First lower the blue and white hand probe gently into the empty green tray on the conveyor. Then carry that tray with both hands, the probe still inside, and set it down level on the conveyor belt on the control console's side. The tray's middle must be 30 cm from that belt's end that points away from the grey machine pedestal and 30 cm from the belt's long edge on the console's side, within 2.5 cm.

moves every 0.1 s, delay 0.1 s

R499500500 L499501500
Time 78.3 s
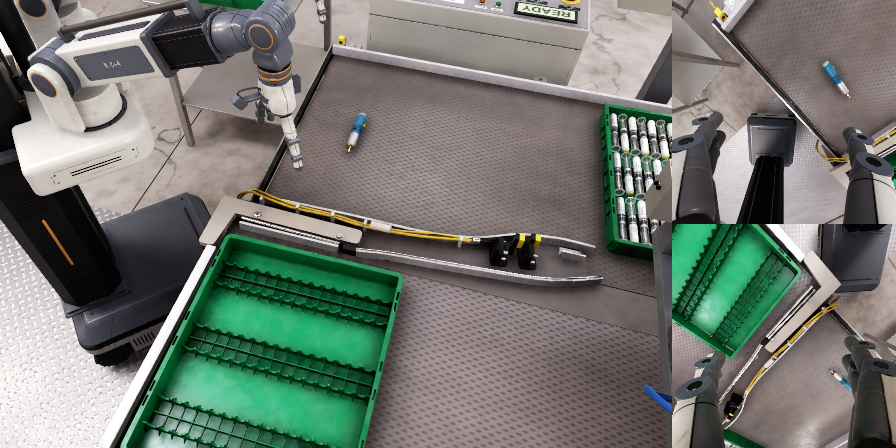C552 R469681447501600500453500588126t500425646i512574647m488574647e448631457 L480688581500600500547500412126t500575645i512426647m488426647e455634580

R499503500 L499503500
R499508500e500506500 L499507500e500506500
R499514501e500512500 L499513500e499511501
R499519501e500518500 L499520500e500518500
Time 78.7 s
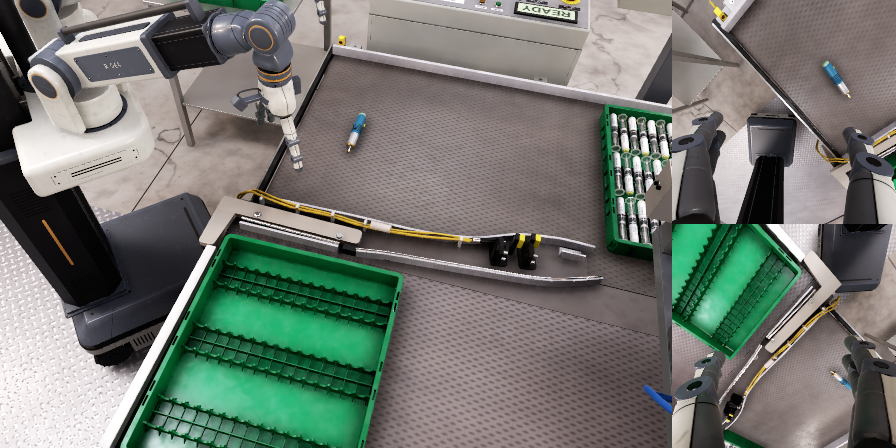C552 R469683447501600500453500588126t500425646i512574647m488574647e448632457 L480689581500600500547500412126t500575645i512426647m488426647e455635580

R499523500e500521500 L499524501e500522500
R499529500e500527500 L499530501e500527500
R499530500e500527500 L499529500e500527500
R499525501e500522500 L499524500e499523499
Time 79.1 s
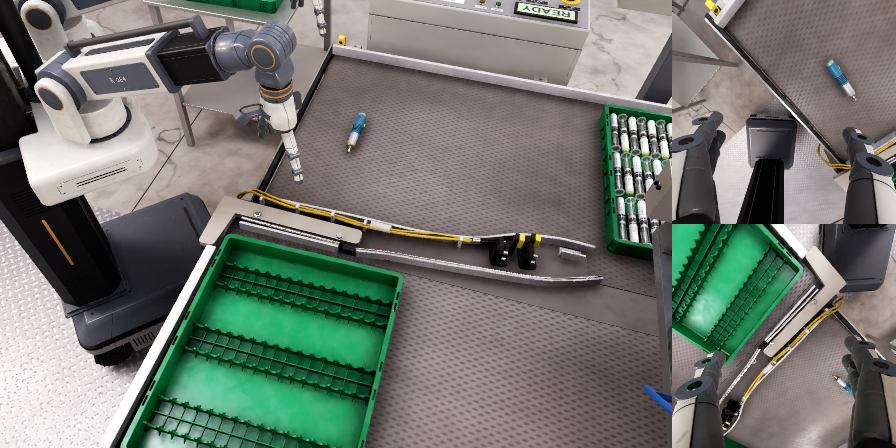C552 R469692447500600500453500588126t500425646i512574647m488574647e448640457 L480699581500600500547500412126t500575645i512426647m488426647e455643580

R499521500e500520500 L500521500e500520500
R500523500e500522500 L499524500e500523500
R500526500e500524500 L499526500e500524500
R499526500e500524500 L499526500e500524500
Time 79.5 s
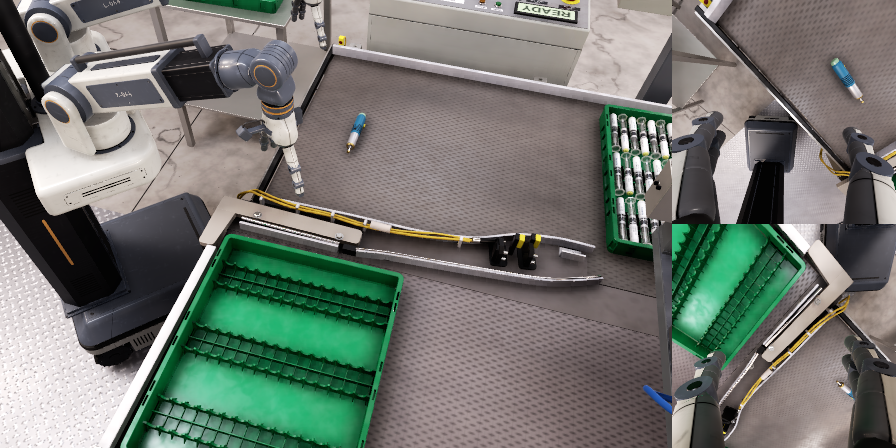C552 R469701447501600500453500588126t500425646i512574647m488574647e448650457 L480708581500600500547500412126t500575645i512426647m488426647e455653580

R499522500e499520500 L500522501e500520500
R499523500e500522500 L499524501e500522500
R499525501e500524500 L499525500e500524500
R499527501e500525501 L499527500e500525500
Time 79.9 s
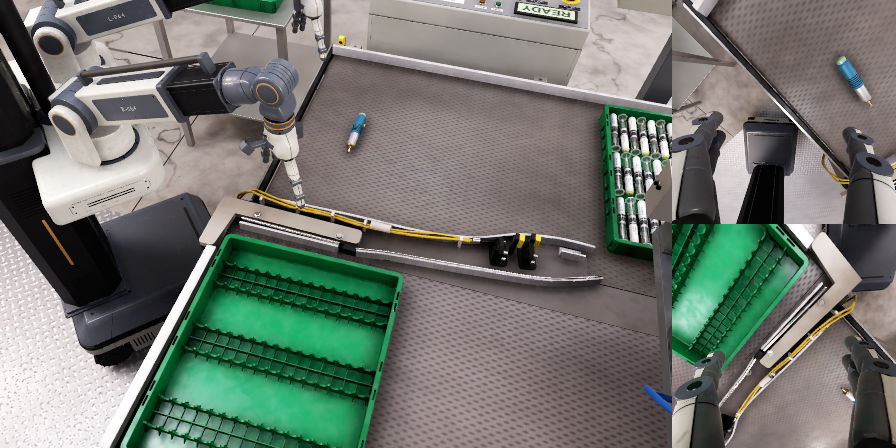C552 R469711447501600500453500588126t500425646i512574647m488574647e448659457 L480717581500600500547500412126t500575645i512426647m488426647e455662580

R499524500e500522500 L499524500e500522500
R499520500e500518500 L499520500e499518500
R499520500e500519500 L499520500e500519500
R499523500e500522500 L500523500e500522500
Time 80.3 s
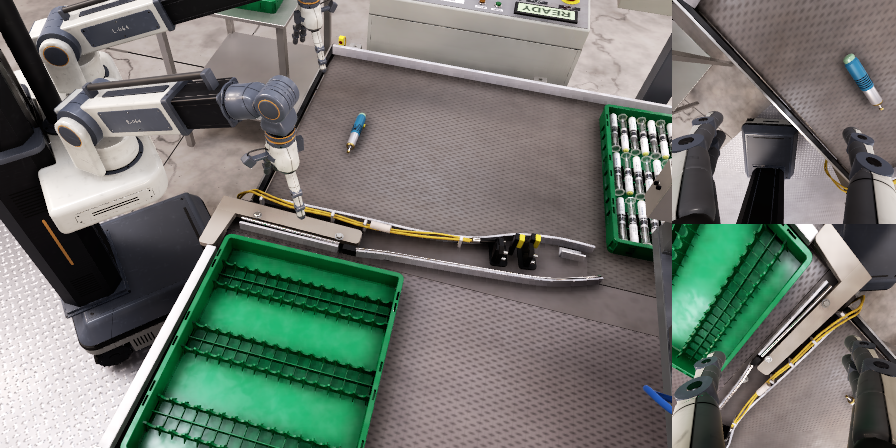C552 R469719447501600500453500588126t500425646i512574647m488574647e448667457 L480725581500600500547500412126t500575645i512426647m488426647e455671580

R500525500e500524500 L500526500e500524500
R499524500e500523500 L499525500e500523500
R499521501e500520500 L499521500e499520500
R499516501e500516500 L499516501e500514501
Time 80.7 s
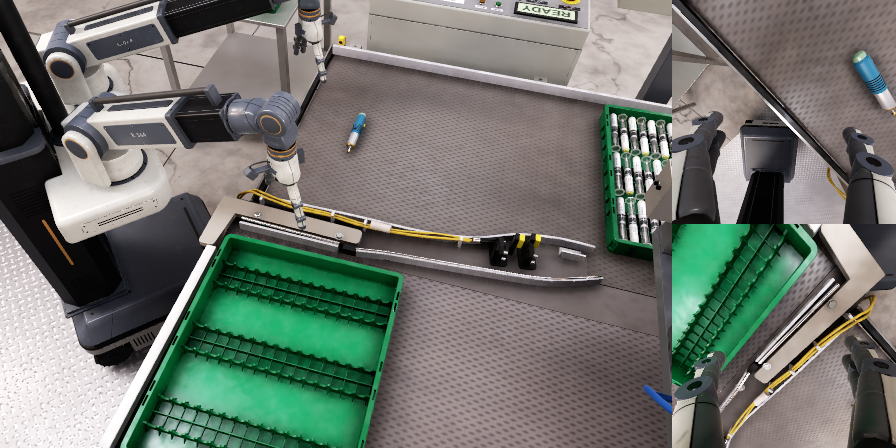C552 R469728447501600500453500588126t500425646i512574647m488574647e448676457 L480734581500600500547500412126t500575645i512426647m488426647e455680580

R500510500 L499510501
hold
R499504500
hold
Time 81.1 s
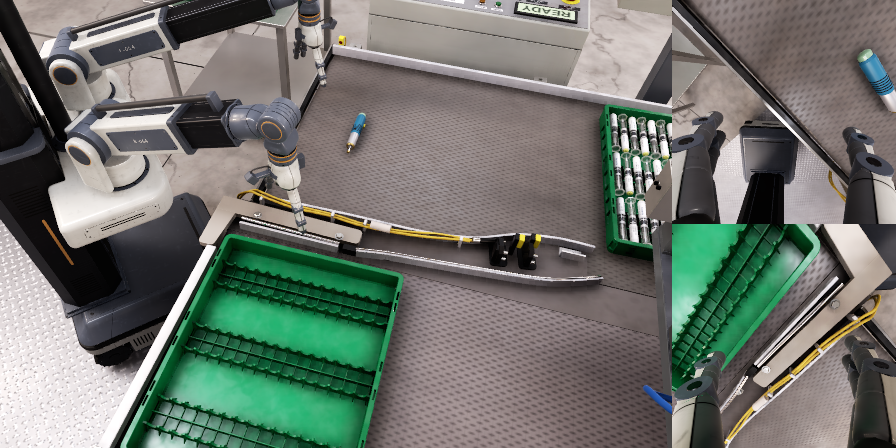C552 R469731447501600500453500588126t500425646i512574647m488574647e448680457 L480737581500600500547500412126t500575645i512426647m488426647e455684580

hold
hold
R504503511500498500500t500507500i500493500m500493500 L499502500499503499500t500492500i500508500m500508500
R510504523500495500500t500512500i500488500m500488500 L497502500499507499500t500488500i500512500m500512500
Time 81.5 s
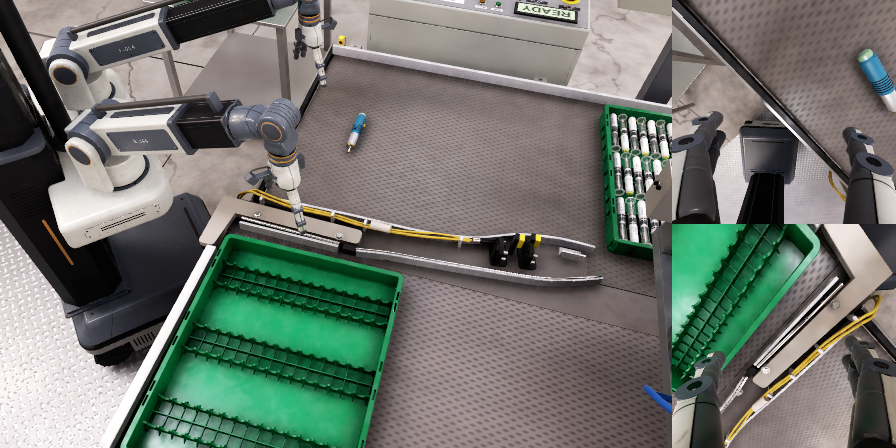C552 R469731448501600500453500588126t500425646i512573647m488573647e448681457 L480737581500600500547500412126t500575645i512426647m488426647e455684580

R516505537500492500500t500511500i500489500m500489500 L496502501498512498500t500489500i500511500m500511500
R519506543500491500500t500509499i500490499m500490499 L495502502497516497500t500491500i500511500m500511500
R521507549500490500500t500507500i500489500m500489500 L494502503497519496500t500493500i500511500m500511500
R522507551500489500500t500506500i500489500m500489500 L494502502497520496500t500494500i500511500m500511500
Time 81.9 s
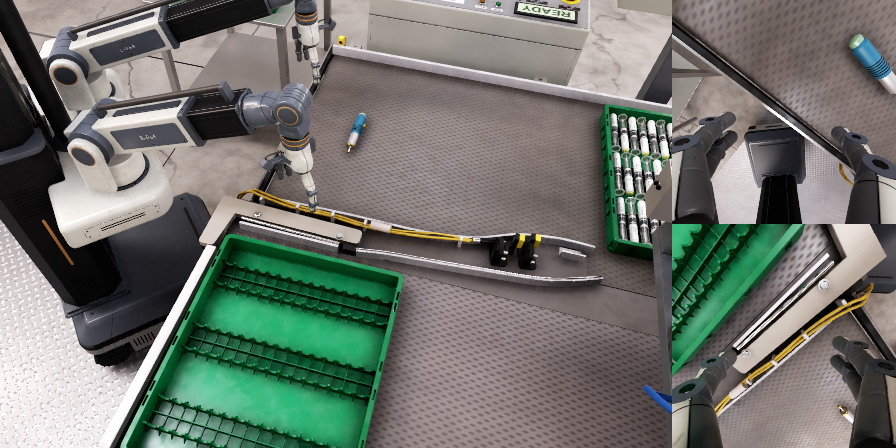C552 R476733462500600500444500583102t500439646i512559647m488559647e453682467 L479737581503600496530496405102t500561646i512441647m488441647e453684581

R522507551500489500500t500506500i500488500m500488500 L494502501498520496500t500494500i500511500m500511500
R523507551501489499500t500507500i500489500m500489500 L494502501498520495500t500494500i500511500m500511500
R523507551501489499500t500507500i500489500m500489500 L493502502498520495500t500493500i500511500m500511500
R522506551501489500500t500508500i500490500m500490500 L493503502498520495500t500492500i500511500m500511500
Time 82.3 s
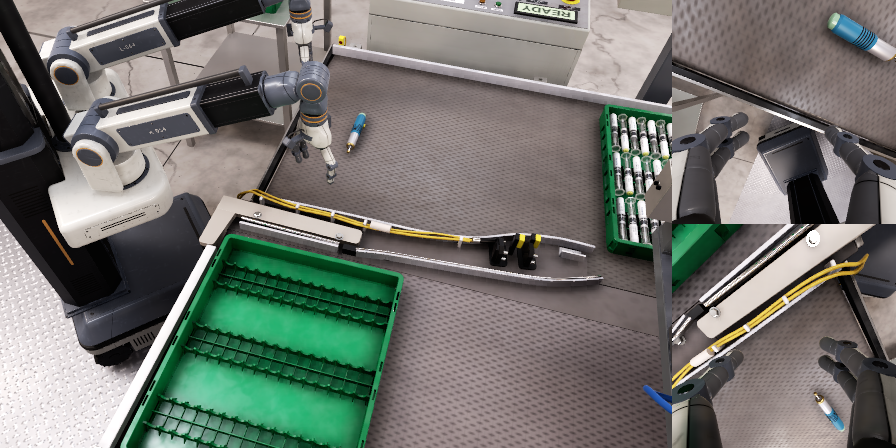C552 R485735483500600500432500573081t500447646i512545647m488545647e461683484 L477737581508599492502492400082t500554646i512455647m488455647e448684584

R522507551500489500500t500509500i500495500m500495500 L493503502498520495500t500491500i500505500m500505500
R522507551500489500500t500509500i500496500m500496500 L493502501498520494500t500491500i500504500m500504500
R522507551500489499500t500509500 L494502501498520494500t500491500
R523506551501489499500t500501500i500495500m500495500 L494502501499520494500t500501499i500503499m500503499
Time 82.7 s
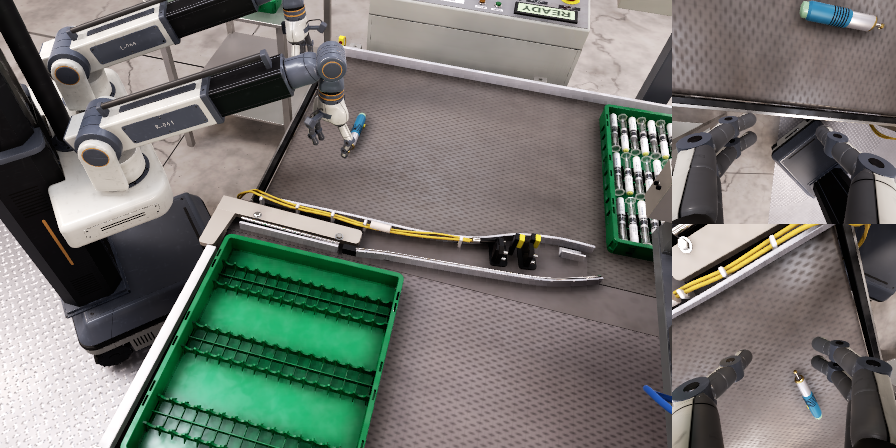C552 R495737503500600499422500562064t500457646i512538647m488538647e470684501 L474737582513598487474490404064t500543646i512462647m488462647e443685587

R523507551501489500500t500511498i500488498m500488498 L494502502499520494500t500489498i500512498m500512498
R522508551501490500500t500503499i500498499m500498499 L493502502499520493500t500498500i500502500m500502500
R522509551500490500500t500502500i500503500m500503500 L493502502499520493500t500487498i500507499m500507499
R521512550500490499500 L493502501500519493500t500501501i500494501m500494501
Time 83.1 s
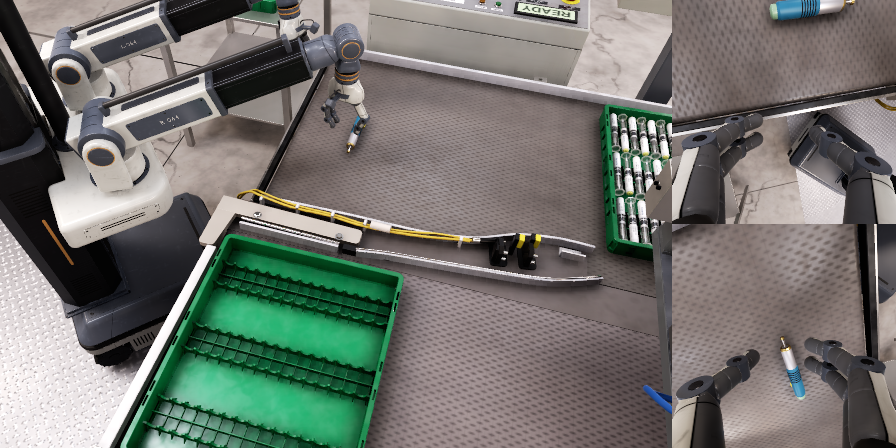C552 R504739524500600500413500550050t500464645i512531646m488531646e480685518 L472737583517597481447493415051t500537645i512469646m488469646e438686590

R521519546501489500500 L494502501500519493500t500502500
R517524540501488500500 L494502501500518492500
R512529528501488500500 L494502501500516493500t500502500
R506528516501490499500 L495502501501513494500
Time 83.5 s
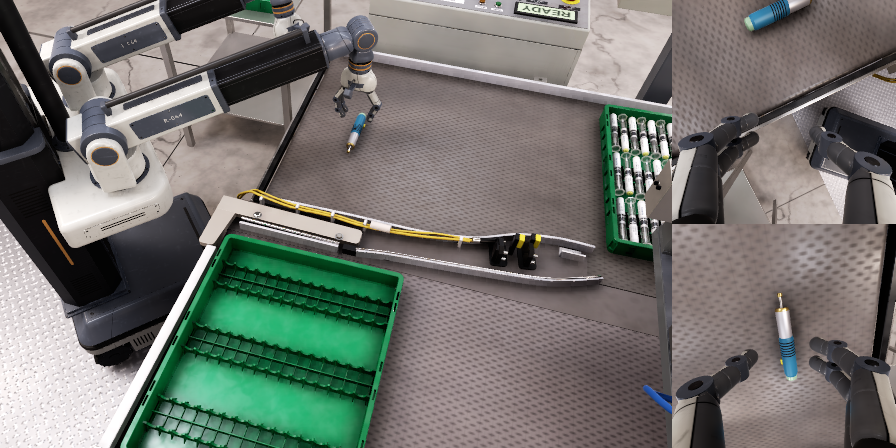C552 R512746541499600500407500536056t500462646i512536646m488536646e489690534 L470737583521595477427500432056t500537645i512464647m488464647e434687593

R502520506501494499500 L497502501501510496500
L498502501500506498500
L498502500500503499500
R499501499500500500500
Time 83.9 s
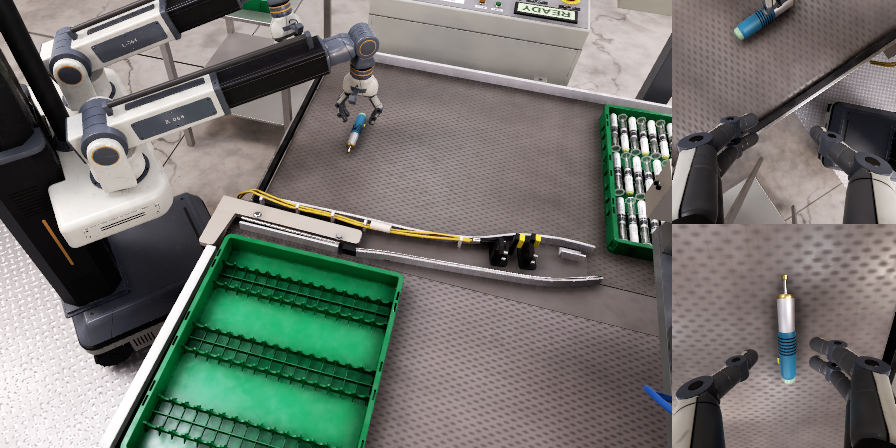C552 R514752544500600500404500528056t500462646i512536646m488536646e490696538 L469737583523594475419504441056t500537645i512464647m488464647e431688594

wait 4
L499502500
R499503500 L499503500
hold
L499503500
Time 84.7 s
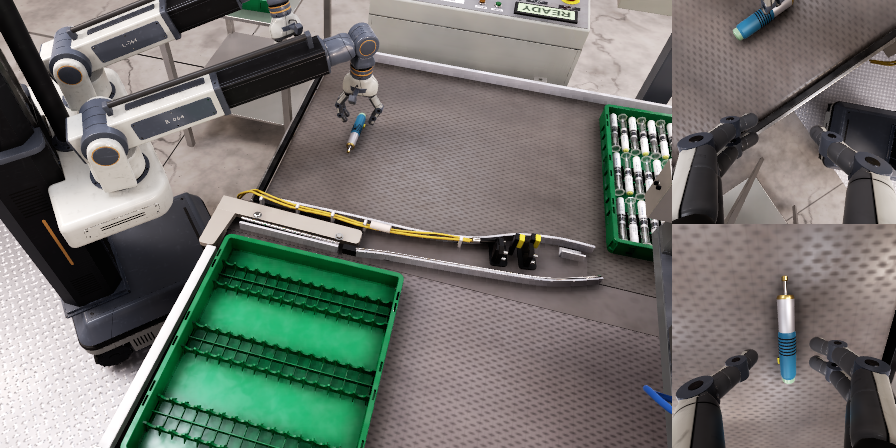C552 R514752544500600500404500528056t500462646i512536646m488536646e490696538 L469737583523594475419504441057t500537645i512464647m488464647e431688594

hold
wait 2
R498511500
R497520501t500504500i500496500m500496500
R497528501t500505500i500495500m500495500
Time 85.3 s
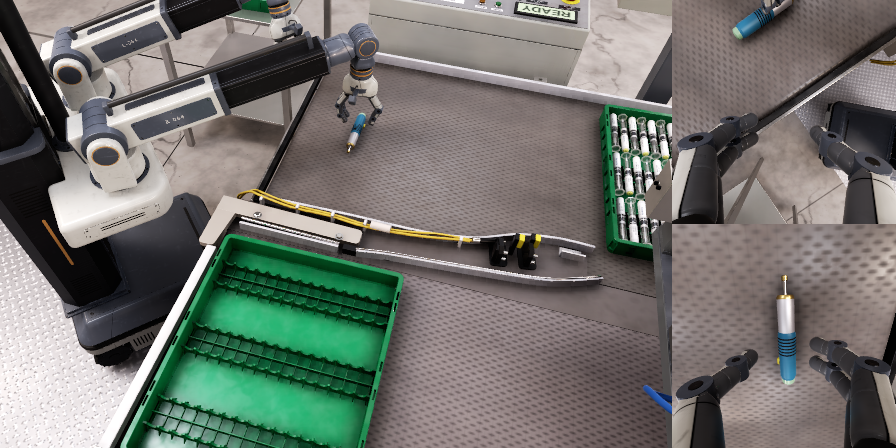C552 R513753544500600500404500529056t500462646i512536646m488536646e490697538 L469738583523594475419504441057t500537645i512464647m488464647e431688594

R498528501t500505500i500495500m500495500
R499525500t500505500i500495500m500495500
R499518500i500497500m500497500
R499511500t500513497i500490498m500490498
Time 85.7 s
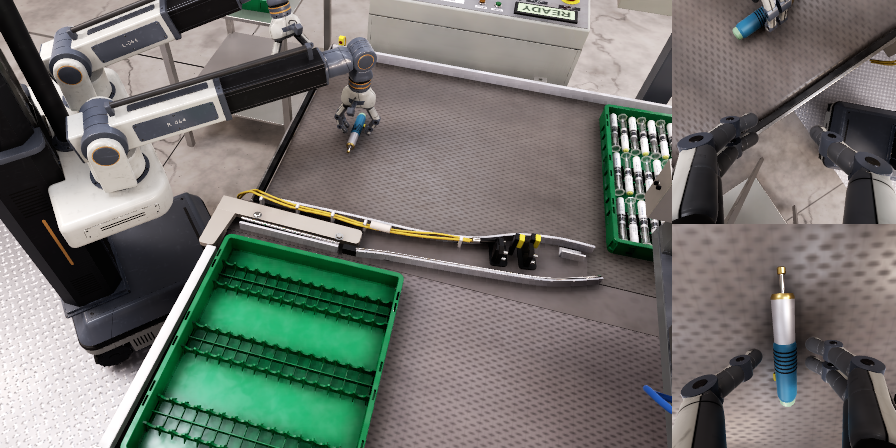C552 R513763544500600500404500529046t500468646i512531647m488531647e489706538 L469738583523594475419504441057t500537645i512464647m488464647e431688594

Rt500505499i500496499m500496499
Rt500499500i500500501m500500501
Ri500503501m500503501
Rt500495502i500503501m500503501
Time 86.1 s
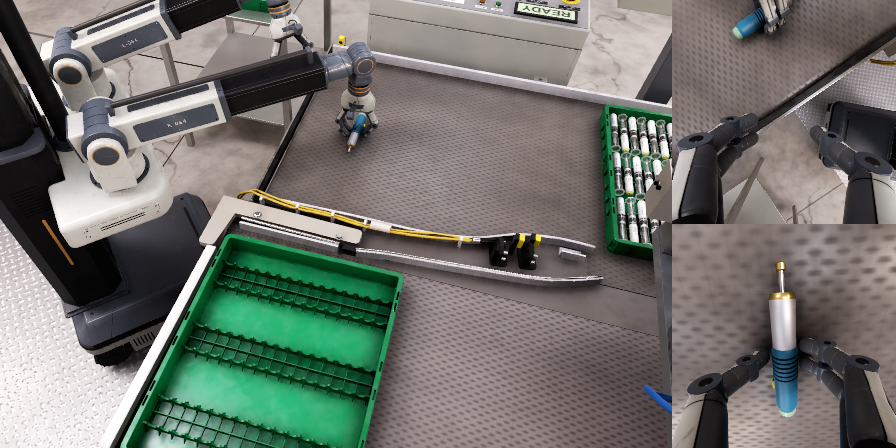C552 R513765544500600500404500529033t500475644i512525646m488525646e489708538 L469738583523594475419504441057t500537645i512464647m488464647e431688594

R499503500t500498501m500503501
R499505500
R500507500m500501500
R500501500 L500501500
L500501500
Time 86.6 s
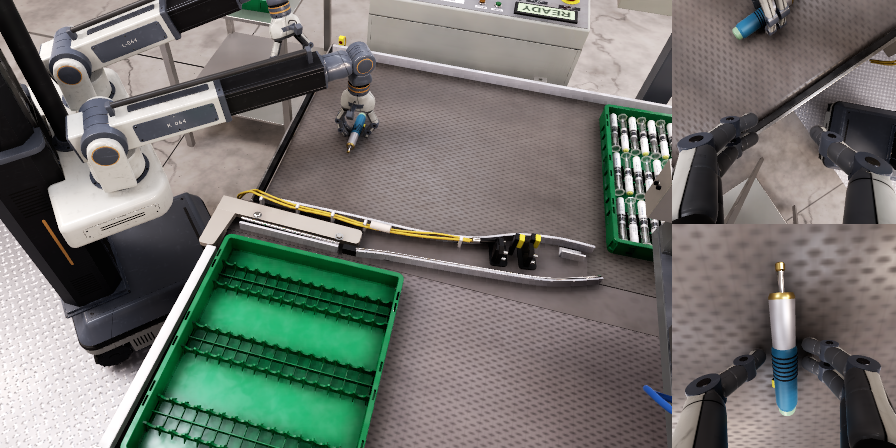C552 R513765544500600500404500529039t500471645i512528647m488527647e489708538 L469738583523594475419504441057t500537645i512464647m488464647e431688594

Rm500501500
hold
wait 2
Rt500504500i500496500m500497500
R499501499t500506500i500495500m500495500
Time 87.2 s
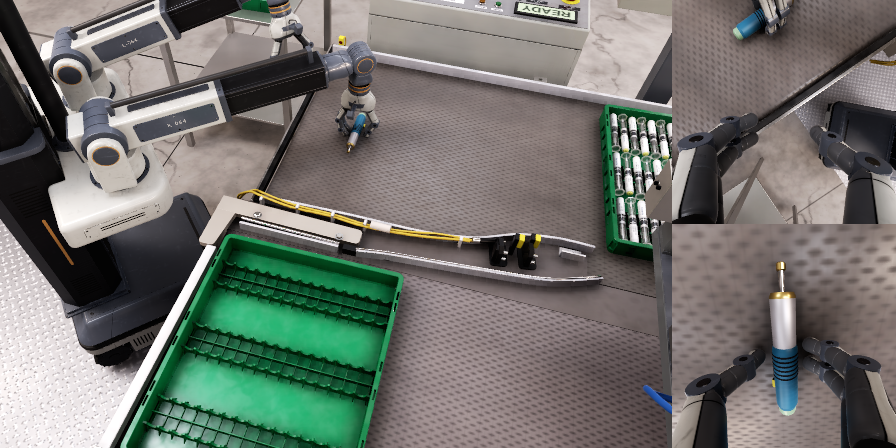C552 R513765545500600500404500529040t500471646i512528647m488528647e489708538 L469737583523594475419504441057t500537645i512464647m488464647e431688594

Ri500495500
Rt500506500i500495500m500495500
R499501500t500506500i500495500m500495500
Rt500506500i500495500m500495500
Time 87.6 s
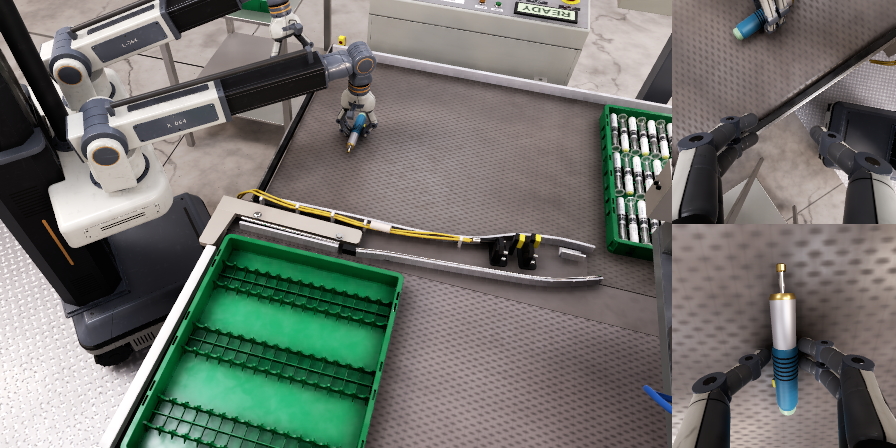C552 R513765544500600500404500529028t500478646i512522647m488523646e489708538 L469737583523594475419504441057t500537645i512464647m488464647e431688594

Rt500506500i500495500m500495500
Rt500503499i500498500m500499500
Rt500509496i500494497m500495498
Rt500514494i500489496m500490497
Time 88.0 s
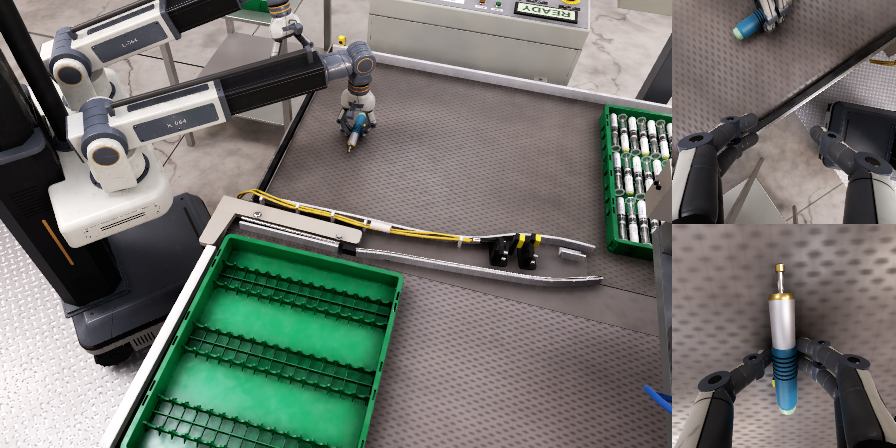C552 R513765544500600500404500529023t500480646i512520647m488521647e489707538 L469737583523594475419504441057t500537645i512464647m488464647e431688594

Rt500516493i500487495m500488496
Rm500488496
Rt500515494
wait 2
R500488500500501500500
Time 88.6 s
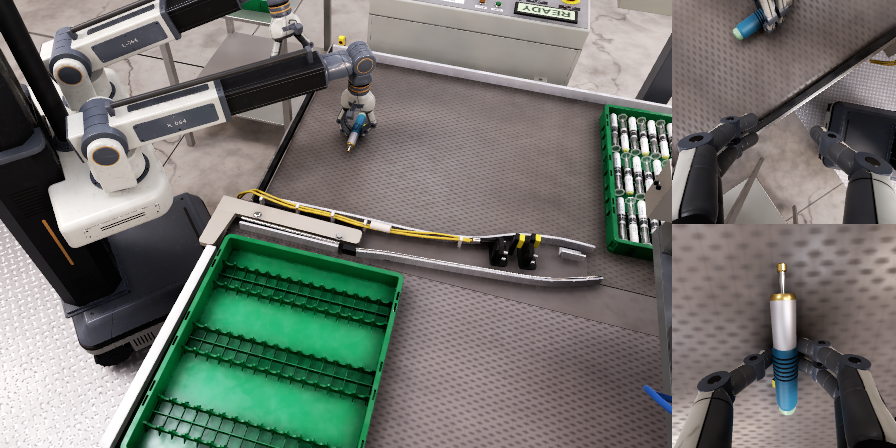C552 R513765544500600500404500529021t500482645i512520646m488520646e489708538 L469737583523594475419504441057t500537645i512464647m488464647e431688594

R500473500500502500500
R499457499500507499500
R497451496500512500500 L499502498t500496500i500504500m500504500
R491454482500516500500 L500502490500504498500t500488500i500512500m500512500
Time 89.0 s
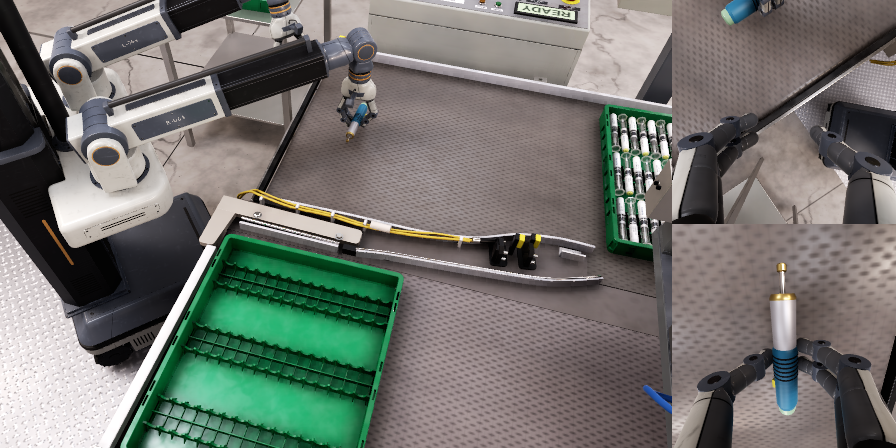C552 R513753544500600500406500534021t500482645i512520646m488520646e489699538 L469737583523594475419504441056t500537645i512464647m488464647e431688594

R485466466500517500500 L501502481501509496500t500492499i500506499m500506499
R479481452500516500500 L503502470501513494500t500498500i500502500m500502500
R477492447500514500500 L504502462501516492500t500498500i500502500m500502500
R476498445499513500500 L504503458501518491500t500486497i500512498m500512498
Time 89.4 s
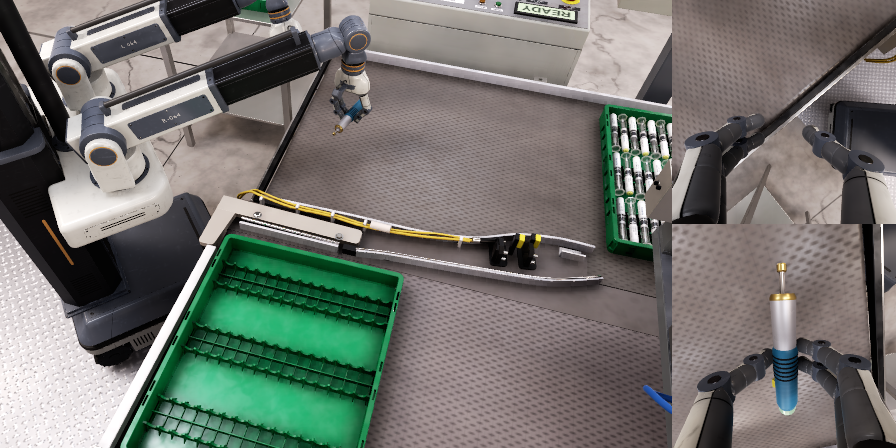C552 R506740530500600500416500554021t500482645i512520646m488520646e484687528 L470737575525593473413509452042t500530645i512470646m488470646e431688589

R476500445499513500500 L504503457502519490500t500498500i500503500m500503500
R476501445500513500500 L504503457502519490500t500493499i500506499m500506499
R476501444500514500500 L505502457502519490500t500504502i500498501m500498501
R476501445500514500500 L505502457502518490500
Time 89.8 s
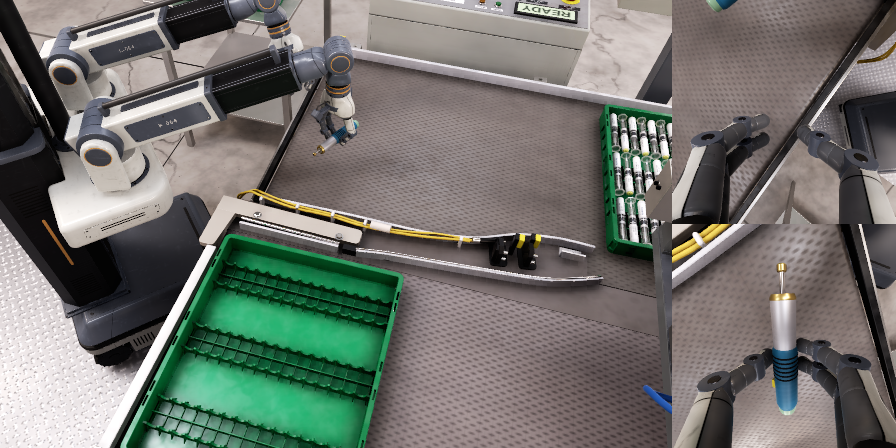C552 R497739508501600500427500569021t500482645i512520646m488520646e474687509 L472738557529590468405523477028t500522644i512477646m488477646e430690577

R476501445499514501500 L505502457502518490500
R475501445499514501500 L504503457502518489500
R476501445499514500500 L504503457502518489500t500501500
R476501445500513500500 L504503457503518489500
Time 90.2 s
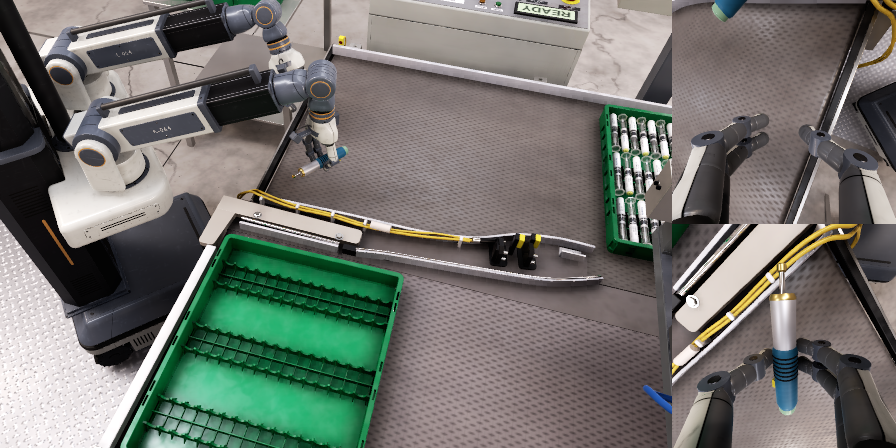C552 R487739486500600500442500582021t500482645i512520646m488520646e465687491 L475738540533587463407537502032t500525646i512476647m488476647e430692565

R476501445500513500500 L505503457503517489500
R476501445500514500500 L505503457503517488500
R476501445499514500500 L504503457503517488500
R476501445499514500500 L504502457504517488500
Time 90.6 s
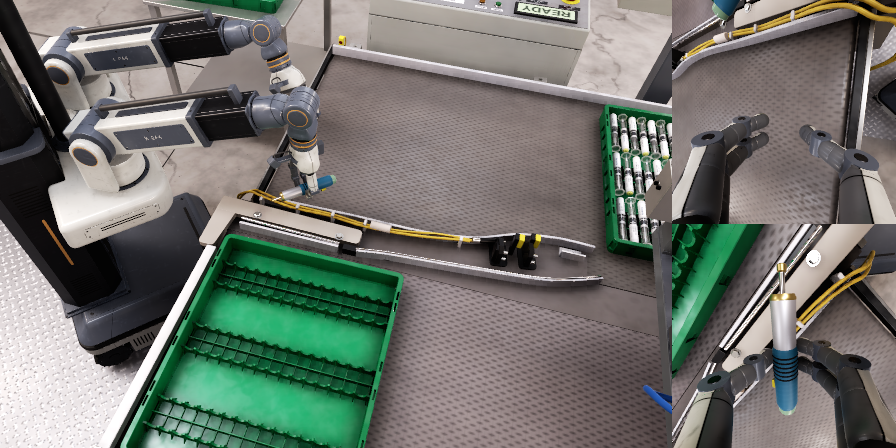C552 R478739464501600501459500591021t500482645i512520646m488520646e456687472 L477738522537583459417550526033t500526646i512476647m488476647e430694553

R475501445499514501500 L504502457504517488500
R475501445500514501500 L505503457504516487500
R476501445500513500500 L505503458504516487500
R476501445499513500500 L504503458504516487500
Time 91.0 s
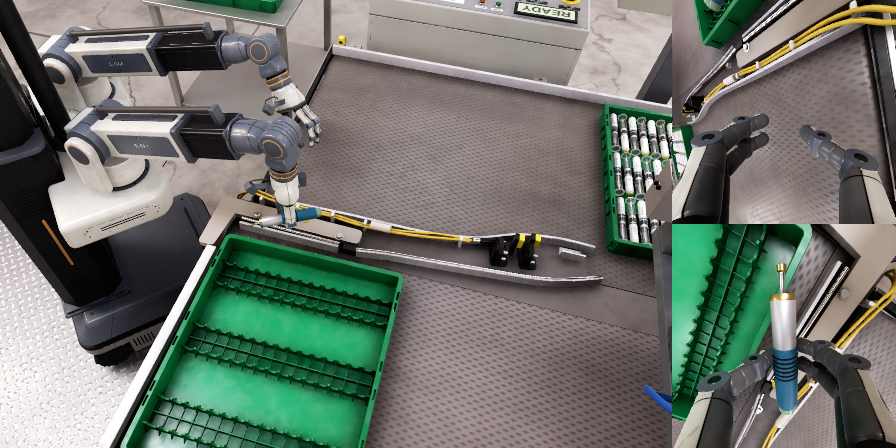C552 R468739441500600501477499597021t500482645i512520646m488520646e448687455 L479739504541579455435560546033t500526646i512476647m488476647e430696541

R476501446499514500500 L504502457505516487500
R476501446499514500500 L505502457505516487500
R476501446499514500500 L505502457505515487500
R476503446499514500500 L505503458505515486500
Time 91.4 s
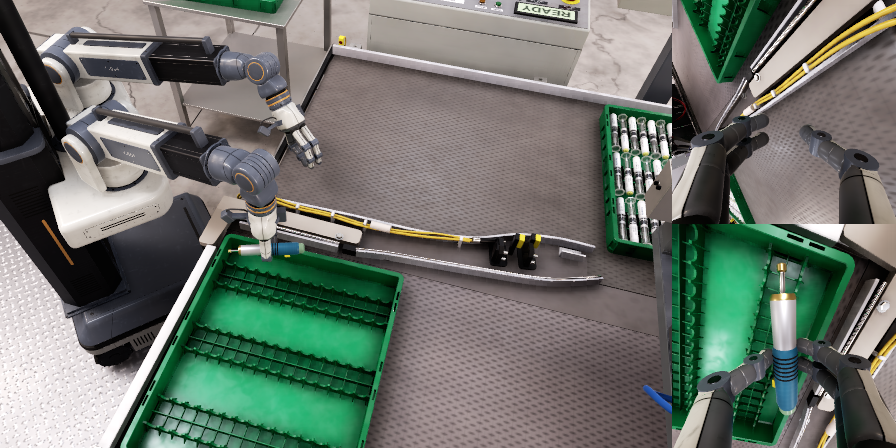C552 R459739419501600500496500600021t500482645i512520646m488520646e441687436 L481739487544575451458565563033t500526646i512476647m488476647e431698528

R477506447500515500500 L504503458505515486500
R480519455500515500500 L504503458505515486500
R484531465499515500500 L505503457505514486500
R490535480499513501500 L505503457506514485500
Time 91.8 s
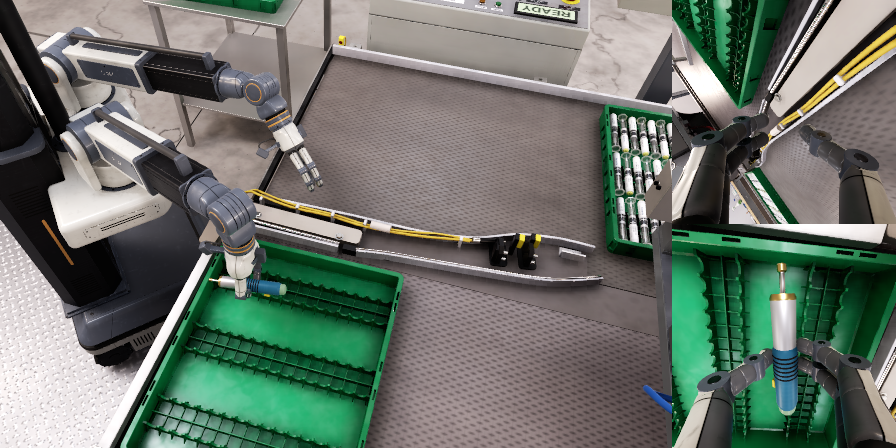C552 R450743400501600501517499599021t500482645i512520646m488520646e434689418 L483739469547570447485566574033t500526646i512476647m488476647e432701515

R495530492499510501500 L505502457506514485500
R499518499 L505501455506513486500
L505502451506513486500
L505502449506513486500
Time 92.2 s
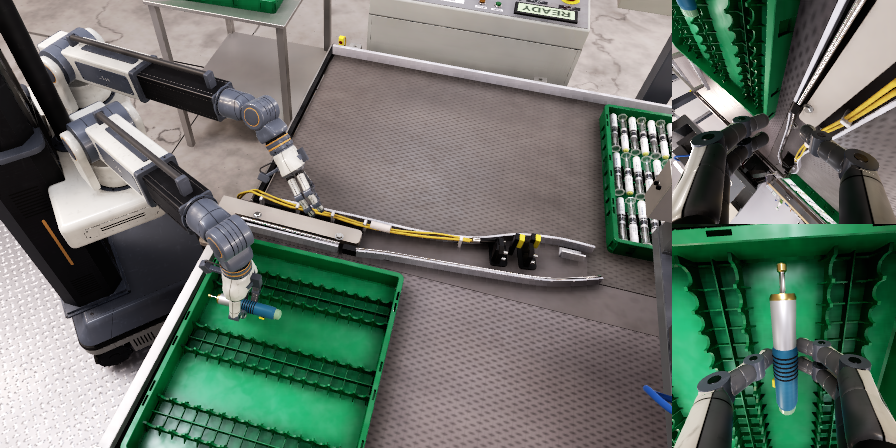C552 R448754396500600500528500596021t500482645i512520646m488520646e433698414 L486740451551565444512559580033t500526646i512476647m488476647e433704501

L506503450506512485500
L505504459506512485500
L503505471506511486500
L501505485505509489500
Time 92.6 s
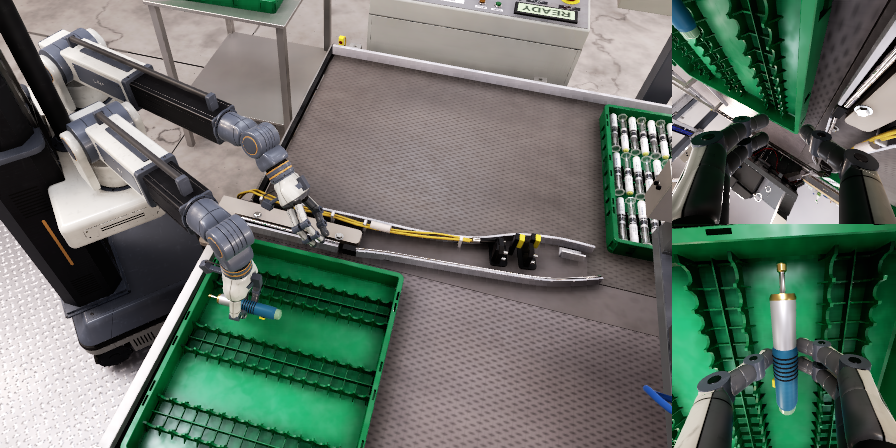C552 R448753396500600500528500596021t500482645i512520646m488520646e433698415 L488741432553560441537547580033t500526646i512476647m488476647e435707485

Rt500514495m500487496 L500504493503507491500
hold
hold
L499500501500500500500
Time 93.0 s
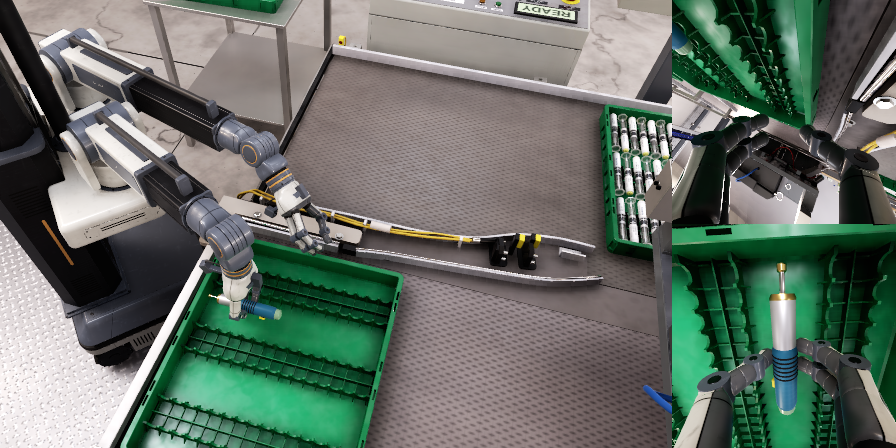C552 R448753396500600500528500596021t500482645i512519646m488519646e433698415 L488742429554557439547539579033t500526646i512476647m488476647e435710482

hold
hold
L500500501
hold
R500499501 L501499502
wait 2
R499500501 L499500501
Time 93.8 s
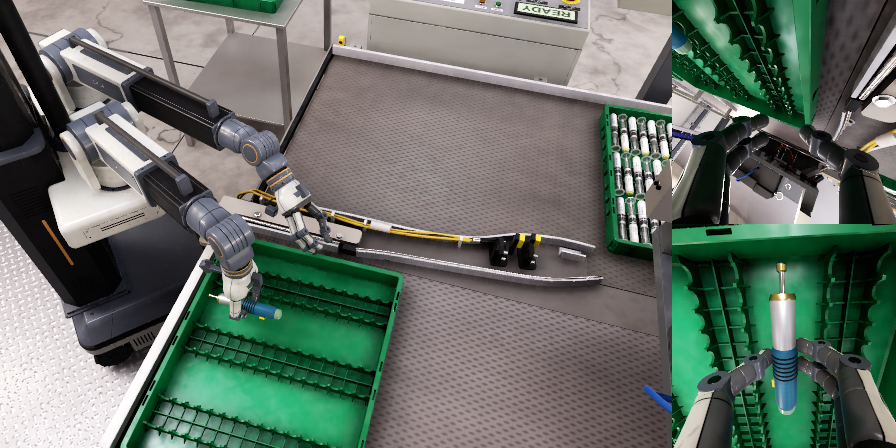C552 R448753396500600500528500596021t500482645i512519646m488519646e433698415 L489742430554557439547539579033t500526646i512476647m488476647e435710483

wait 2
R500508502t500518492i500485495m500485494
R501516504501500499500t500527486i500478491m500478490
R501520505t500531484i500475490m500475489
R501518504
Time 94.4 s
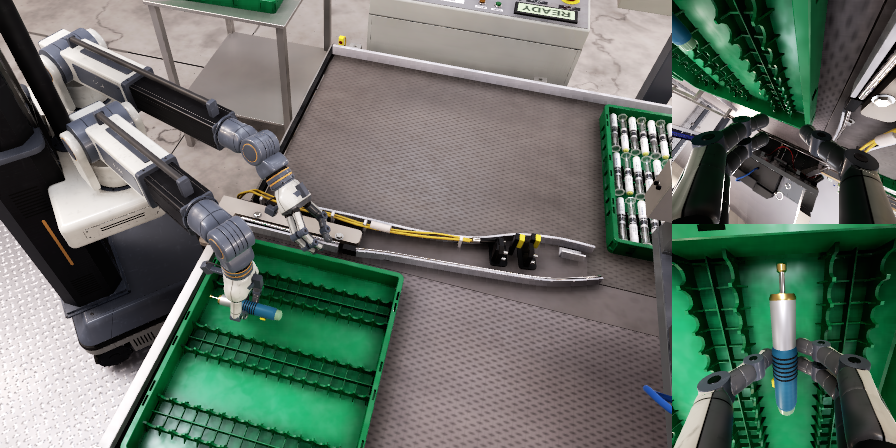C552 R449756397500600500527500596020t500482645i512519646m488519646e433701415 L489742430554557439547539579033t500526646i512476647m488476647e435710483

R500514502t500530484
R500509501
R499507501
R500506501t500523489i500481493m500481493
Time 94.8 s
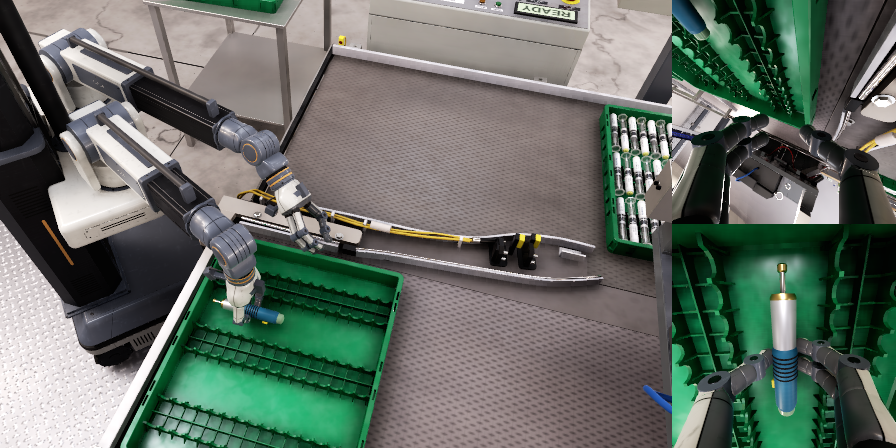C552 R449762397501600501527499596019t500482645i512519646m488519646e433705416 L489742430554557439547539579033t500526646i512476647m488476647e435710483

R500504501t500508497i500493498m500493498
Rt500499500i500501500m500501500
Rt500498500i500502500m500502500
Rt500498500i500503500m500503500
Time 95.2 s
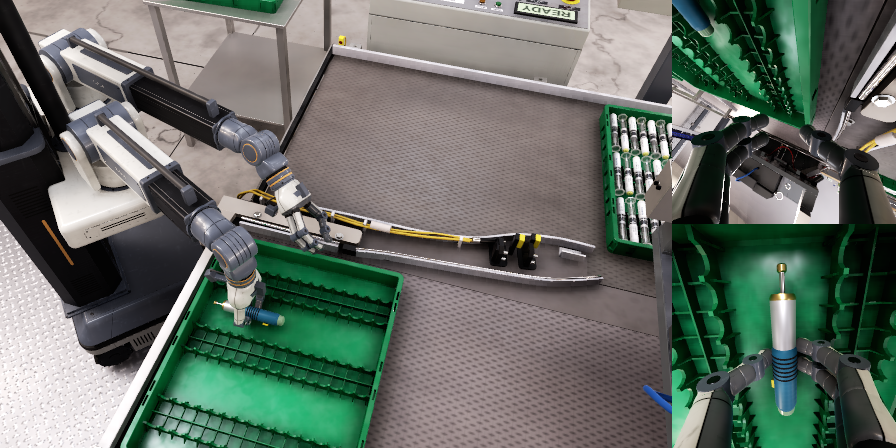C552 R449764397501600501528499596022t500481645i512520647m488520646e433707416 L489742430554557439547539579033t500526646i512476647m488476647e435710483

Rt500497500i500504500m500504500
Rt500492500i500507500m500507500
Ri500505500m500505500
Rt500495500
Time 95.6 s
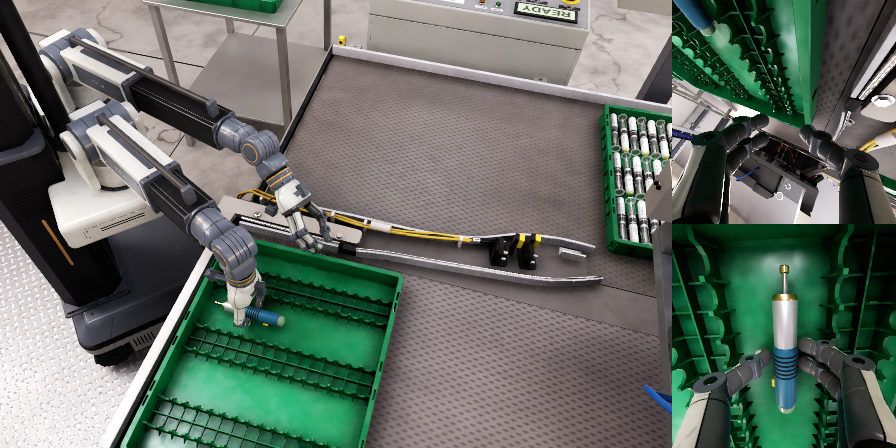C552 R449763397501600501528499596031t500476646i512524647m488524646e433707416 L489742430554557439547539579033t500526646i512476647m488476647e435710483

hold
hold
hold
R499488500
R499474500499502500500
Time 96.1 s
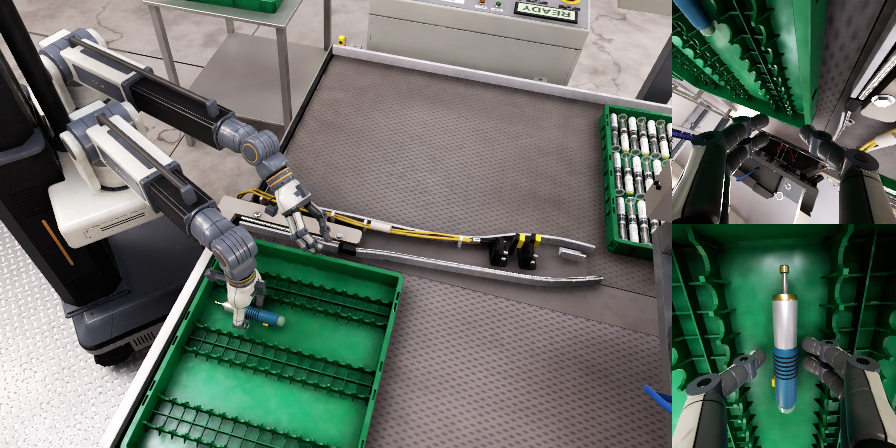C552 R449763397501600501528499596039t500471646i512527647m488527646e433707416 L489742430554557439547539579033t500526646i512476647m488476647e435710483

R499465501497508499500
R499464501494514499500t500504500i500496500m500496500
R497468498493517498500t500505499i500497499m500497500
R494474494492518497500t500515495i500489497m500490497
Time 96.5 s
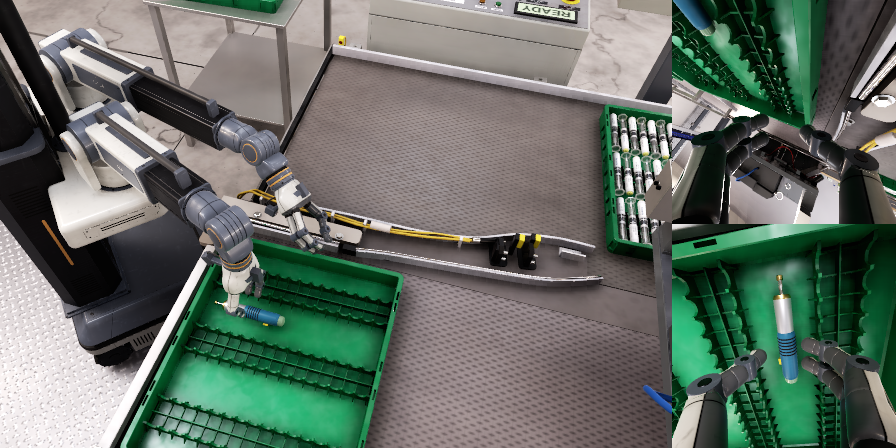C552 R449750397502600495540504592035t500473646i512526647m488526646e432697418 L489742430554557439547539579033t500526646i512476647m488476647e435710483

R488481487492518497500t500503499i500497499m500498499
R483486480492518496500t500510497i500492498m500492498
R478492473493518496500t500494503i500503502m500502502
R475496470493518495500
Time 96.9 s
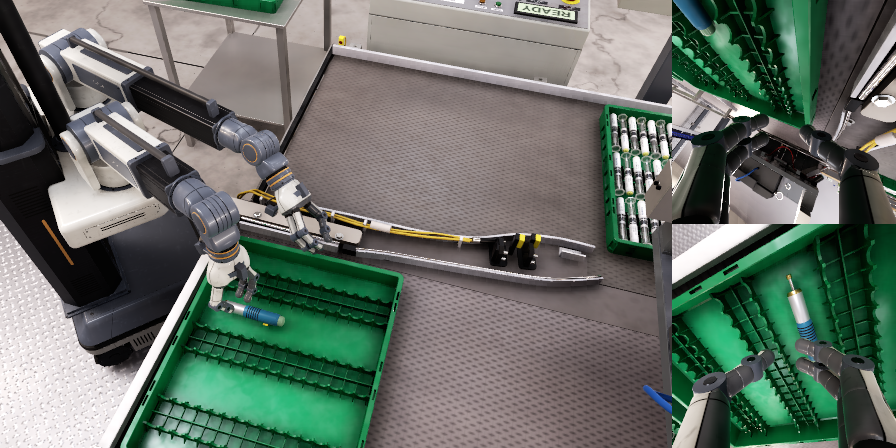C552 R444742391504599484562510578019t500483643i512519645m488519645e428690419 L489742430554557439547539579033t500526646i512476647m488476647e435710483

R474499468493518495500
R474500468493518494500
R474500468493518494500t500499500m500501500
R474500469492518494500
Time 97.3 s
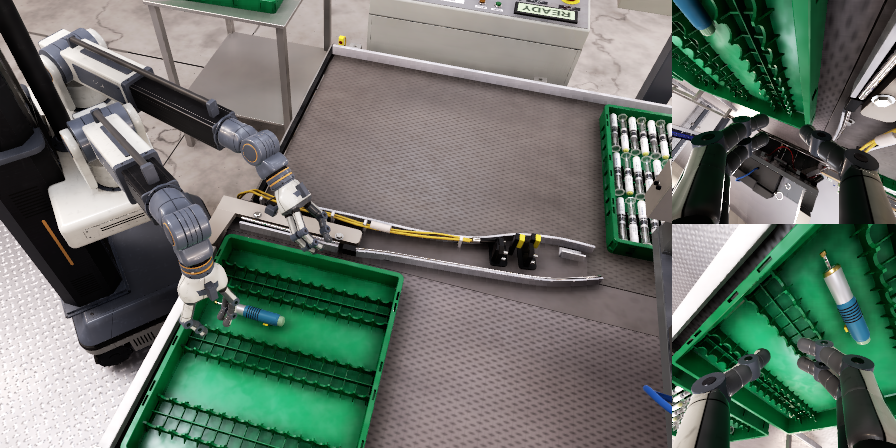C552 R434741378506596474580511559029t500476646i512523647m488522647e418691414 L489742430554557439547539579033t500526646i512476647m488476647e435710483

R475501469492518493500
R475501469493517492500
R474501469493517492500
R474500469493517492500
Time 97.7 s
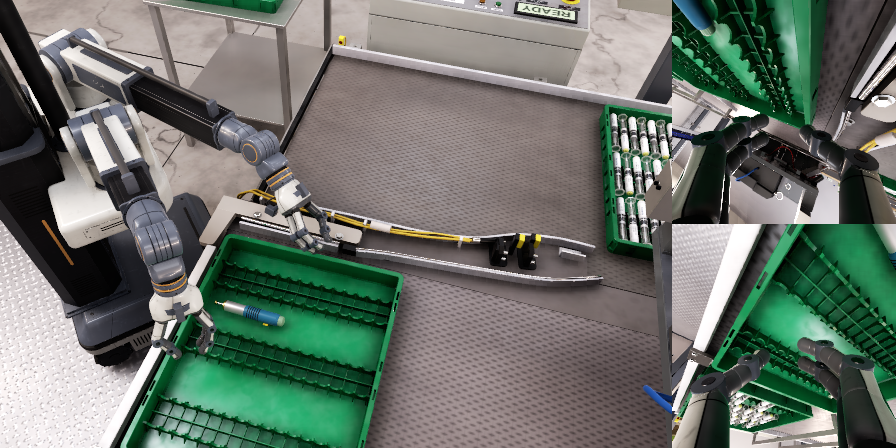C552 R424741364508593463593507537030t500476646i512523647m488523647e409692409 L488742430554557439547539579033t500526646i512476647m488476647e435710483

R474501469493517491500
R475500469493516490500
R475501469493516490500
R475500469494516490500
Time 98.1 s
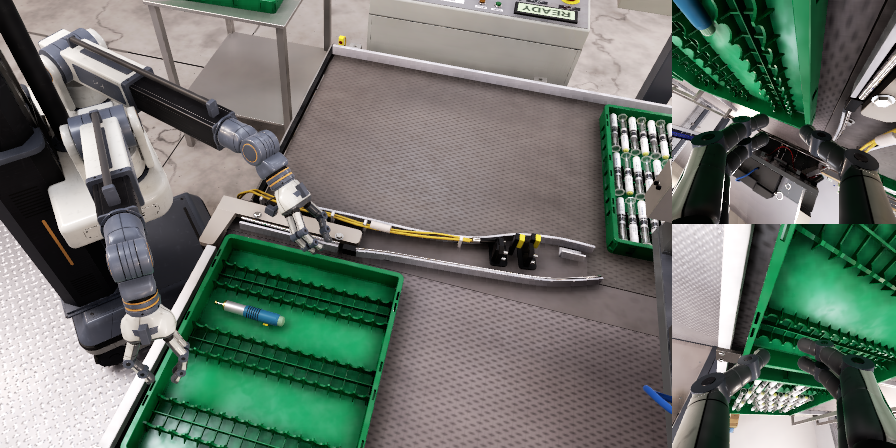C552 R413741352510588453599497515030t500476646i512523647m488523647e400695403 L488742430554557439547539579033t500526646i512476647m488476647e435710483

R473501468494516489500
R473502467494516489500
R476506471494515489500
R481509477494514489500
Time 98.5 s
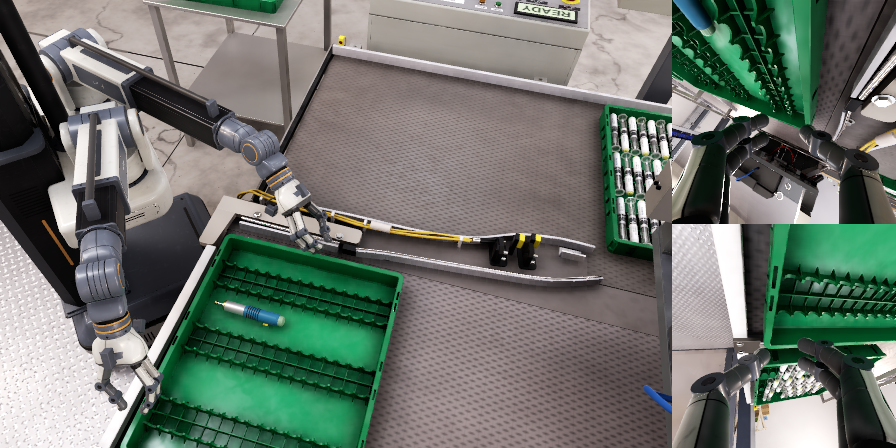C552 R403742338511582444598482493030t500476646i512523647m488523647e391697396 L488742430554557439547539579033t500526646i512476647m488476647e435710483

R488512487495511491500
R494511494496509493500
R498507499497505496500
hold
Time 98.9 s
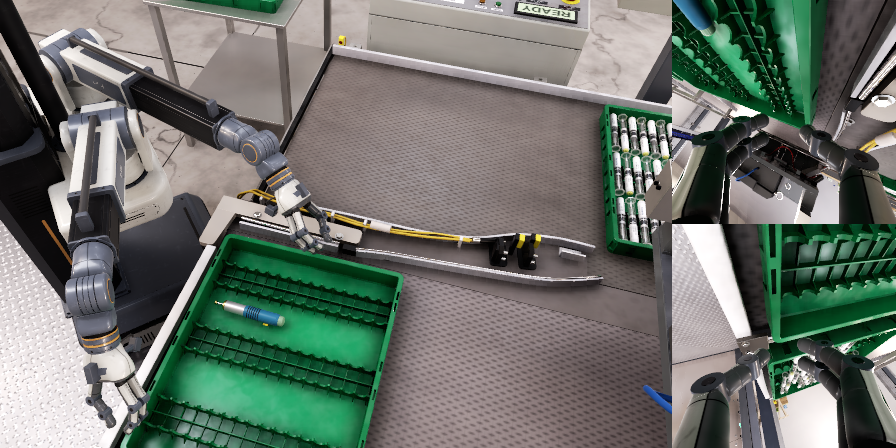C552 R399746333512577438593470480030t500476646i512523647m488523647e386703394 L488742430554557439547539579033t500526646i512476647m488476647e435710483

hold
hold
R501508501 L502511501501500498500t500499500i500501500m500501500
R502516501 L504522501503501497500
R502520500 L506531501504501496500
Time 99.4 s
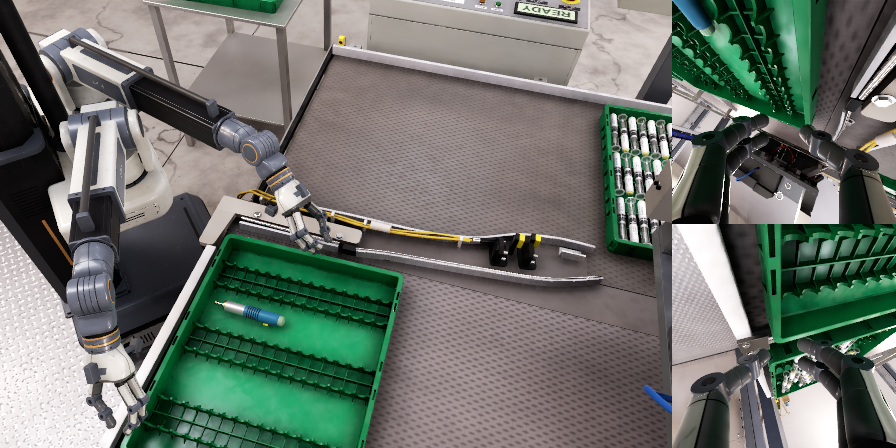C552 R399747333512577437593469480030t500476646i512523647m488523647e386705395 L489743430555557439548539579033t500526646i512476647m488476647e435711483

R501518500 L506531502503501496500
R500516501 L503528502
R500515501 L501523501501500499500
R500513501 L500518500
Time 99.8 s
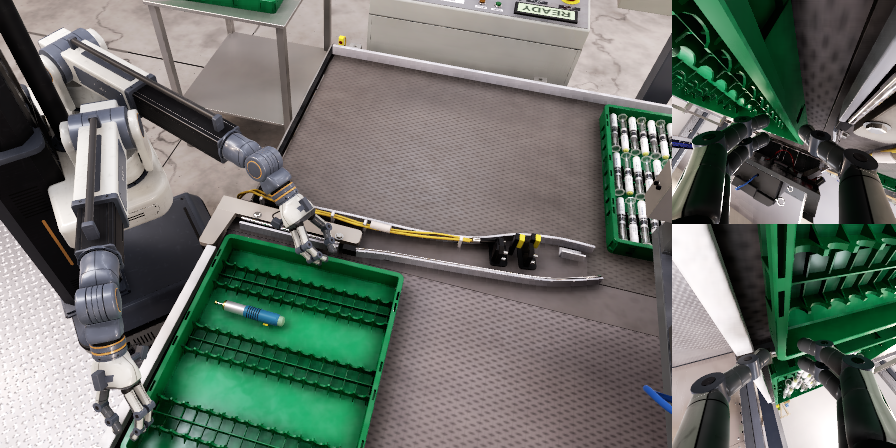C552 R399754332512577437593469480030t500476646i512523647m488523647e386711395 L491755430557557440550533580031t500525646i512476647m488476647e436721482

R500511501 L500515500
R500507501 L500510501
hold
hold
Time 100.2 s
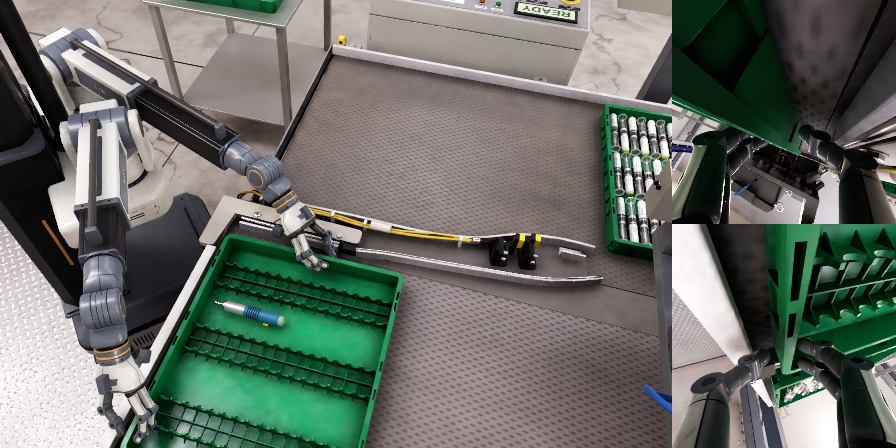C552 R400758333512577437593469480030t500476646i512523647m488523647e387714395 L491761430557557441551532580031t500525646i512477647m488476647e436726482

Rt500504500i500495500m500496500 Lt500496500i500504500m500504500
Rt500505500m500495500 Lt500495500i500505500m500505500
Rt500505500i500494500m500495500 Lt500495500i500505500m500505500
Rt500505500i500494500m500495500 Lt500495500i500505500m500505500
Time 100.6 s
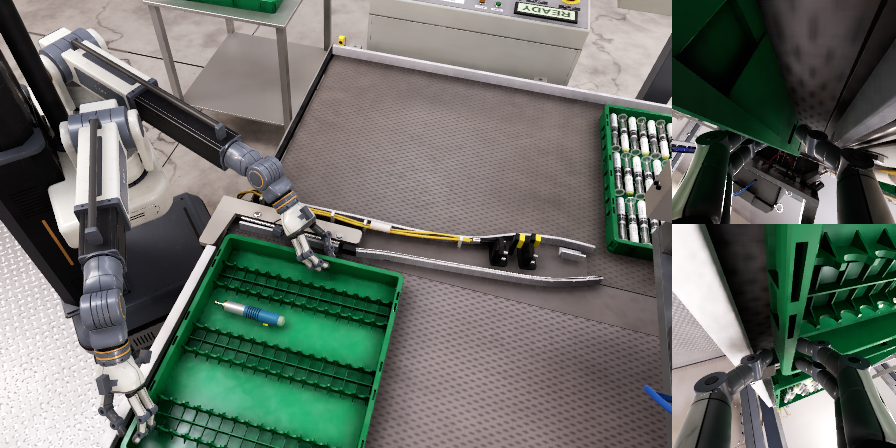C552 R400758333512577437593469480022t500480646i512519647m488519647e387714395 L491761430557557441550532580023t500521646i512480647m488480647e436726482

Rt500505500i500494500m500495500 Lt500495500i500505500m500505500
Rt500505500i500494500m500495500 Lt500495500i500505500m500505500
Rt500505500i500494500m500495500 Lt500495500i500505500m500505500
Rt500505500i500494500m500499500 Lt500495500i500505500m500501500
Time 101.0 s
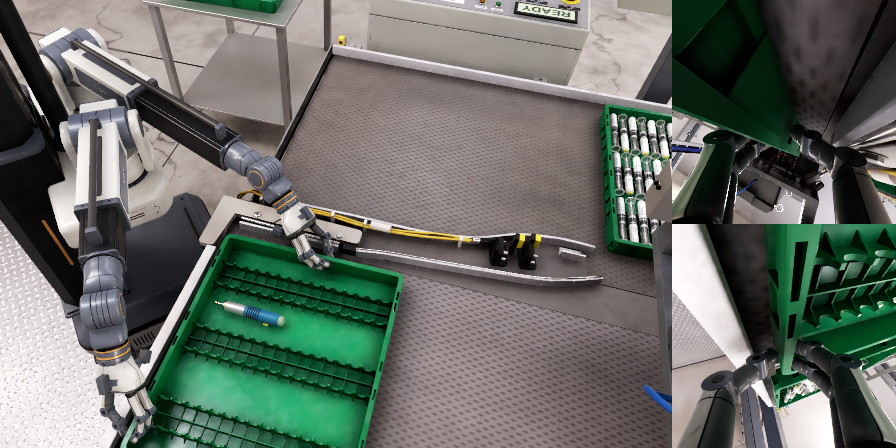C552 R400758333512577437593469480011t500485646i512512647m488515647e387714395 L491761430557557441550532580013t500515646i512485647m488484647e436726482

Rt500501500i500499500m500499500 Lt500499500i500505500
Rt500512495i500491496m500490496 Lt500494497i500505498m500506498
Rt500523487i500482490m500480491 Lt500482490i500514493m500517493
Rt500531481i500475486m500474487 Lt500472483i500522488m500525488
Lt500470482i500524488m500525488
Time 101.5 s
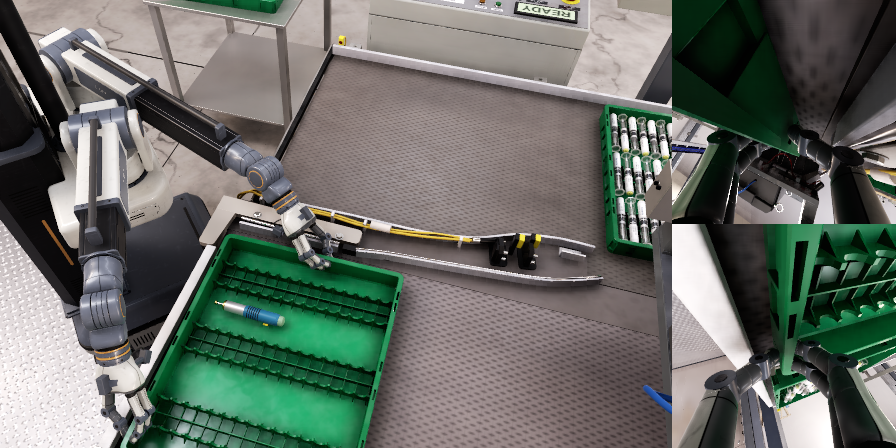C552 R400759332512577437593469480006t500488645i512510647m488513646e387714395 L491761430557557441550532580007t500512645i512488646m488486647e436726482

Lt500472483i500523488m500525488
hold
R500500501500500499500
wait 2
R499497501499500498500 L499497501498501498500
R499495501497500496500 L499495501496501497500
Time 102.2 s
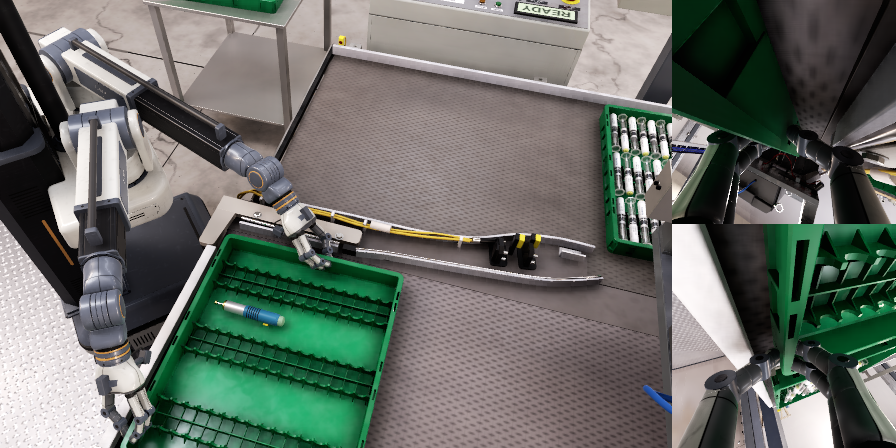C552 R400759332512577437593469480006t500489645i512510646m488513646e386714395 L491761430557557441550532580006t500511644i512488646m488487646e436726482

R499493502495500495500 L499493501495500495500
R499492502495500494500 L499491501494500495500
R499491501495500494500 L498491501494500494500
R499489502495500494500t500528483m500473486 L498490501494500494500
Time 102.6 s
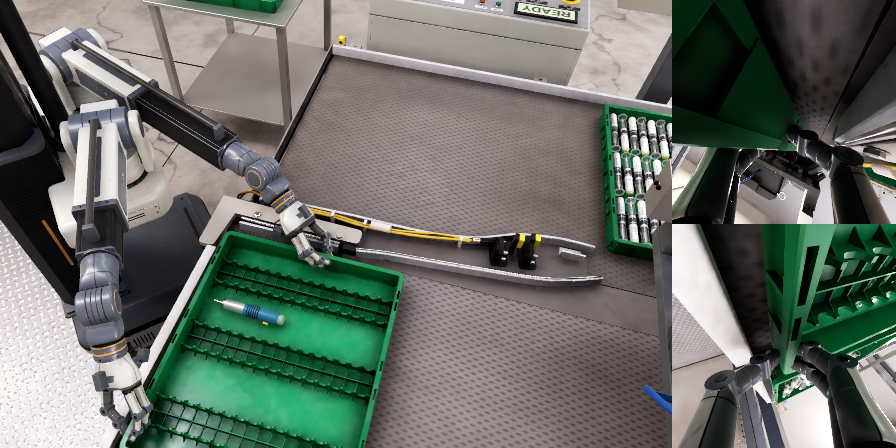C552 R400756333517573433591462482006t500489644i512510646m488514647e384715397 L491759430560550438553534578006t500511644i512488646m488486647e435728483

R499484502495500495500 L498485501t500473484m500526486
R500478502 L499478501497501497500
R500473501i500475487m500471484 L499472500
R500474501 L498472501
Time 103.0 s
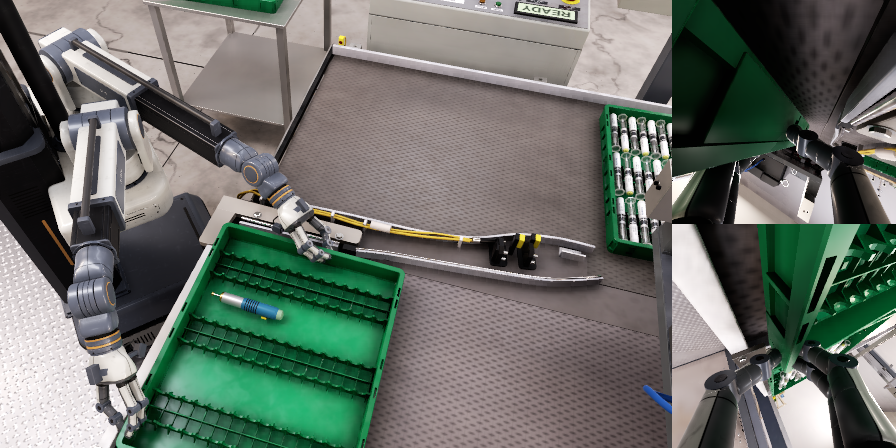C552 R400750333520569430589458484006t500489644i512510646m488515648e382712400 L491752430562545436554534577006t500511644i512489646m488486647e433726485

R499482501 L498480501
hold
hold
Lm500527485
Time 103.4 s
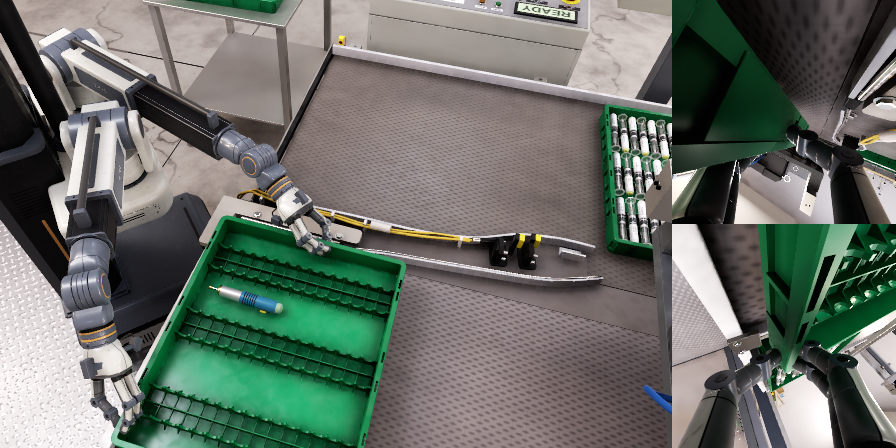C552 R400744332520569430589458484006t500489644i512510647m488515648e382707399 L491747430562545436554534577006t500511644i512489646m488486647e433720485

R500498502t500527485m500470483
hold
hold
L497498500
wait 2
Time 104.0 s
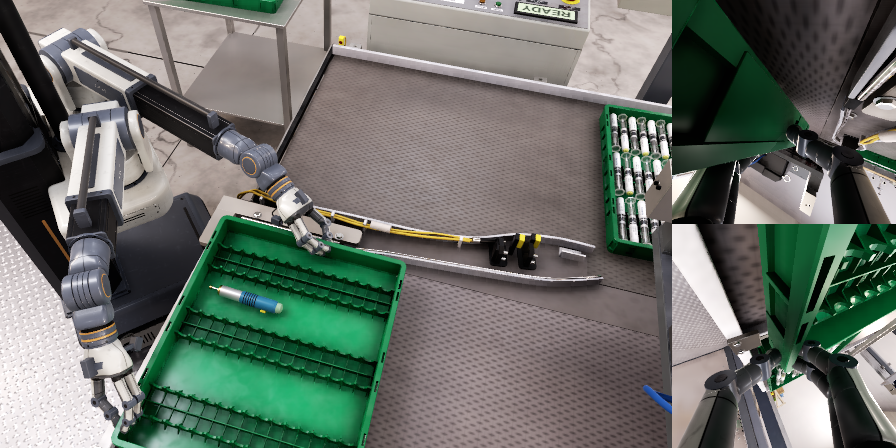C552 R400744333520569430589458484006t500489644i512510647m488515648e382707399 L491746430562545436554534577006t500511644i512489646m488486647e433720485

hold
R501490505498500498500 L500490504498501498500
R503481510497500497500 L502480508497501497500t500474485m500528484
R506471516496500496500 L504470515496501496500
R508467520496500495500t500526485m500469482 L505468520495500496500
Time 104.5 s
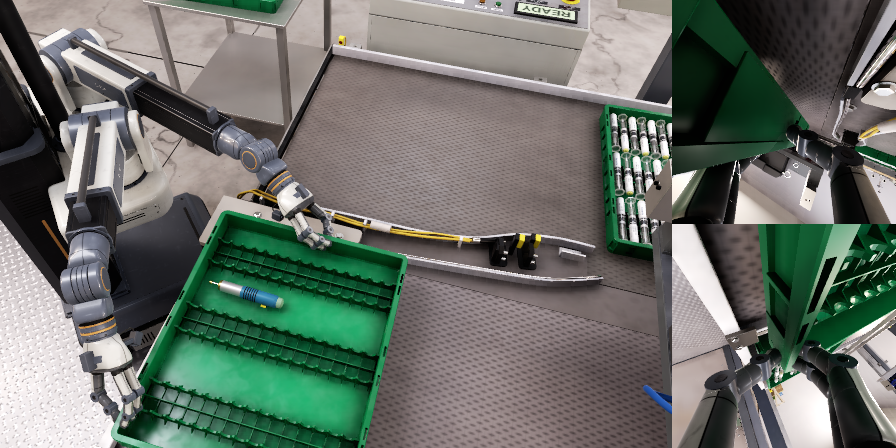C552 R400740335521567429589456485006t500489644i512510647m488515648e382705401 L492742432563544436554534577006t500511644i512489646m488486647e433718486

R516469522497497496500 L502470532495497496500
R524475523498493496500 L497475544496494496500
R532485524498489497500 L492485554498491497500
R535493526499488498500 L490493558499489498500
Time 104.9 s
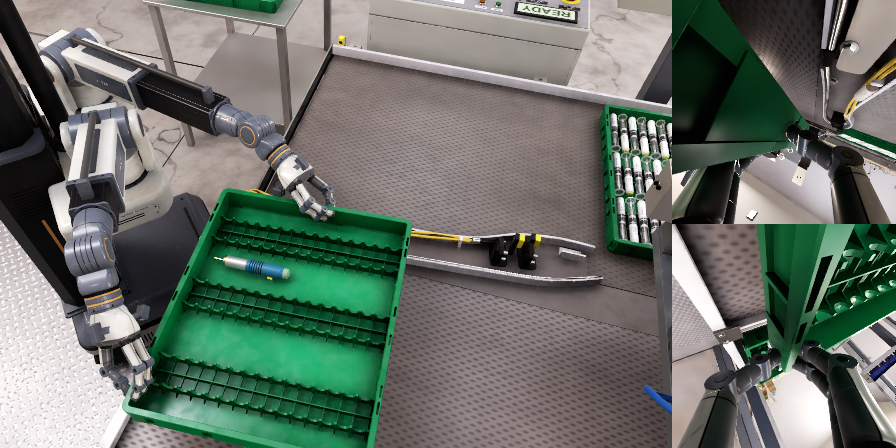C552 R408729343528565429588453491006t500489644i512510647m488515648e384697409 L493731446568539438551535579006t500511644i512489646m488486647e431711496

R539497527499487499500 L489498559499488499500
R540498529499487499500 L488499559498487499500
R542499531499487498500 L488499559498487499500
R544499532500487498500 L488499559499487498500
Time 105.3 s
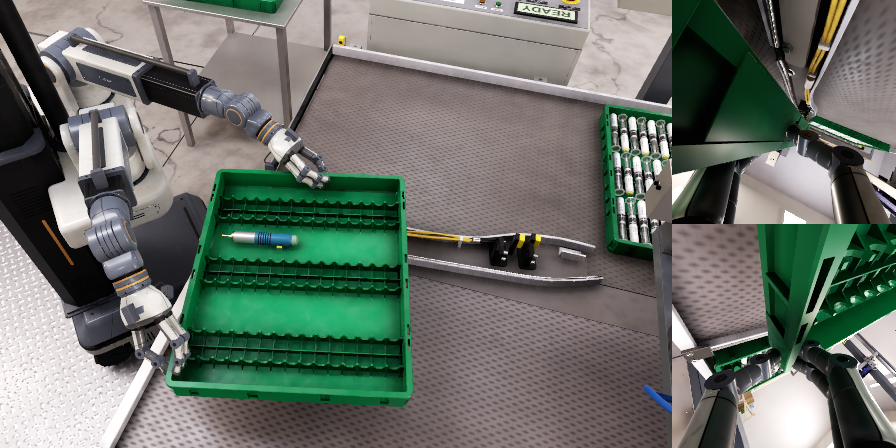C552 R424728353540564435588453507006t500489644i512510647m488515648e390696415 L489730470578539451536536586006t500511644i512489646m488486647e421710511

R547499533500486498500 L488500558499487498500
R548498534499486498500 L487499557499487498500
R548498536499486498500 L488499555499487498500
R547499536500487498500 L489499552499487498500
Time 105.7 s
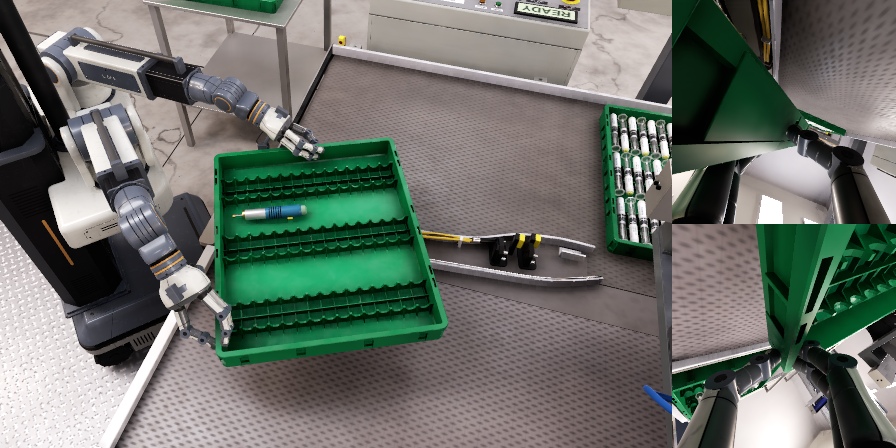C552 R443728366552564443585453524006t500489644i512510647m488515648e399697421 L485730493586539467519536591006t500511644i512489646m488486647e411710524

R547499535500487498500t500526486i500476487m500468481 L491500548499487498500t500474486m500529483
R548499535500487498500 L491500546500488498500
R548499536500488498500 L492500543500489498500
R547500536500488499500 L493500542500489498500
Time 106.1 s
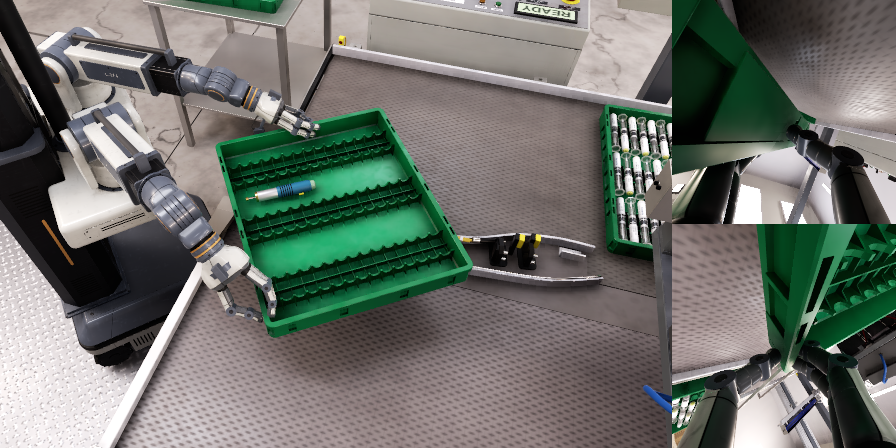C552 R463728380561564454579453539006t500489644i512510647m488515648e410697427 L482730512591539483503535594006t500511644i512489646m488486647e404711532

R546500536500488499500 L494500539499489498500
R546499537500489498500 L495501538499489498500
R546499537500489498500 L495501536500489498500
R546500537500489498500 L496501535500489498500
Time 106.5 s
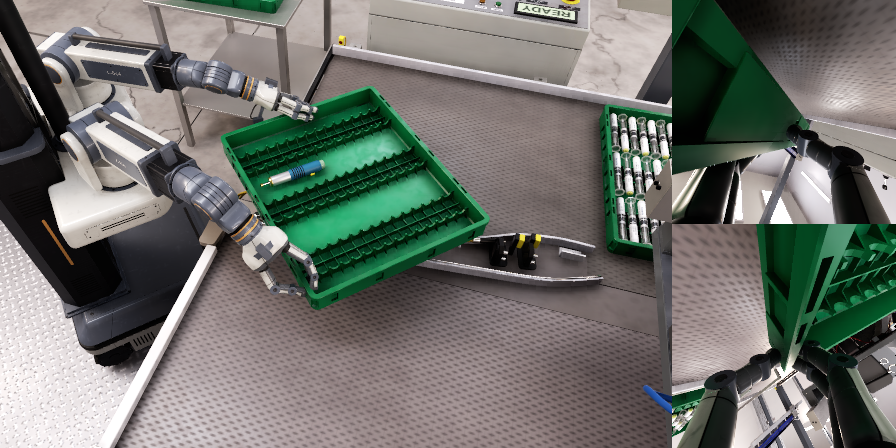C552 R483728394567564464572453550006t500489644i512510647m488515648e423697433 L480731528592539497488536593006t500511644i512489646m488486647e401711539

R546500537500489498500 L497500533500490498500
R545499538501490498500 L498501532500490498500
R545499538501490498500 L499501530500490498500
R545500538501490498500 L499501529500490498500
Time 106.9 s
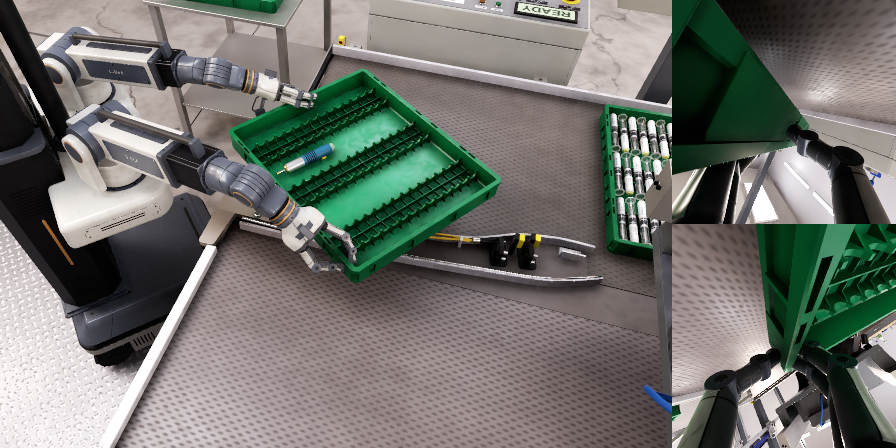C552 R502729409572565474564453560006t500489644i512510647m488515648e437697439 L480731541591539511474536590006t500511644i512489646m488486647e400711542

R545501538500490498500 L500500528500491498500
R544500539500490498500t500525487m500467480 L500500527501491498500
R544500539500490498500 L501500526501491498500t500475487i500522489m500530482
R544500539501490498500 L502501525500491498500
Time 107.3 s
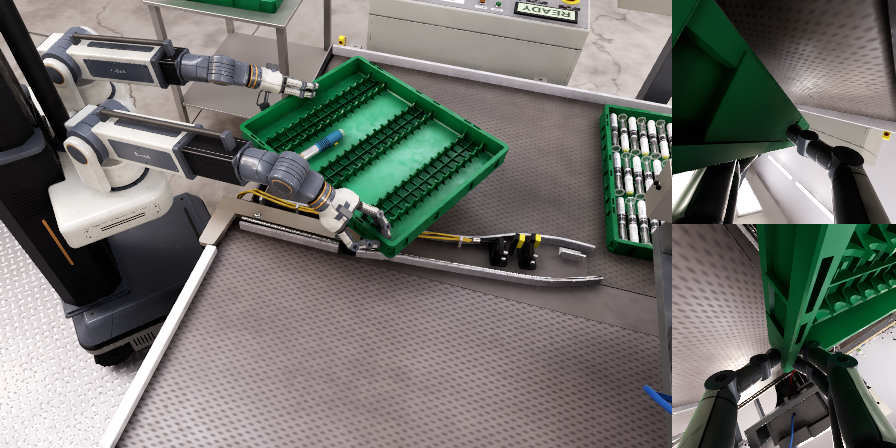C552 R521730425575564484555453569006t500489644i512510647m488515648e452697445 L480732552589539524462535585006t500511644i512489646m488486647e401712545

R544501539501490498500 L503501524500491497500
R543501540501491498500 L503502523501491497500
R542501540501491498500 L503502522501491498500
R542501541501491498500 L503502521500491498500
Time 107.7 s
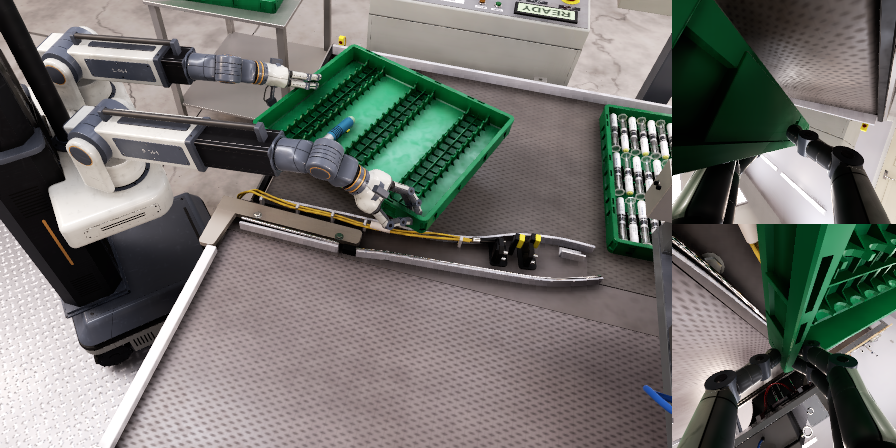C552 R539730441576564495545453576006t500489644i512510647m488515648e468697453 L482732562585538535451536580006t500511644i512489646m488486647e405712547

R542501541501490498500 L503502520500492498500
R541501542501491498500 L504502520501492498500
R540503542501491499500 L504503519501491498500
R539506541501491499500 L504505518501491498500
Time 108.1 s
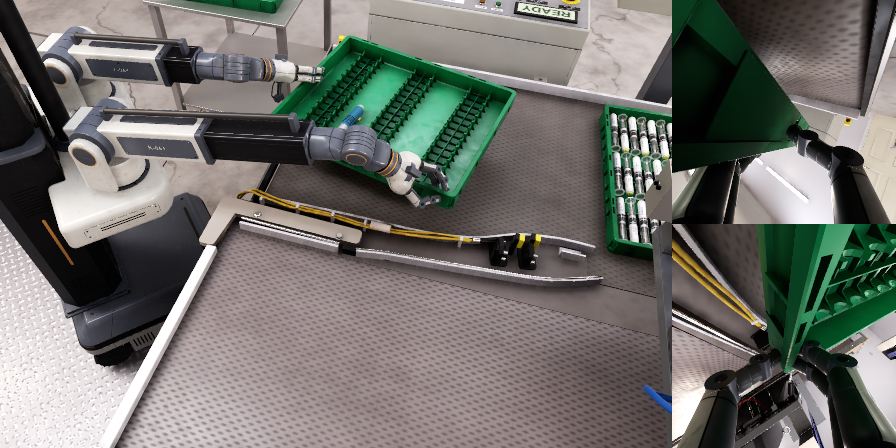C552 R556731457577564505535453581006t500489644i512510647m488515648e484697461 L484733570580538546441536573006t500511644i512489646m488486647e410713548

R536509539501491498500 L504509517501493498500
R530513535501493498500 L505513517501494498500
R521519531m500467479 L507520520
R514524527 L508524523m500531481
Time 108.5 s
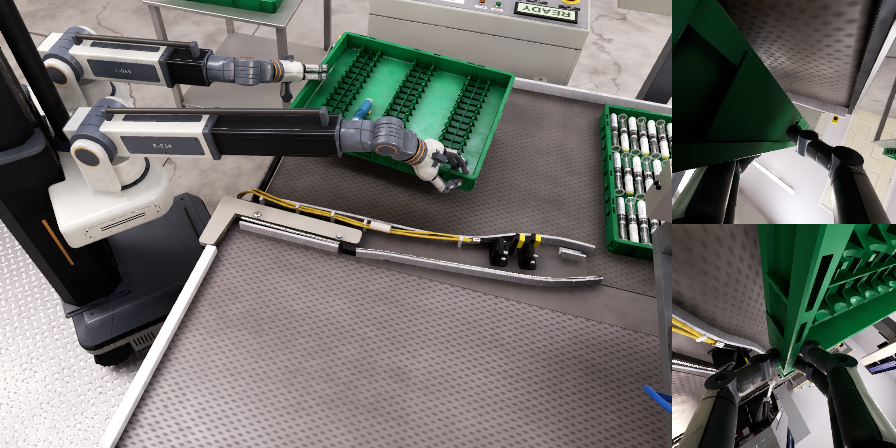C552 R571735473575564513526453584006t500489644i512510647m488515648e499700469 L487737577575538555434536566006t500511644i512489646m488486647e416715549

R508523522 L507524521
R505519515 L505521515
R502510507 L502511508
L499503503
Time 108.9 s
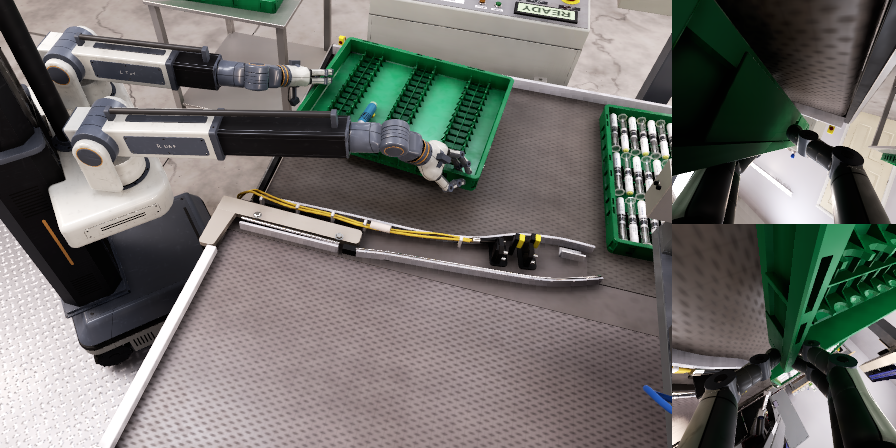C552 R575744481575564513526453584006t500489644i512510647m488515648e504708477 L490747585574538555433536565006t500511644i512489646m488486647e419723555

hold
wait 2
R498509500 L498509500
R498520500t500524488i500477488m500466478 L498520500
R499526500 L498525500
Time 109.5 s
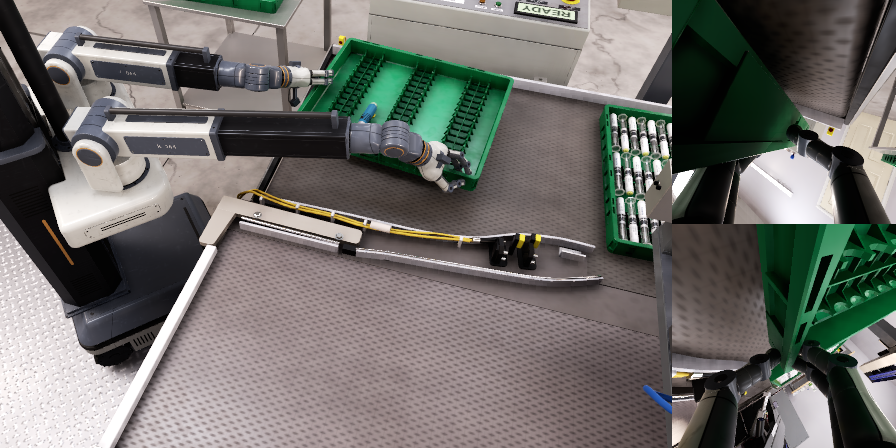C552 R575746481576564513526453584006t500489644i512510647m488514648e504710477 L490748585575538555434536566006t500511644i512489646m488486647e420725556

R499521500 L498521500
R498514500501500499500 L498515500500501499500
R498509500500500500500 L498510500500501500500t500476488m500531480
R499505500499500501500 L498505500499500501500
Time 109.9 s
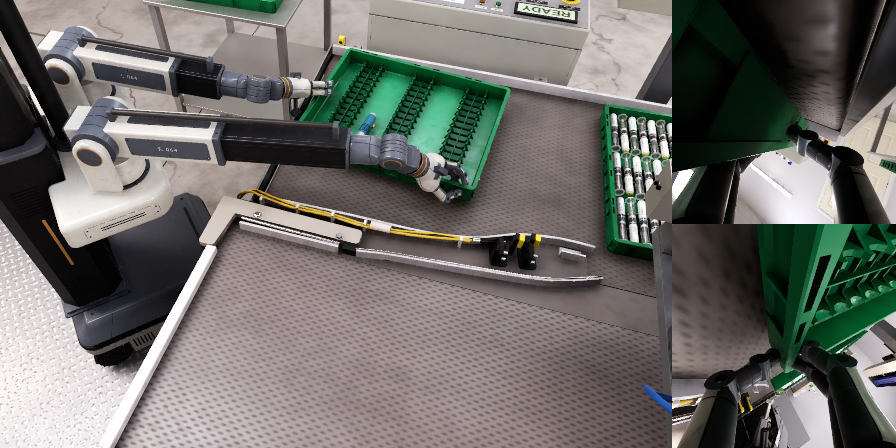C552 R575755481575564513526453584006t500488645i512510647m488514648e504718477 L491758585574539555433536566006t500511644i512489646m488486647e420732556

R499503500498500502500 L498503500498500502500
R499501500498500503500 L498502500497501502500
R498501500497500503500 L498502501497501503500
R498500501 L498501501497501503500
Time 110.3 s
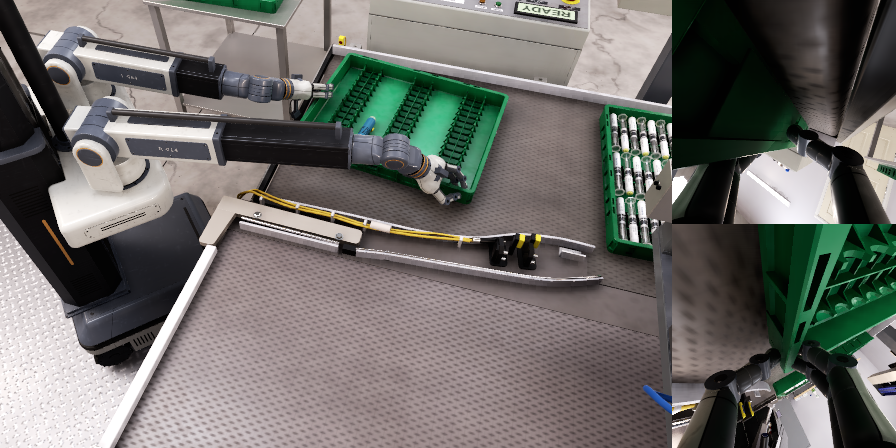C552 R575758481572568511527457586006t500488645i512510647m488514647e506718478 L490760585573543553432535564006t500511644i512489646m488486647e421732556

R498501500t500519492i500482492m500475487 L499502500497500503500t500481491i500517492m500524487
Rt500507497i500494497m500491496 L499501500498500502500t500493498i500506498m500509497
R499500500t500499500i500501500m500501500 Lt500501500i500499500m500499500
Rt500498500i500502500m500502500 L498500500t500502500i500498500m500498500
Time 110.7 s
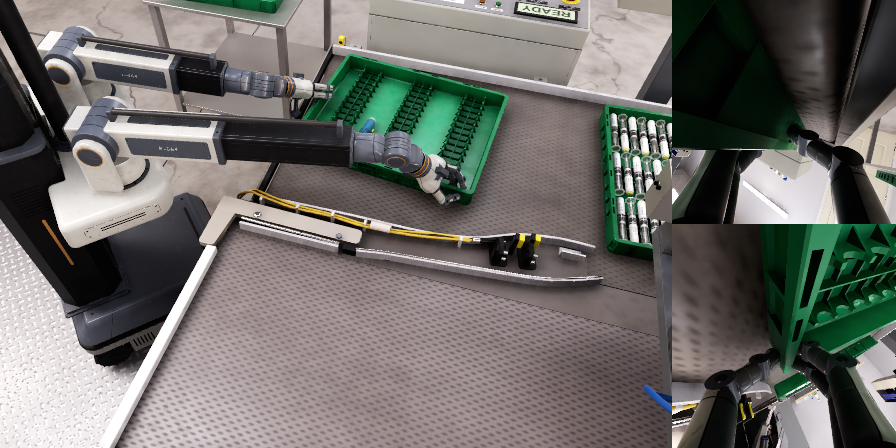C552 R575758481571570510528459587007t500488645i512510647m488514647e507718479 L491761585570549552430534563007t500512645i512488646m488486647e422730557

R499500501500500500500t500497500i500503500m500503500 Lt500503499i500497499m500497499
Rt500497500i500504500m500504500 Lt500503499i500497499m500496499
Rt500491499i500510499m500507499 Lt500508500i500492499m500493499
Rt500491500m500505499 Lt500508501i500492500
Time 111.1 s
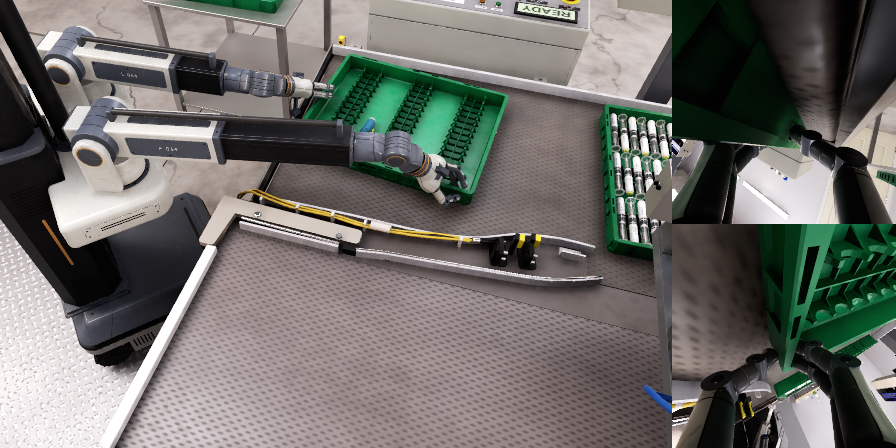C552 R575758481571569510528459587014t500484645i512513647m488517648e507717479 L490761585570549551430534563014t500515644i512485646m488482647e422730557

Rt500495500i500506499m500503499 Li500495501m500497500
Ri500502500 Li500498501
R499501500
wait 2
Rm500499500
hold
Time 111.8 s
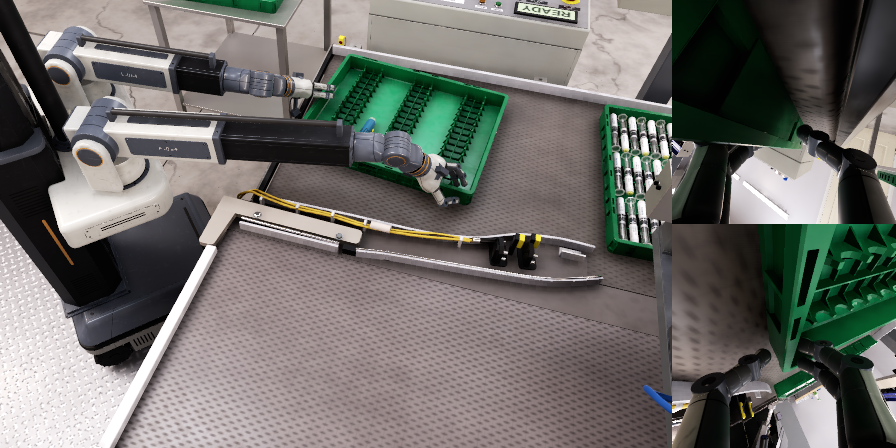C552 R575758481571569510528459587027t500477645i512521646m488522646e507717479 L490761585571549551430534563028t500523645i512478647m488477647e422730557

R499502500 L500503500
hold
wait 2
R498491500 L499492500
R496480500 L499481501
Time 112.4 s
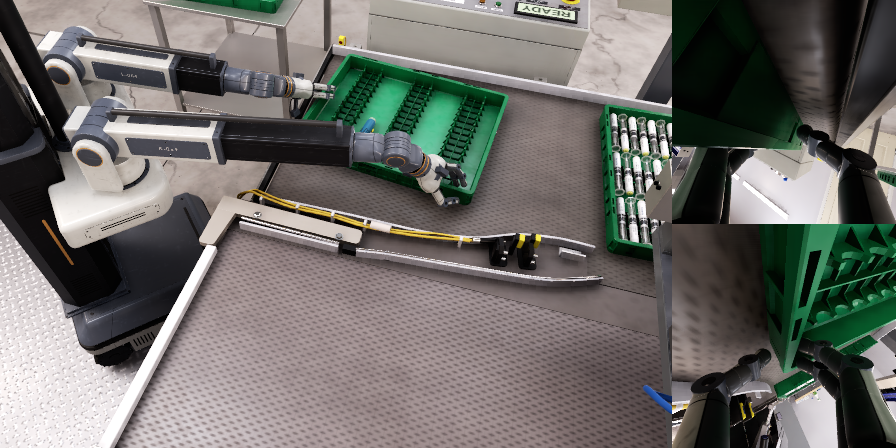C552 R575758481571569510528459587027t500477645i512521646m488521646e506718479 L490761585571549551430534563028t500523645i512478647m488477647e422730557

R494467500 L499469501
R493462500 L499464501
R491461500 L499462500
R489464500 L499465500
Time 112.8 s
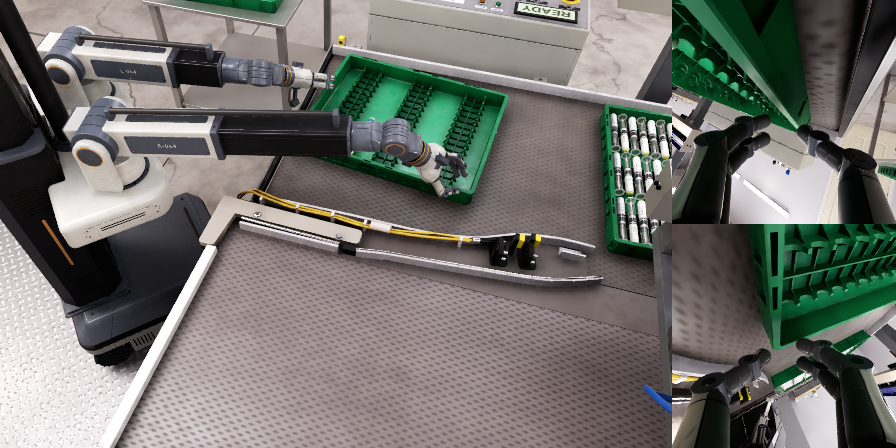C552 R573747481571569510528459587027t500477645i512521646m488521646e505708479 L490750585571549551430534563028t500523645i512478647m488477647e422721557

R489471501 L500472500
R490479501 L499479500
R494490501 L499489500
L499497500
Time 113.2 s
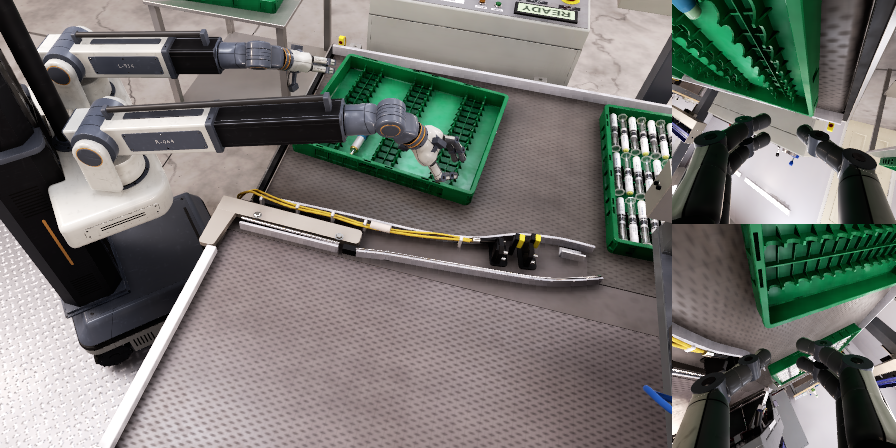C552 R569734481571570510528459587027t500477645i512521646m488521646e501697479 L490737585570549551430534563028t500523645i512478647m488477647e422711557

R499501500
hold
hold
hold
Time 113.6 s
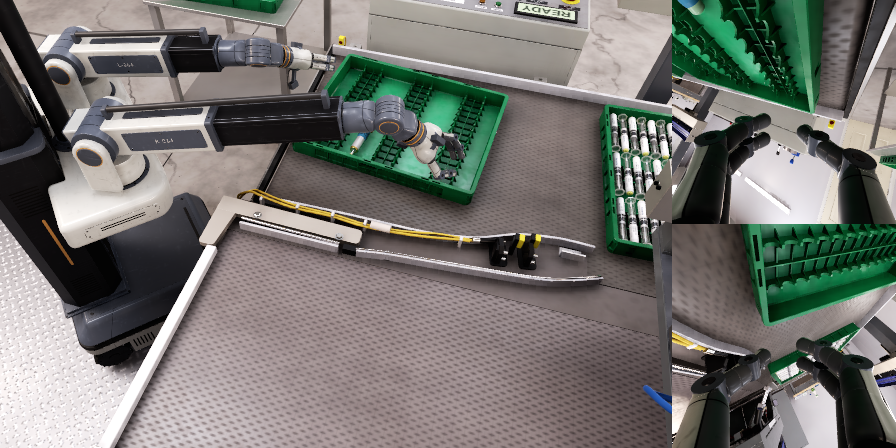C552 R568733481571570510528459587027t500477645i512521646m488521646e501696479 L490736585571549551430534563028t500523645i512478647m488477647e422710557

hold
hold
hold
hold
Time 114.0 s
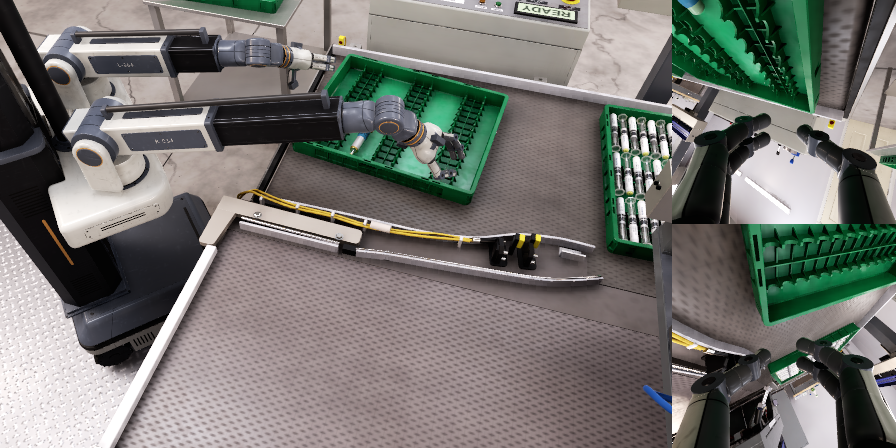C552 R568733481571569510528459587027t500477645i512521646m488521646e501696479 L490736585571549551430534563028t500523645i512478647m488477647e422710557

done
